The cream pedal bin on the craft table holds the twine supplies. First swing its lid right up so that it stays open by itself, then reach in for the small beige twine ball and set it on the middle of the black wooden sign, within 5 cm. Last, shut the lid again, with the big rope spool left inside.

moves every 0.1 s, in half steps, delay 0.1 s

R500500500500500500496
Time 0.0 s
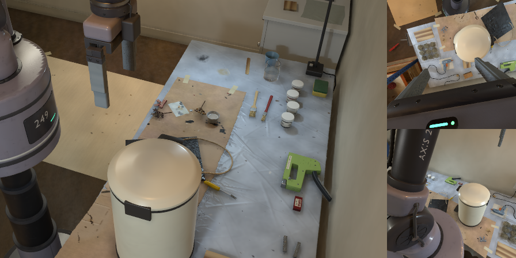C543 R472625409500600500529500596110e410560460

R503510509494500501500
R508526527486498503490
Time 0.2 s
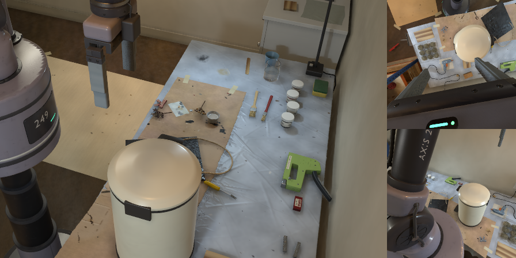C543 R472625409500600499529501596110e410560460

R512542547476496503500
R516552559469496503494
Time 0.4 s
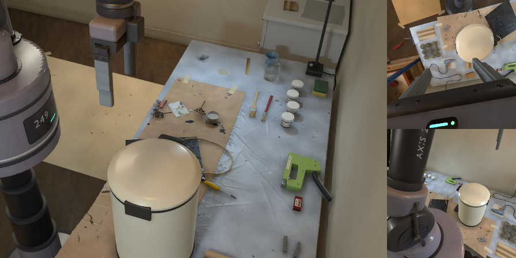C543 R474631414498599490528511596100e409558466

R517558564466496504500
R521558567465496506494
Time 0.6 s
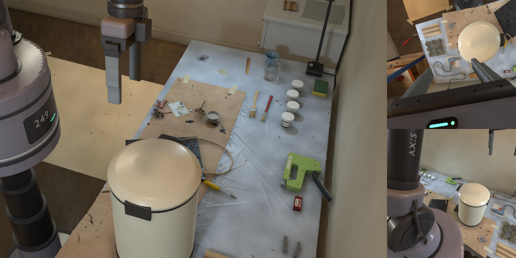C543 R475636420497598480527520594094e408557469

R522560568465494506500
R524560569468494505494
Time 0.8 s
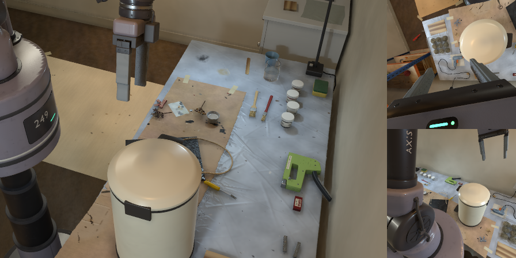C543 R478644429494593463523537590088e410556477

R520558568468496505500
R516556566466496504494
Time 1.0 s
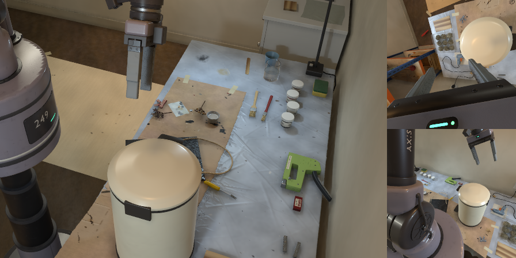C543 R480649435493589454521546586082e412556479

R516558563466496504500
R515562560468496505494
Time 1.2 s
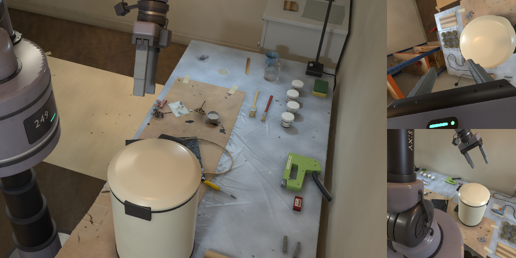C543 R482655442493581442519558579076e417559484

R516562556468494505500
R516560552466494504495
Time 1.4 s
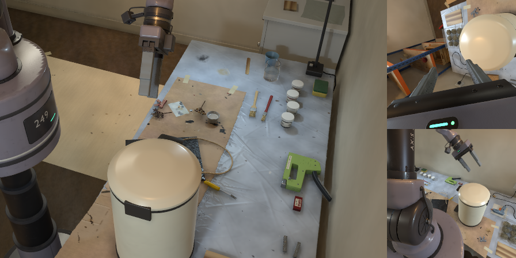C543 R484662449492573432516568571070e424563490

R517562550468494505500
R519566554470496506494
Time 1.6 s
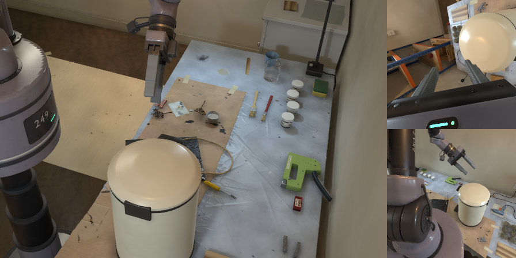C543 R486668455492563423514577562065e432570496

R518570555471496504500
R515574553471494504495
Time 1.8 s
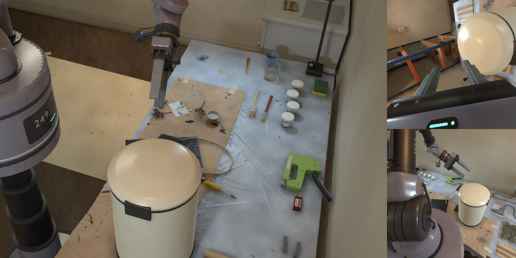C543 R488676461491553416511584552059e440579503

R513578552471494504500
R516580552469494503494
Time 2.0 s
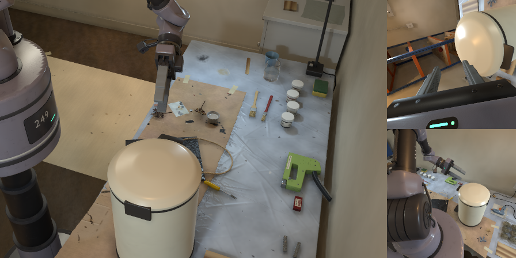C543 R489684467492543410508590542054e446590510

R518580548468494505500
R518580545468494505494
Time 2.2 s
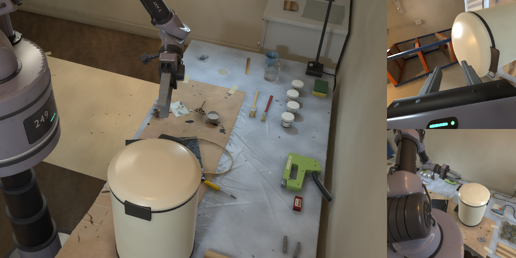C543 R491693473493531405506595531048e451605518

R516580544470494506500
R516578542470494506500
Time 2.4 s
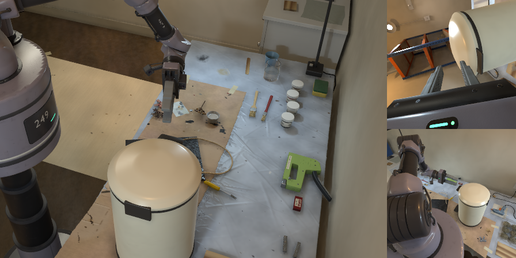C543 R493702479494519402504598519042e453622523

R514566533473496504500
R511552524479496503500
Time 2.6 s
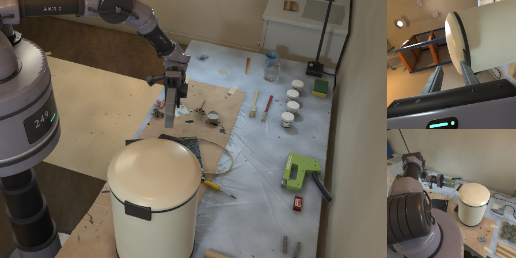C543 R495710484495508400501600507042e452641526

R507532512488496504500
R502512504494496501503
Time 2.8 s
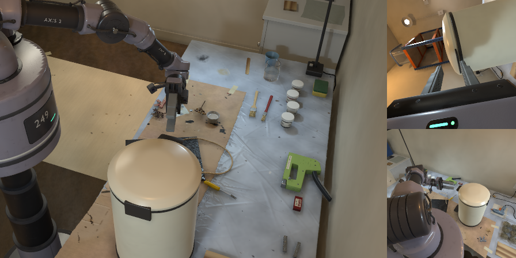C543 R496715486495501400501600501042e449657527

hold
R503500499
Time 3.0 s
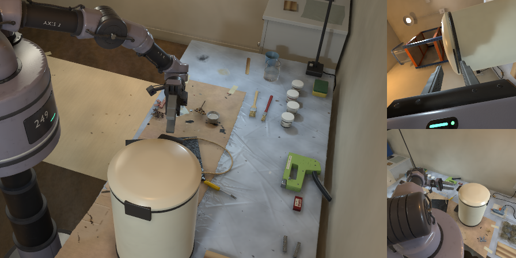C543 R496716486496499400501600499042e447662526

hold
R501500498502500501495
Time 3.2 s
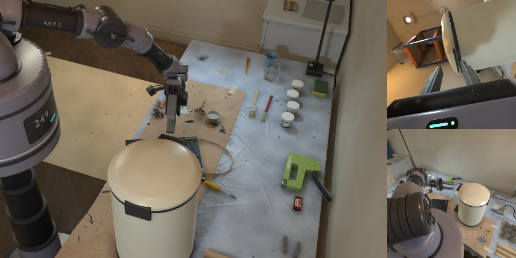C543 R496716486497499400500600499045e447662527

hold
hold
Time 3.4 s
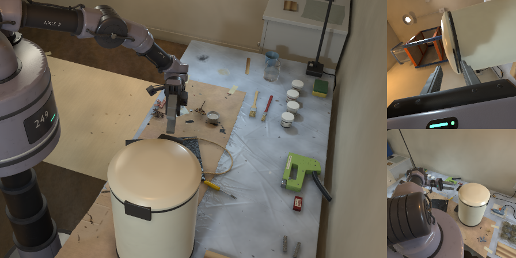C543 R496716486497500400500600500045e448661527

R501502498500500500505
R499508487
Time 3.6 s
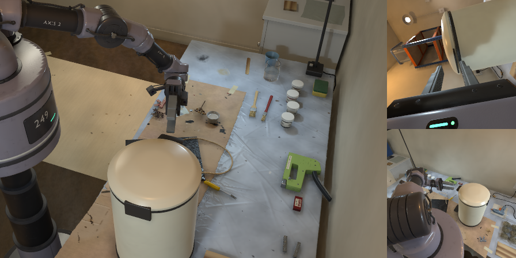C543 R496716486497500400500600500040e448661526

R498512474
R497514465
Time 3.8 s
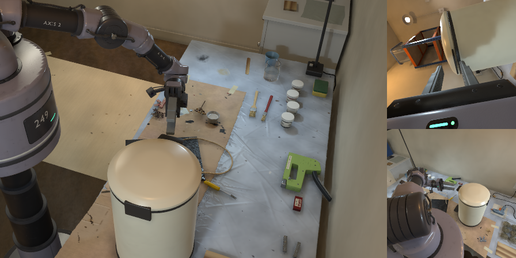C543 R496717483497500400500600500040e448661525

R498512460
R499508466
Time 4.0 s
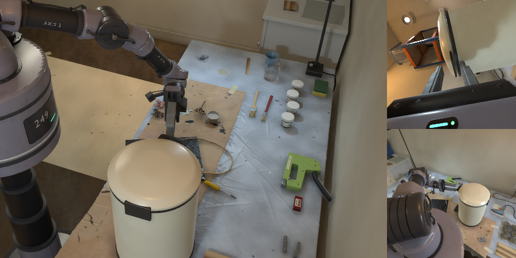C543 R496718480497500400500600500040e449661524

R499504476
R499500487
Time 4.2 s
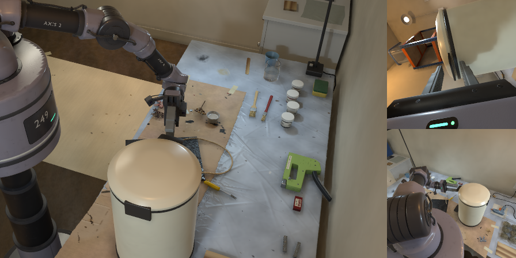C543 R495719476497500400500600500040e450660523

hold
R500500500
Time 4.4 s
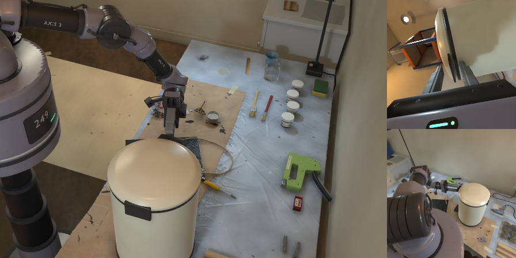C543 R495719475497500400500600500040e451659522

R500502500500500500466
hold
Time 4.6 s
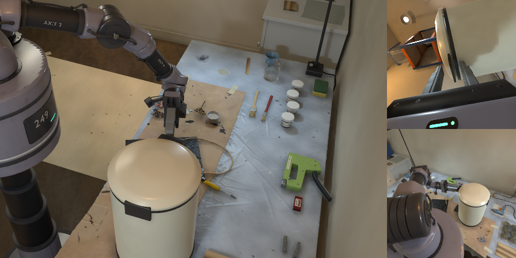C543 R495719475497500400500600500040e451659522

hold
hold
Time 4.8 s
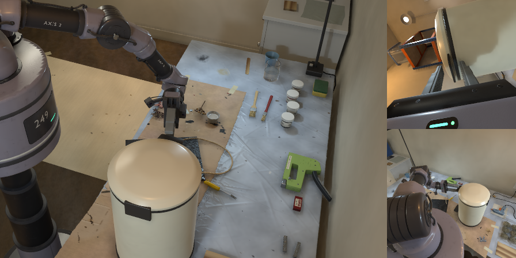C543 R495719475497500400500600500030e451659522

hold
hold
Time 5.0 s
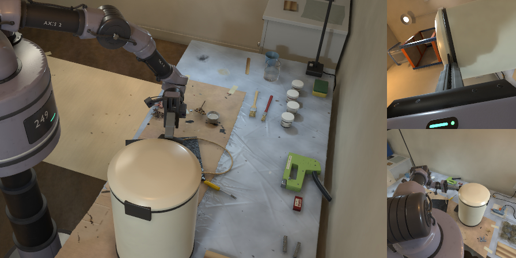C543 R495719475497500400500600500005e451659522

R500496500
R500480500508500498500
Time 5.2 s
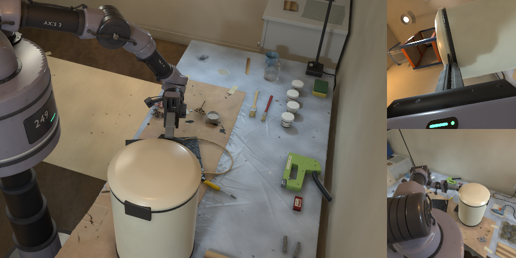C543 R495719475497500400500600500005e451658522

R500460500518500495500
R499440494524500492500
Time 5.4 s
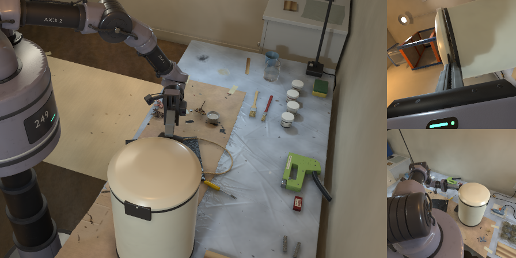C543 R495715475497506400502600506005e453648523

R498428489530502491500
R497422483534502492500
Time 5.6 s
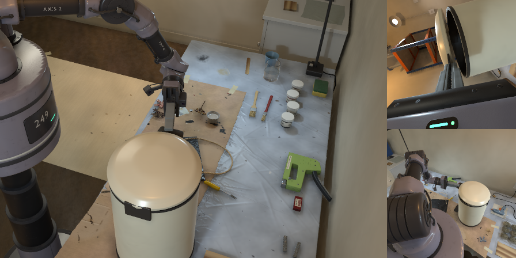C543 R495709474498514401505599514005e454639523

R494422479535502490500
R492424473534502489500
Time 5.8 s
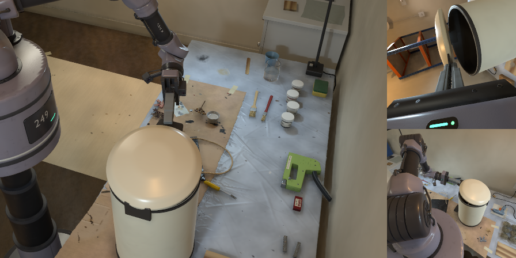C543 R494701472499528404508596527005e454621521

R489426469533502491500
R488430463534502492500
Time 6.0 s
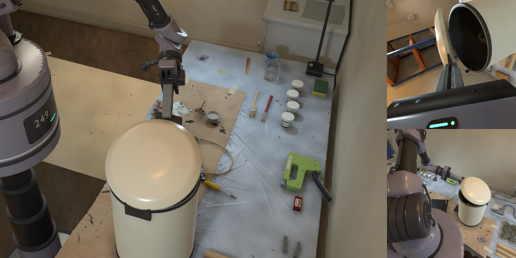C543 R493693468500540408512591539005e451605516

R488432461534502492500
R485436454533502491500
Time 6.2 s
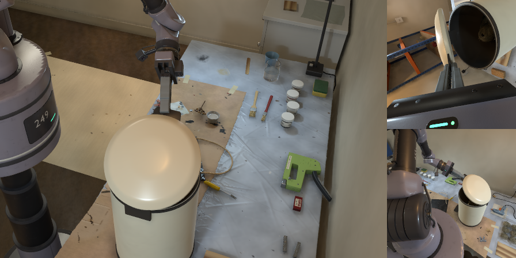C543 R492684463502554416516583554005e443585507

R483438450533502491500
R481442446534502492500
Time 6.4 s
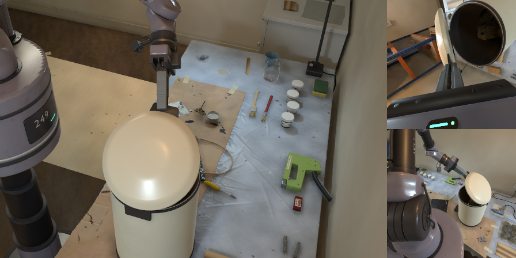C543 R491679459504562421519577561005e440579503

R480446443534502492500
R479452441534502492500
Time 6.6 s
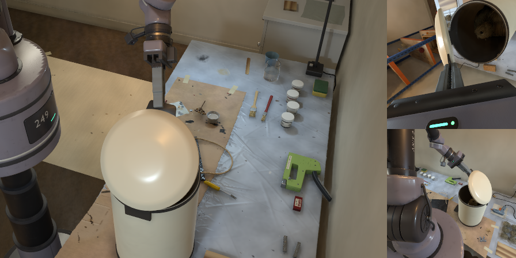C543 R489672453507571430521567571005e431569496

R479456438533502491500
R478460435533502491500
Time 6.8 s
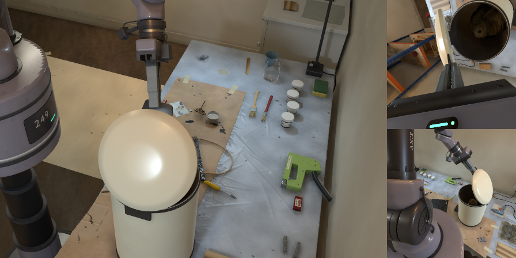C543 R487667447509580440524556579005e423562489

R478466432533500491500
R477470430533500491500
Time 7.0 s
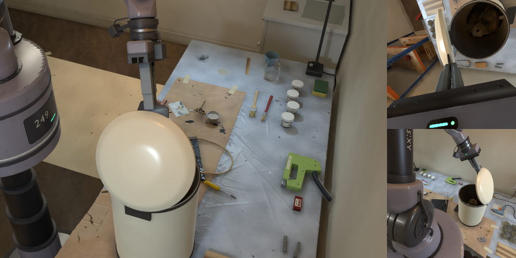C543 R484663439513586451526545585005e415558483

R477474427534502492500
R477480427534502492500
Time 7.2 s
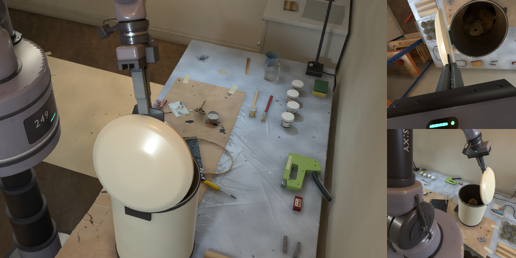C543 R482660431516591462527533590005e409555479

R478484428533500491500
R477488427532500492500
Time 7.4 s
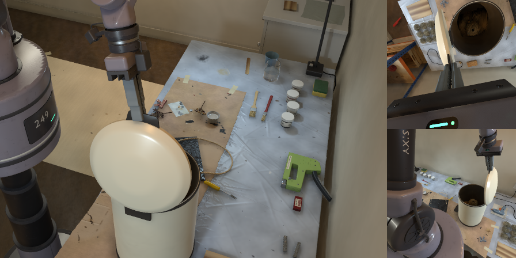C543 R479658421520595478529516594005e404555471

R477492430532502492500
R483496443524500492500
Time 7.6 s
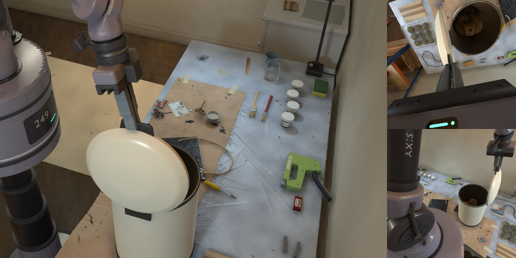C543 R477657415522597487529507595005e404555468

R488498461516500494500
R495500482
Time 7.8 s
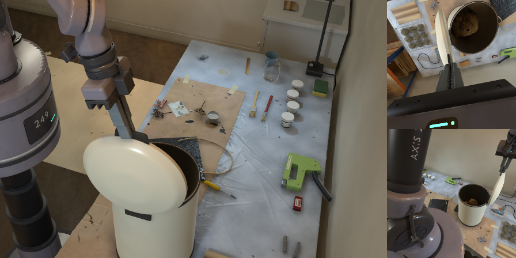C543 R475657409525597495529497596005e404557463

R499498497
hold
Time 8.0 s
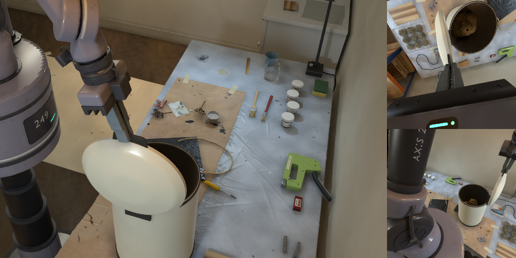C543 R475657408526597497529495596005e405558460

hold
R498498499500500500525
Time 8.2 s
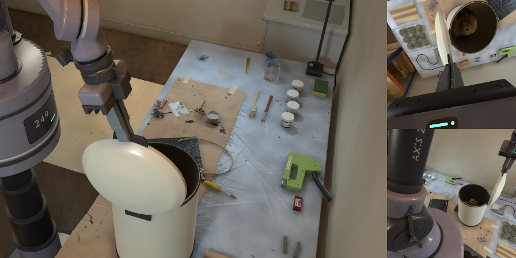C543 R475657408526597497529495596005e405558460

hold
R500498500
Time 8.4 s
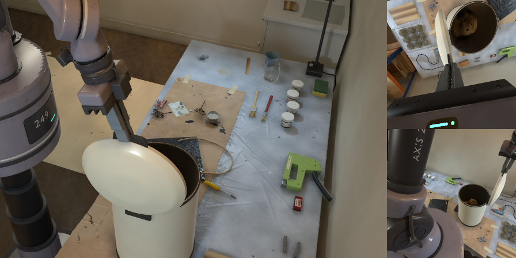C543 R475657408526597497529495596005e405558460

hold
hold
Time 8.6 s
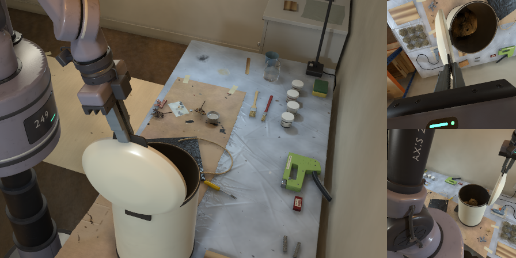C543 R475657408526597497529495596029e405558460

hold
R500496500
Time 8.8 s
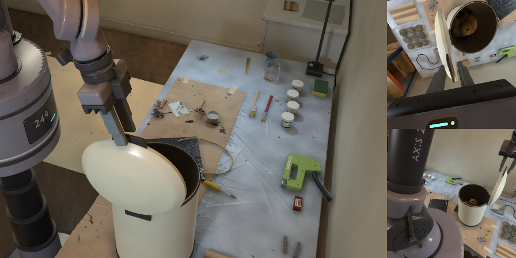C543 R475657408526597497529495596030e405558460

R493472503
R491450511
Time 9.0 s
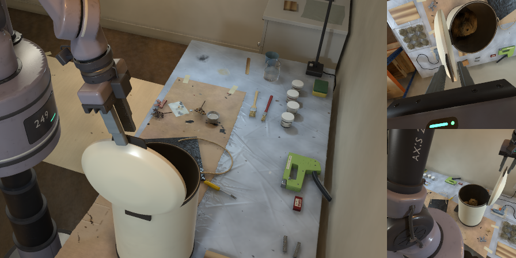C543 R475656408526597497529495596030e405558461

R507458540501500506500
R532478572501500513500
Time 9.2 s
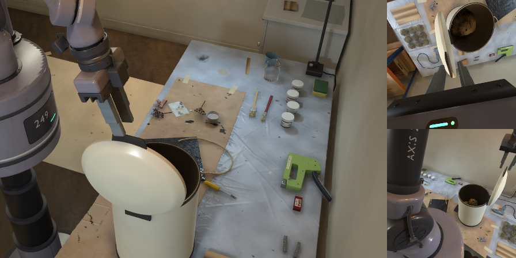C543 R474650410526597497529496596030e402556463

R549498588502500518500
R553516590503500517512
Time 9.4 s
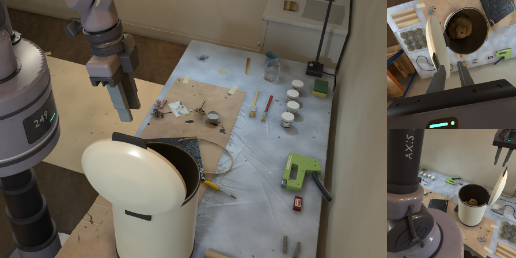C543 R480648422518598497530498595030e406556467

R543544579503498514500
R531572566503498514532
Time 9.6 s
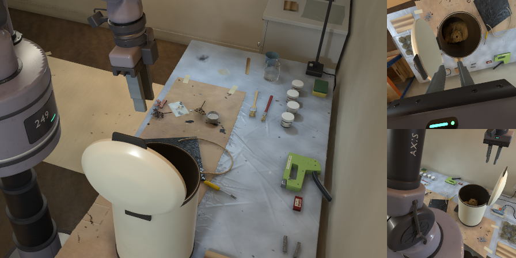C543 R485652431512599497529499596038e411558469

R519592547502500511500
R511602527503500507519
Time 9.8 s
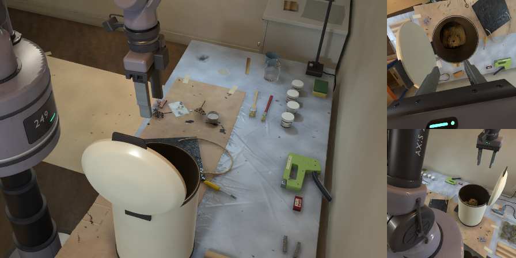C543 R487660435508600498529500596062e414559469

R503608514504500505500
R499610509502500504517
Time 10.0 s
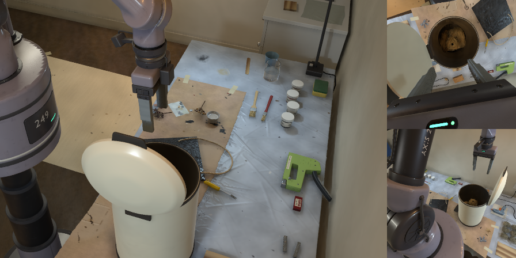C543 R488671437505600499530500596078e420563468

R501612510501500503500
R503614509499500504514
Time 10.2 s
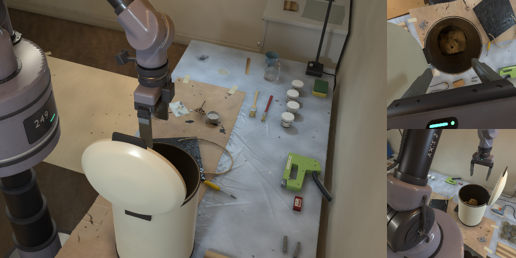C543 R488683438503600499530500596096e426567466

R503614507499500504500
R502612504501500503500
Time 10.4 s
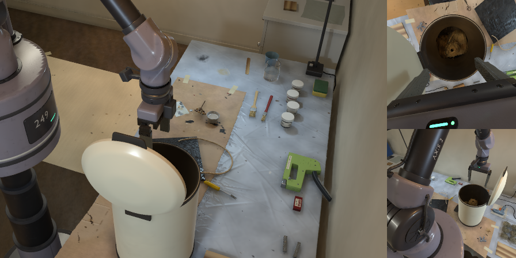C543 R489696439501600499530500596110e432573464

R499612504
R499612504
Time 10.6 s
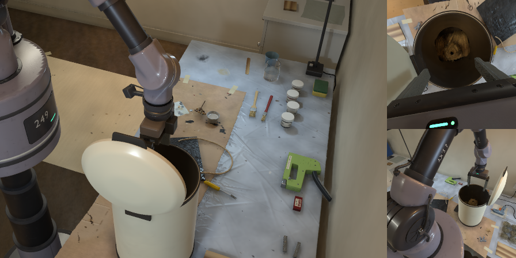C543 R489708440499600500530500595110e438580462

R501610503
R499606502
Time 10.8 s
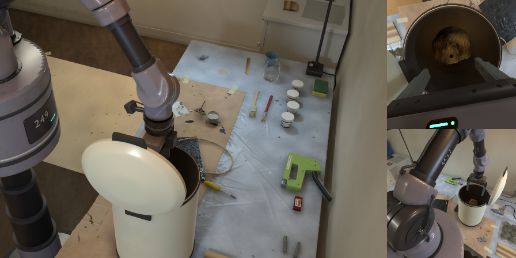C543 R489724440499600500530500595110e445592459

R498584499
R498558499
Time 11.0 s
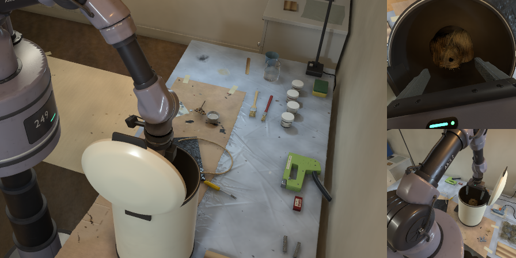C543 R489732441499600500530500596110e447596458

R498530499
hold
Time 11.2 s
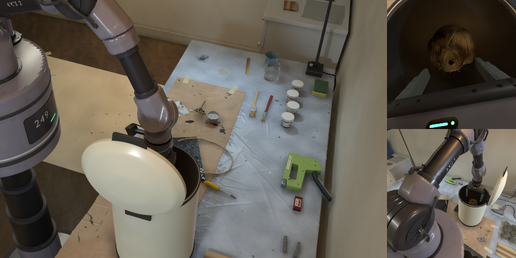C543 R489737440499600500530500596110e450602457

hold
hold
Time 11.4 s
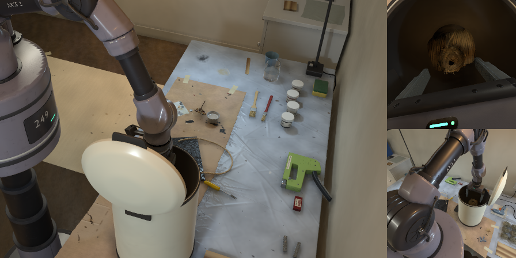C543 R489737440500600500530500596110e450602457

R500520500
R500542500
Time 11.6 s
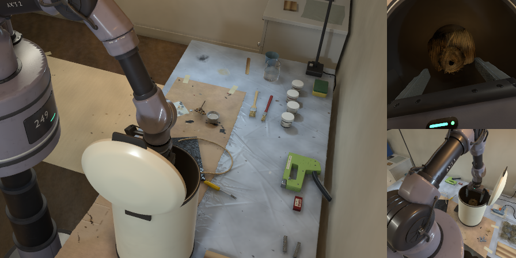C543 R488739440500600500530500596110e450603457

R501554498
R501560498
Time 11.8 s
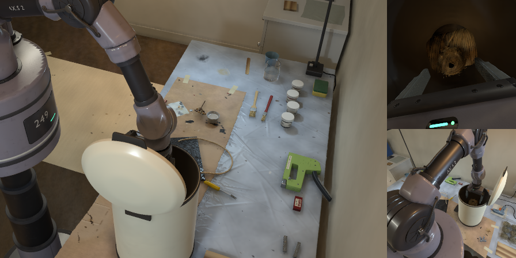C543 R489743440500600500530500596110e451606457

R501564498
R502562497
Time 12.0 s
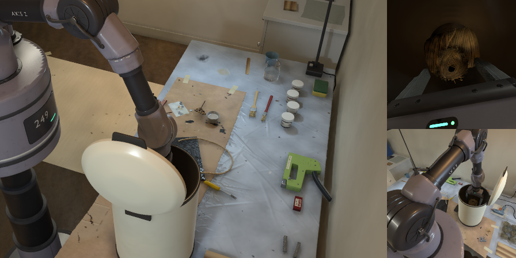C543 R489750440499600500530500596110e453611456

R502554497
R501540498
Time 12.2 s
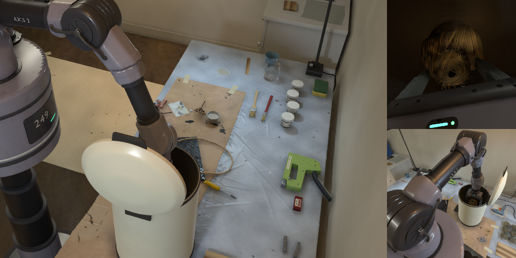C543 R489758440499600500530500596110e454621455

R500522500
hold
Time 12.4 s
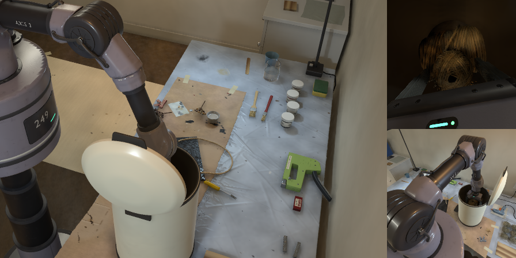C543 R489761440499600500530500596110e455622455

hold
R500500500500500500460
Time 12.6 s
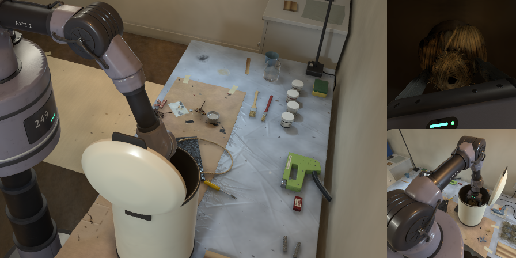C543 R489761440500600500530500596110e455623455

R500500500500500500460
R500500500500500500460
hold
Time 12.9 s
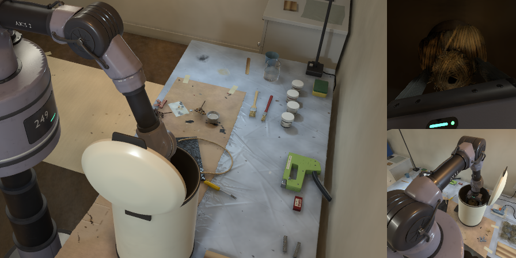C543 R489761440500600500530500596110e455623455

R500500500500500500466
hold
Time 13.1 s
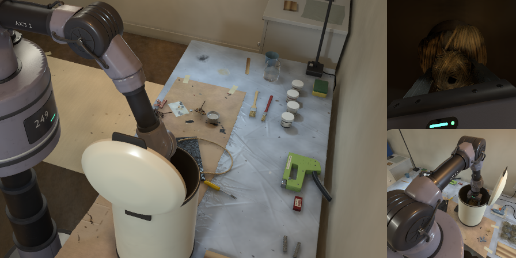C543 R489761440500600500530500596080e455623455

R501496498
R500472500
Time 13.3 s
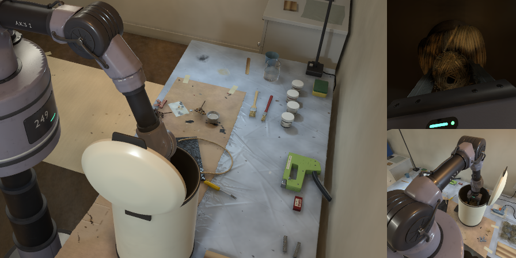C543 R489761440500600500530500596073e455623455

R499442502
R499414502
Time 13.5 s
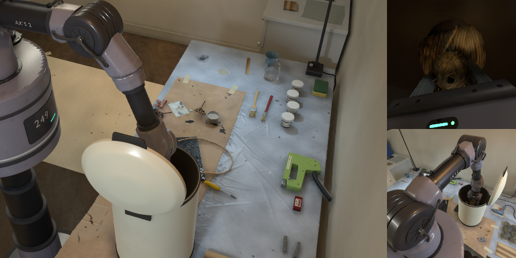C543 R489759440500600500530500596069e454620455

R501398503
R501392503
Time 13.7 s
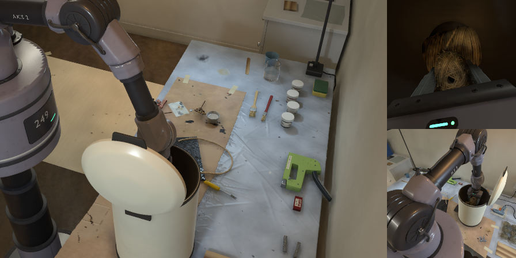C543 R489749440500600500530500595067e453612456

R499390504
R500392514
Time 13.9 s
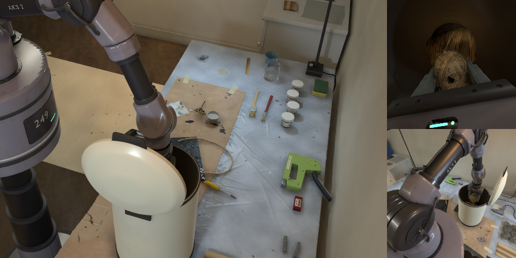C543 R489737440501600499530500596066e450602457

R500400522
R499426526
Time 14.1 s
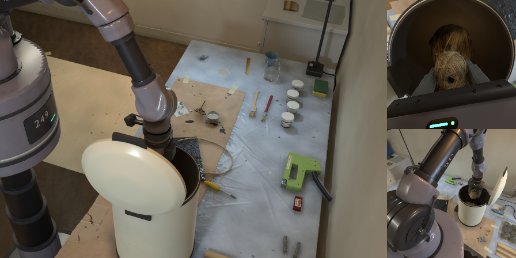C543 R489725441501600499530500596066e446593460

R499452526
R502476516
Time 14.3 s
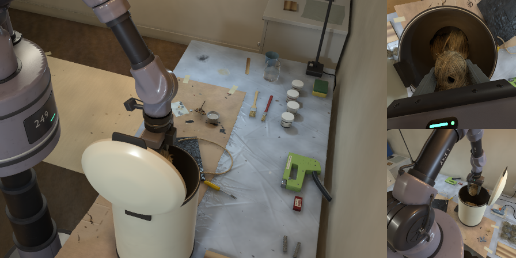C543 R489717444501600499530501595066e443586463

hold
hold
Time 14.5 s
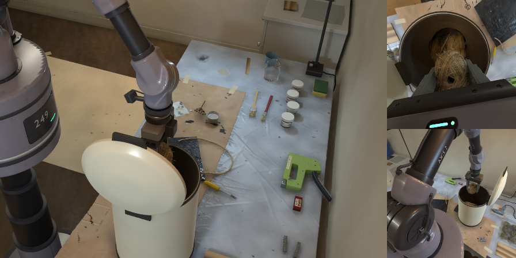C543 R489714446500600499530501596066e442584464

hold
R498498528
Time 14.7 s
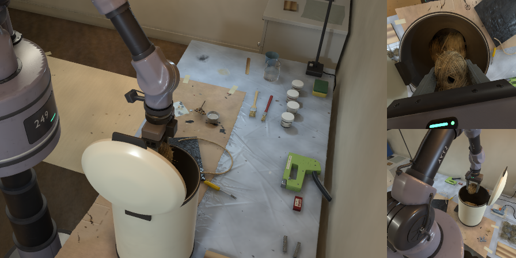C543 R489714446500600500530500596066e442584464

R500496558
R500494584
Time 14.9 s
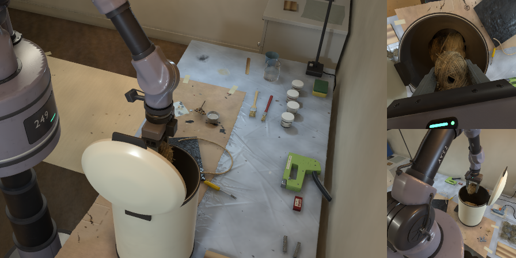C543 R489714448500600500530500596066e442584465

R498494600
R501496607
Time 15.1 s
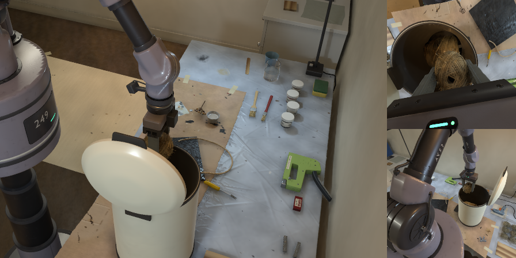C543 R489713460500600499530501595066e442581474

R503502608
R501514607
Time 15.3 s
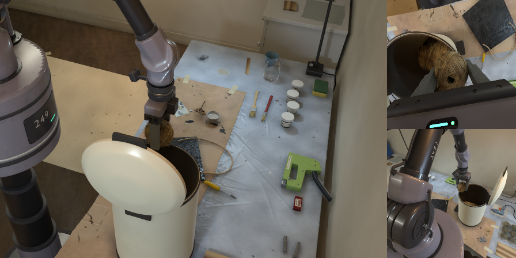C543 R489713469500600499530501595066e443581478

R498526604
R497538599
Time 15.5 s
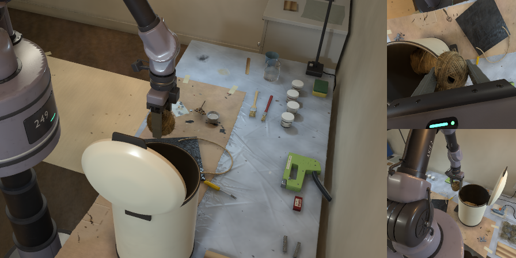C543 R490714481500600499530501595066e444581484

R497550592
R498562583
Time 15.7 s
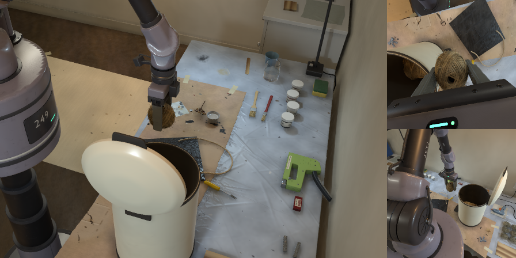C543 R489718492500600499530501595066e446584491

R500572577
R500580569
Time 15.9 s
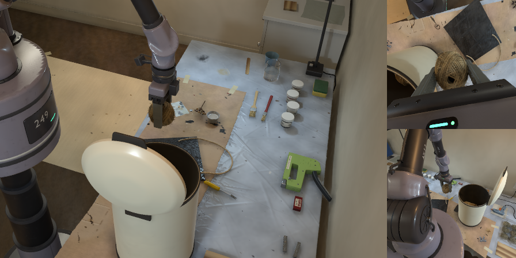C543 R489725501499600499530501595066e448589497

R498584564
R499588559
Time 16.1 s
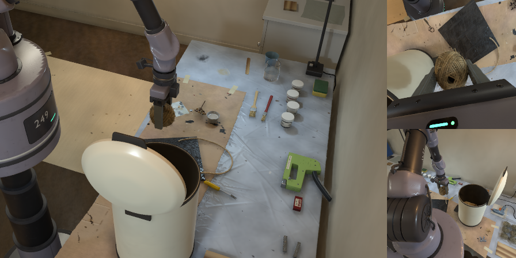C543 R489736511499600499530501595066e453600505

R500590558
R498590557
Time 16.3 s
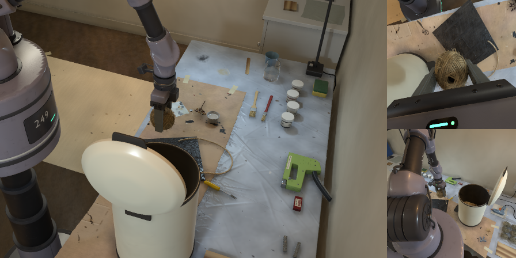C543 R489744515499600499530501596066e454605508

R498588557
R498590554
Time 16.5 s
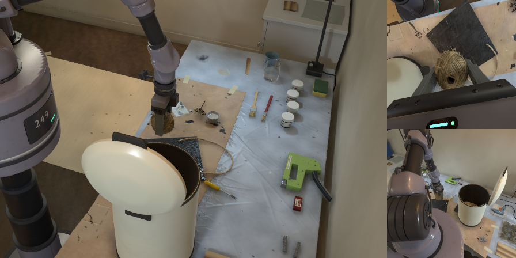C543 R489754522499600499530502595066e456614513

R498592549
R500596540
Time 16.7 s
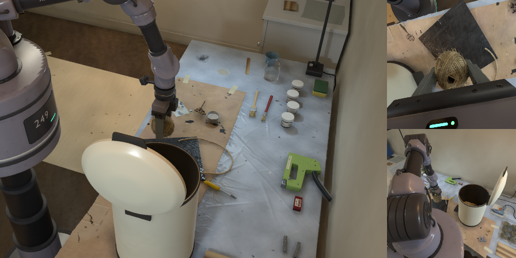C543 R489763528499600499530502596066e456624517

R501602532
R502604523
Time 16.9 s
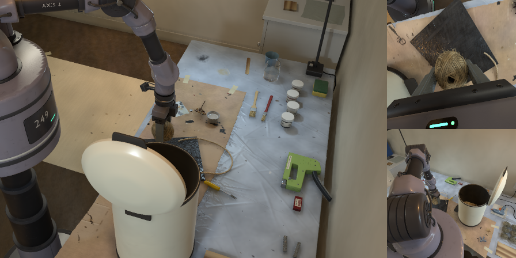C543 R488774532499600499530502596066e455635520

R500602514
R498584506
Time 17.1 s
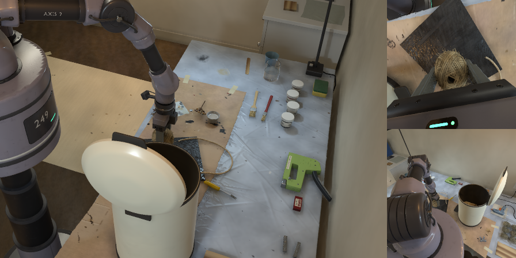C543 R489786535499600499530502595066e454648521

R500564500
R504548498
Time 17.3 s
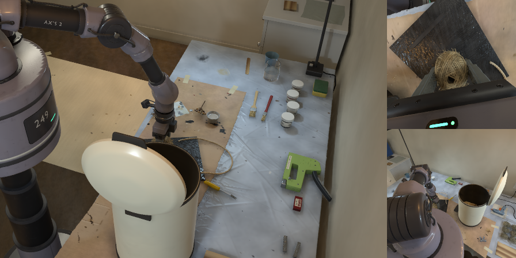C543 R488797536499600499530501596066e450663520

R505536496
R502520497
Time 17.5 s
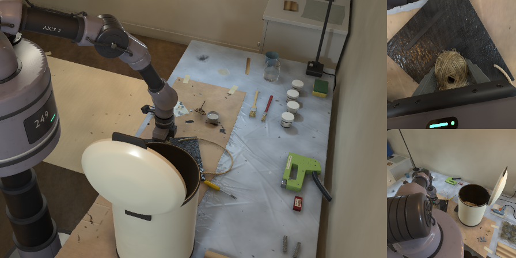C543 R488801536499600499530501595066e449666520

hold
hold
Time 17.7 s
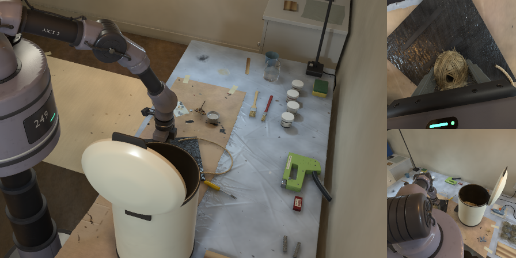C543 R489802536500600500530500596067e448668519

R501508498500500500540
R501508498500500500540
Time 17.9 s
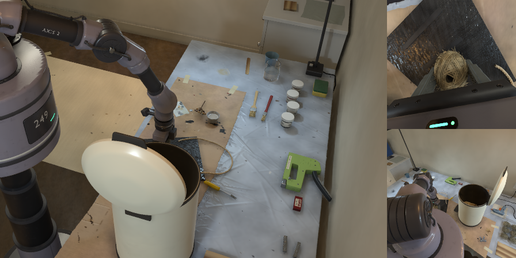C543 R489802536500600500529500596067e448668519

R501508498498500499540
R501508498497500501540
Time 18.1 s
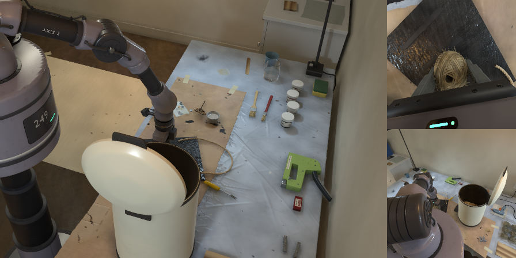C543 R489802536500600501529499596067e448668519

R501502498500500500522
hold
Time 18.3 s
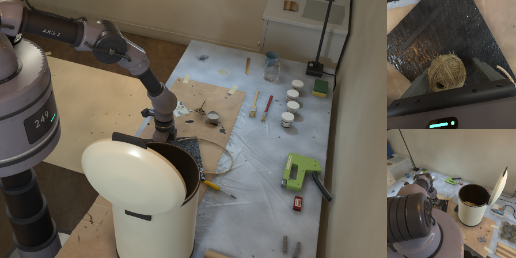C543 R489803536500600500529500596107e448670519

R498484499500500500500
R500458500
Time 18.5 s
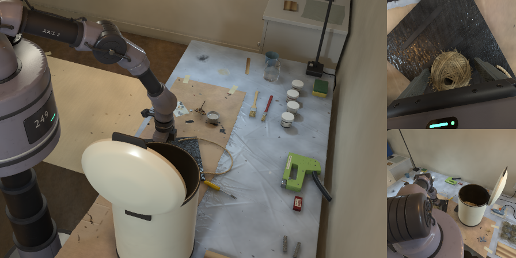C543 R489803535500600500529500596108e449667519

R500430500
R498408499
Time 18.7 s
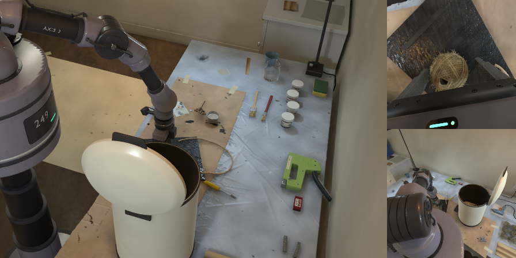C543 R489799536500600500529500596110e450663520

R497396493
R496392488
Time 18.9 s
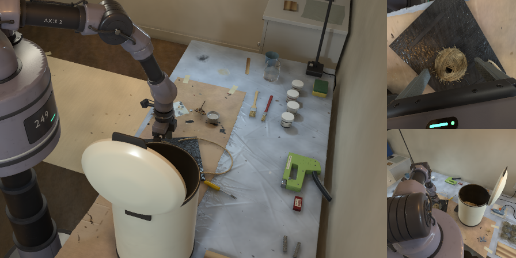C543 R489789536501600500529499596110e453651521

R497394479
R498400467
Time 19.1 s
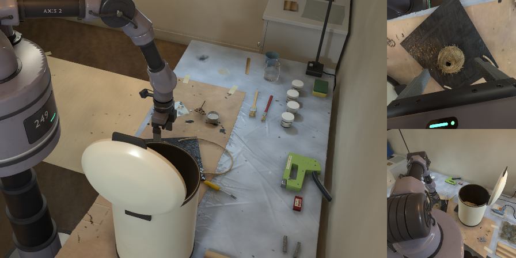C543 R488777534501600501529499596110e455638521

R496404456499500502492
R497408447498500499500
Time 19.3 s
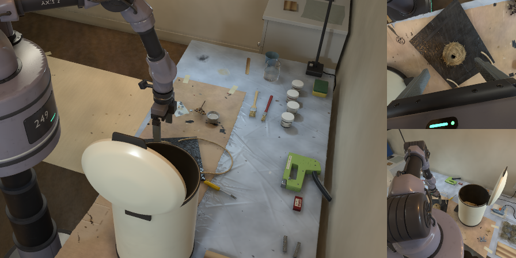C543 R488766531501600501529499596110e456626519

R495414439497500498487
R494422433497500498500
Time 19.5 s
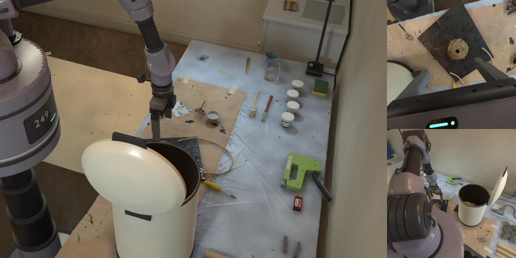C543 R488755525503600501529498596110e455615515

R493424428498502499482
R493422423498500499500
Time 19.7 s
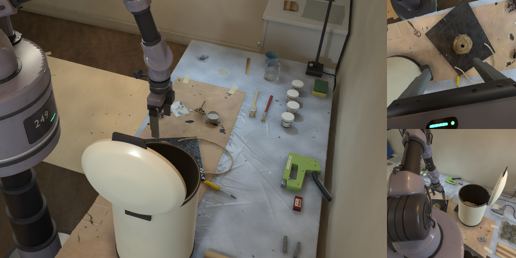C543 R487747518504600500529498596096e454606510

R492420422497500498494
R495420425498500496500
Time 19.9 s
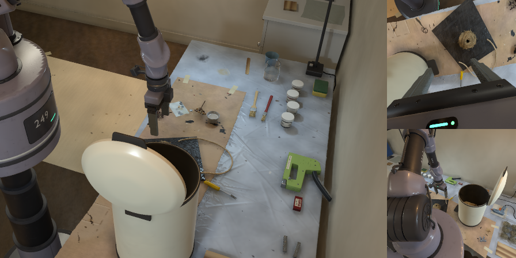C543 R486736508506600500529498596086e450593501

R495422427498500496495
R495424427
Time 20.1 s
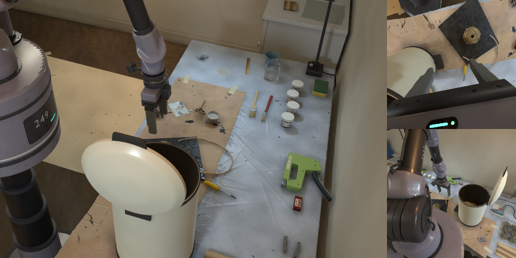C543 R486729502508600500529498596086e448589498

R494422426498502499495
R489420426497502498500
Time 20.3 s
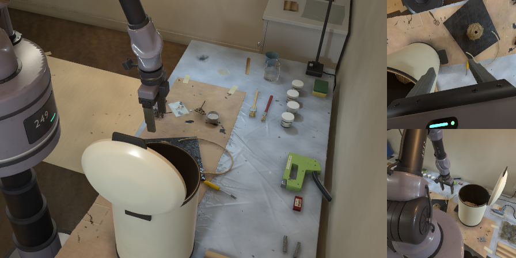C543 R485720494509600500529497596081e444581492

R489420426497500498495
R494420429499500497500
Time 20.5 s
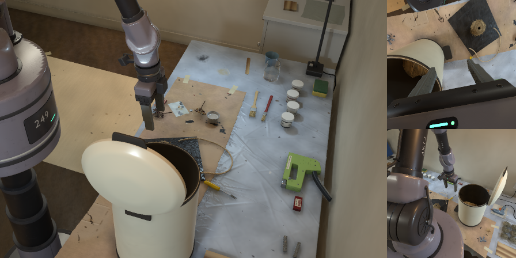C543 R484711486511599500530497595076e438574487

R496420430499500497495
R494422429497500498500
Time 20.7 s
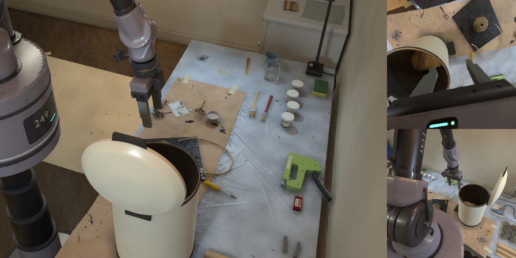C543 R483700476513599500529496596066e428566481

R494422429497500498494
R492422430498500499500
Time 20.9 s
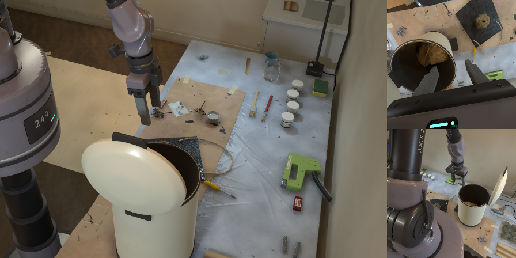C543 R483694470514599499529496596066e425564480

R493422428499502497495
R495422427498502496500
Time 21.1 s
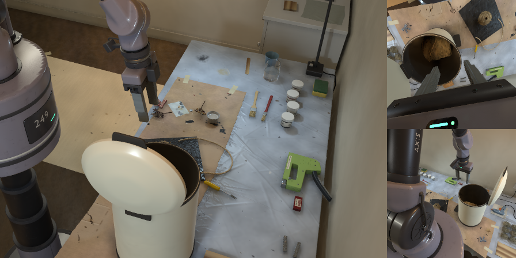C543 R482685463516599499529496596060e418560477

R494422426497500498494
R494422426497500498500
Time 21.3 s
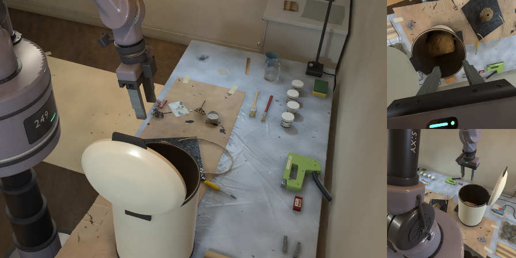C543 R481676455518598499529496595055e412557475

R493424423498500496491
R493428421499500494500
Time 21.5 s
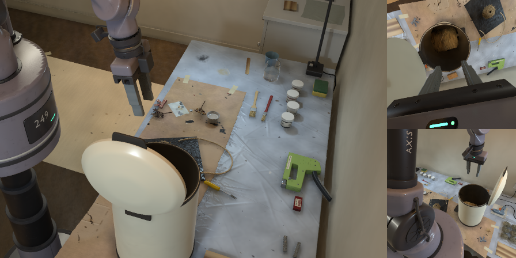C543 R480668447519598498529496596049e407555474

R489434416499500494500
R484442408498500496500
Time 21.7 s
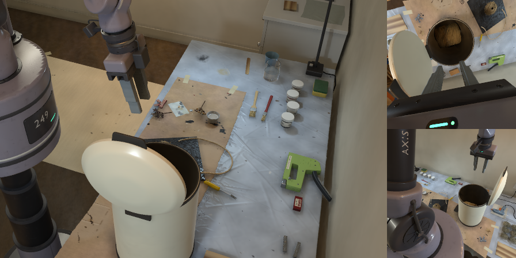C543 R479660438522598499529495596040e404554473

R482454404499502497500
R480466403499502497500
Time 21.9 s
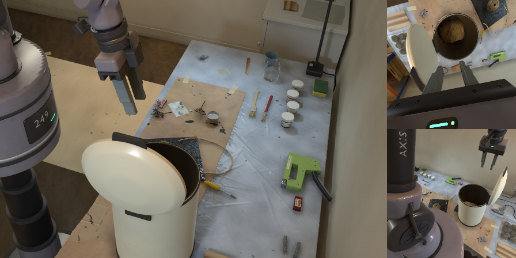C543 R477653428524597498529495596040e401554470

R483480414498500496500
R485490435
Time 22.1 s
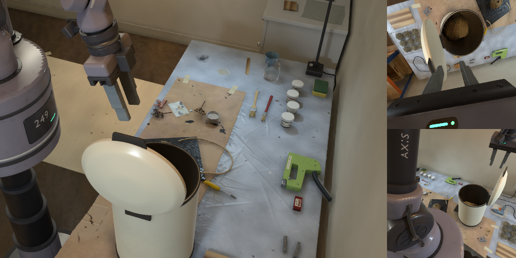C543 R475648416525597499529494595040e401555465

R489498459
R495500482
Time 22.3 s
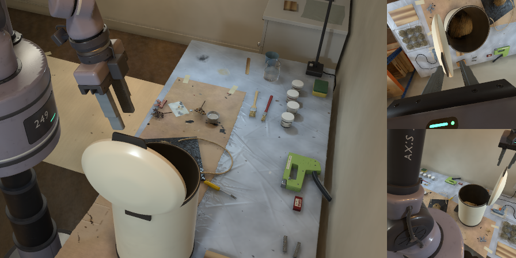C543 R473648410526597499529494596040e401555464

hold
hold
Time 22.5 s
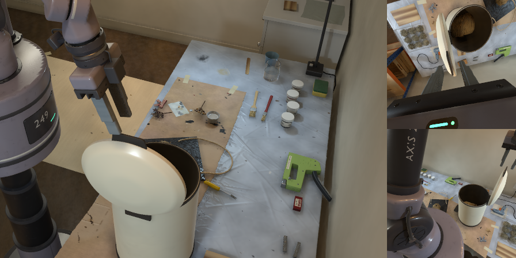C543 R473648408526597498529494596040e401556463

R506520499
R511538498
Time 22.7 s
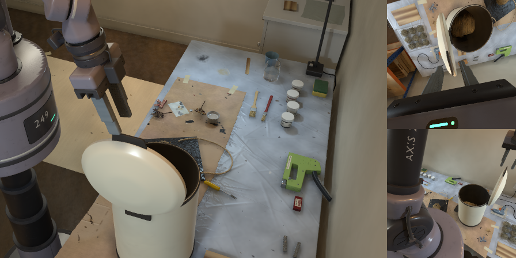C543 R473648408526597498529494596040e401556463

R514542497
R513536499
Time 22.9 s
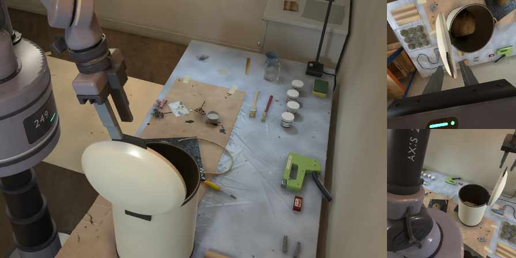C543 R474652408526597498529495596040e403557461

R504522501
hold
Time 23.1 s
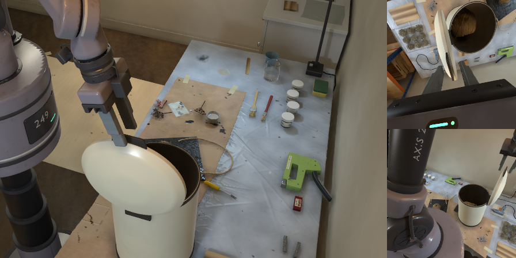C543 R475656408525597498529494596040e405558460

hold
R500500500500498500466
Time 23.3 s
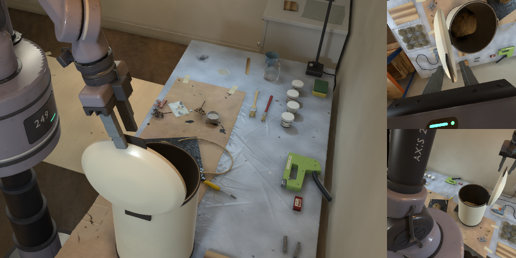C543 R475657408526597498529495596040e405558460

hold
hold
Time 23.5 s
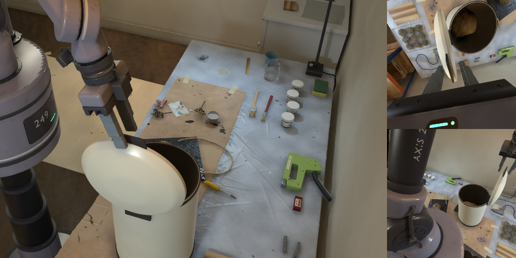C543 R475657408526597498528495596040e405558460

hold
hold
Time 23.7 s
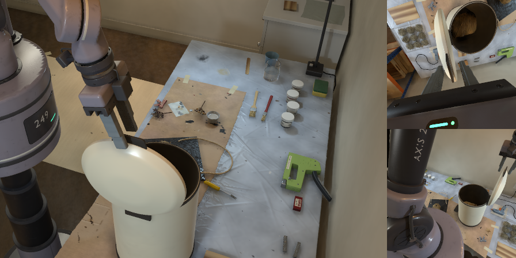C543 R475657408526597498528495596040e405558460

hold
hold
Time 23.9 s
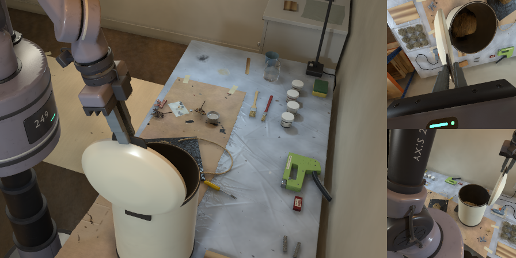C543 R475657408526597498528495596005e405558460

hold
R502500504498500499500
R507498519492500502500
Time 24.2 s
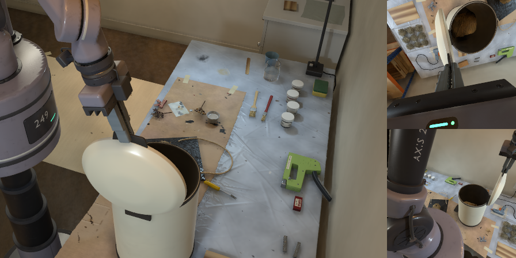C543 R475657408526597498528495596005e405558460

R513498538482500505500
R520502561473498508500
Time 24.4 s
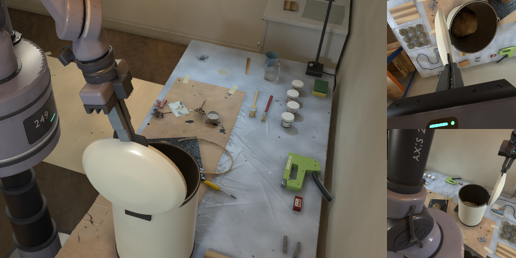C543 R476657409525597495529497596005e405557462

R523506573467498509500
R525512579466498511500
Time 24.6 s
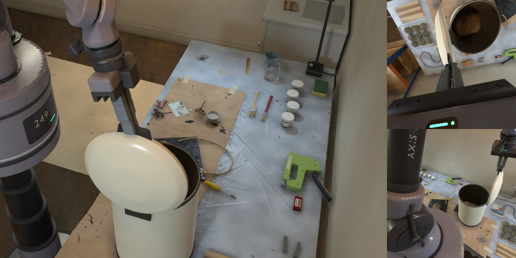C543 R478657416523596485529508595005e405556467

R524516576466498511500
R522522572466500511508
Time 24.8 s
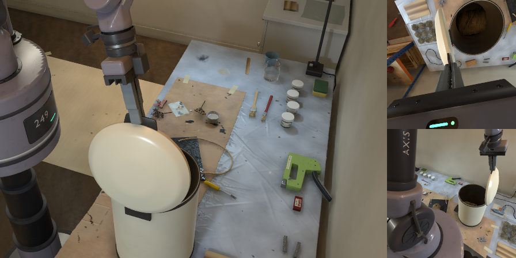C543 R481658425519594472528522593005e405555473

R520528571466500511500
R520534568466500511500
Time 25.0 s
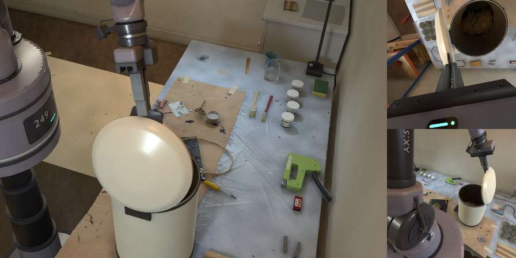C543 R483660433515590460527535590005e409555478

R516540566466498511500
R515548565466498511500
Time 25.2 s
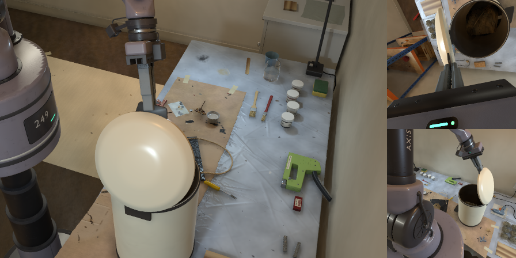C543 R486665442511583445525551582005e419560486

R514554562466500511500
R515556558466502511500
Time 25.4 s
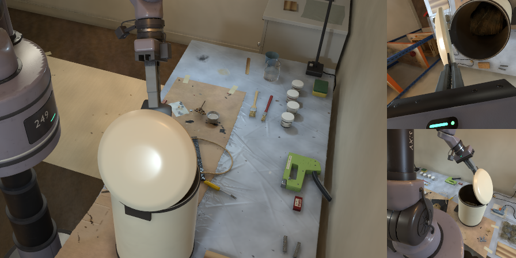C543 R488668448509577437523560577005e423562489

R512558554466500511500
R513564549466500511500
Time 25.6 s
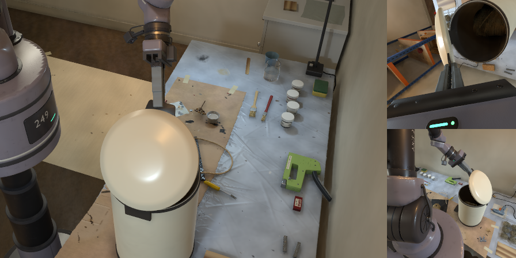C543 R490674455506569427521570568005e432570496

R513568545466500511500
R512572539465500510500
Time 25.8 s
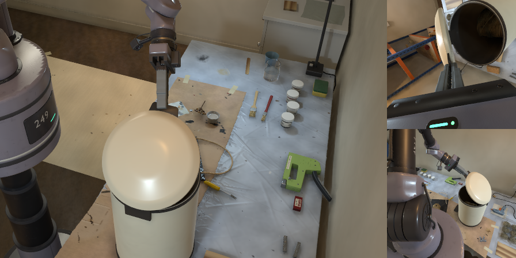C543 R491681461503558419518580558005e440580504

R510574535465500510500
R509578530466500511500
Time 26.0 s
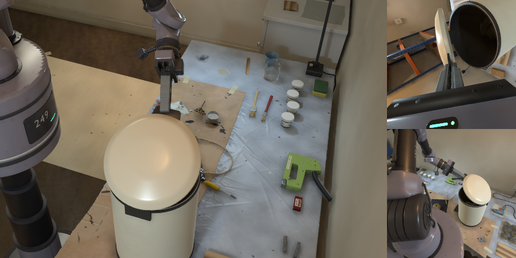C543 R493688466501547412514587546005e447593511

R508580524466498511500
R507580519465498510500
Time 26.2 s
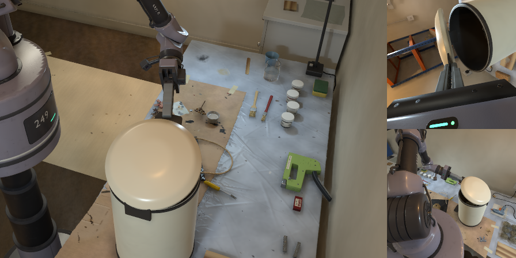C543 R494696470499534406511593534005e452608517

R503578514467498509500
R500568507473498508500
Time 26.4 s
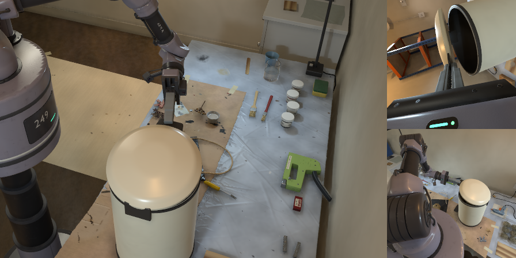C543 R495707474498518402506598518005e454634522

R498554503477500506500
R496542499482500505500
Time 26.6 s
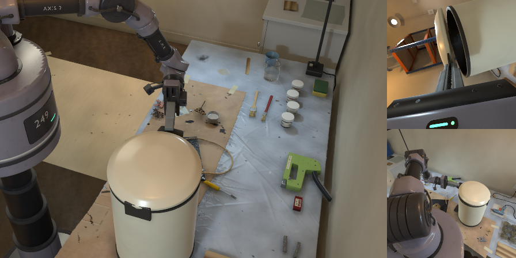C543 R495714475498508400503600508005e453648523

R496534499487500506500
R495520497
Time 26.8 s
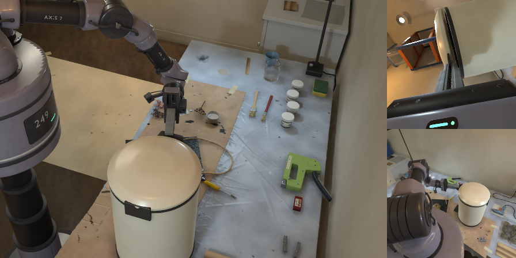C543 R495717475498503400502600503005e452653523

hold
hold
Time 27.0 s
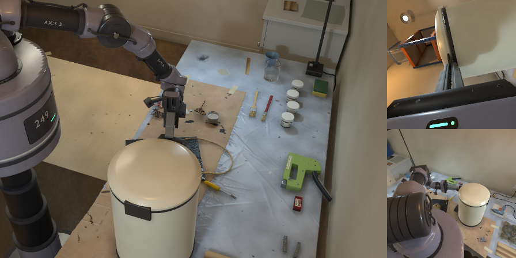C543 R495719475498499400500600499005e451658522

R495502497500502500525
hold
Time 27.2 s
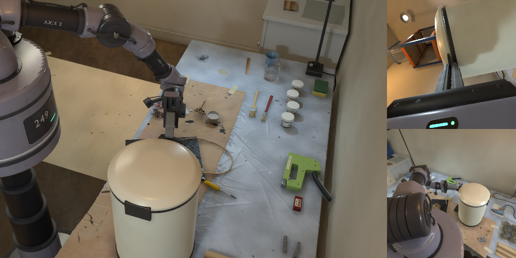C543 R495719475499499400500600499005e451658522

hold
hold
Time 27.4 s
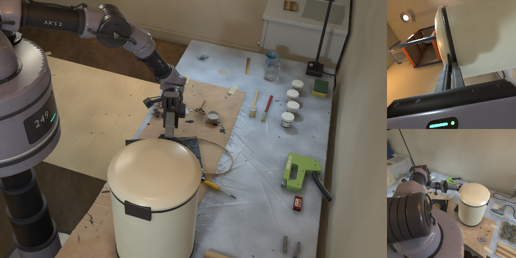C543 R495719475498499400500600499028e451658522

hold
hold
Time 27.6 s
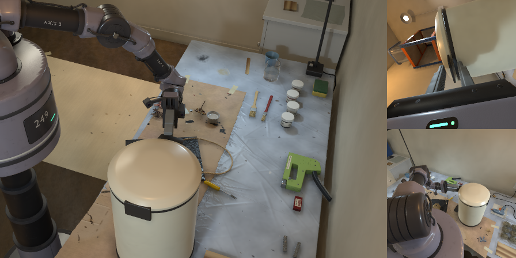C543 R495719475498499400500600499030e451658522

R499500509
R499498526
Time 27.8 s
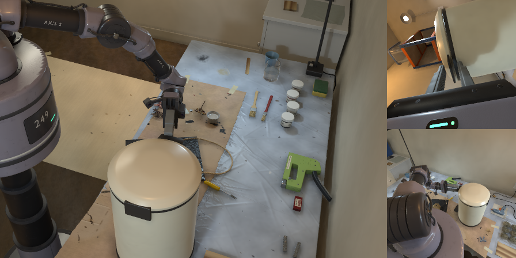C543 R495720475498499400500600499030e451658522

R499490545500500500523
R495476559
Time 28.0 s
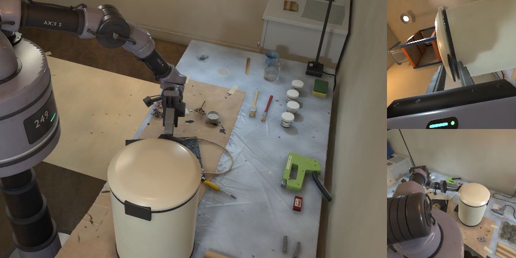C543 R495719478498500400500600500030e450659523

R489462560500502500540
R484448549500502500540
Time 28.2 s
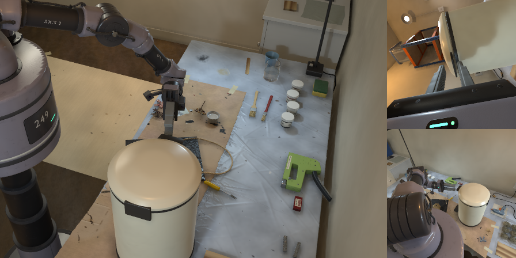C543 R494716486498500400500600500030e448657529

R486448536500500500540
R489460524500502500540
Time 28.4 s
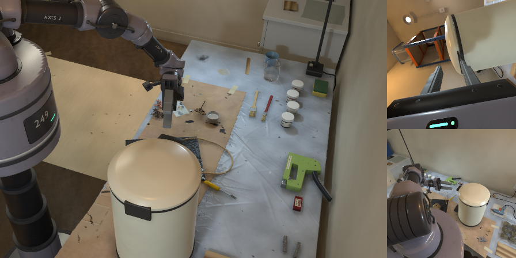C543 R493712490498500400500600500055e448653530

R494476513499502502537
R497490505
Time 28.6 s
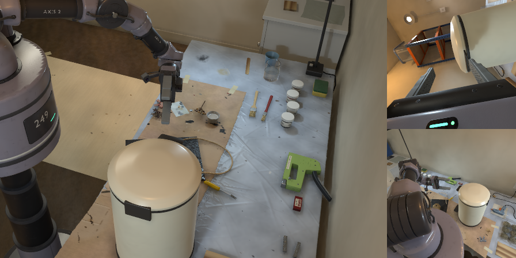C543 R492707493498500400500600500094e448648533

hold
hold
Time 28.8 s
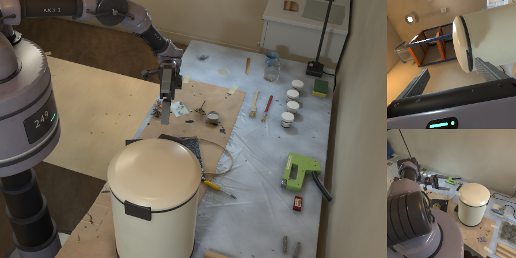C543 R491706494498500400500600500110e448647533

R501500498
hold
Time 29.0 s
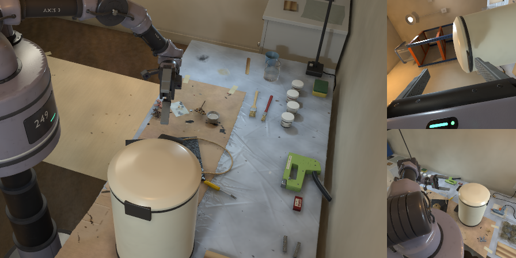C543 R491706494498500400500600500110e448647533

R500500500
hold
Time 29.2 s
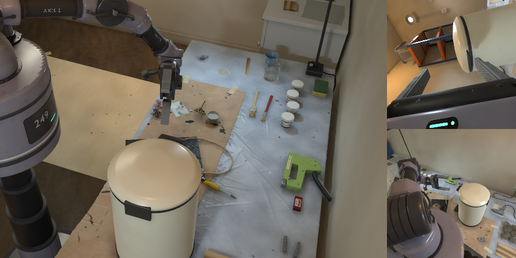C543 R491706494498500400500600500110e448647533

hold
hold
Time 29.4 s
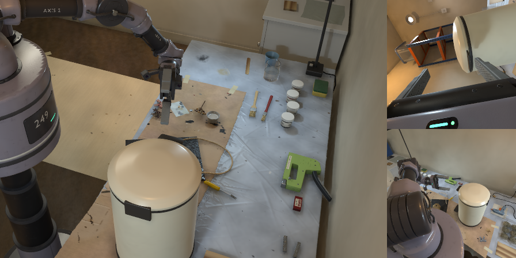C543 R491706494498500400500600500110e448647533

hold
hold
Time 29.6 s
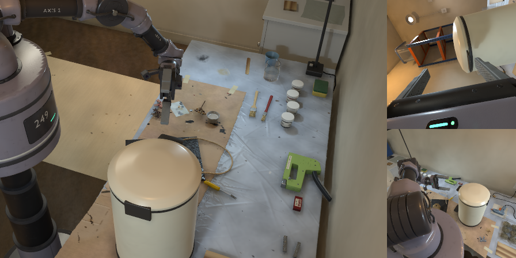C543 R491706494498500400500600500110e448647533

hold
hold
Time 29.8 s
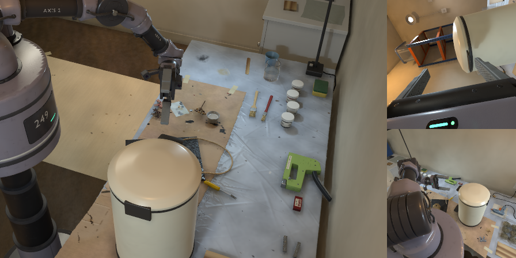C543 R491706494498500400500600500110e448647533

done
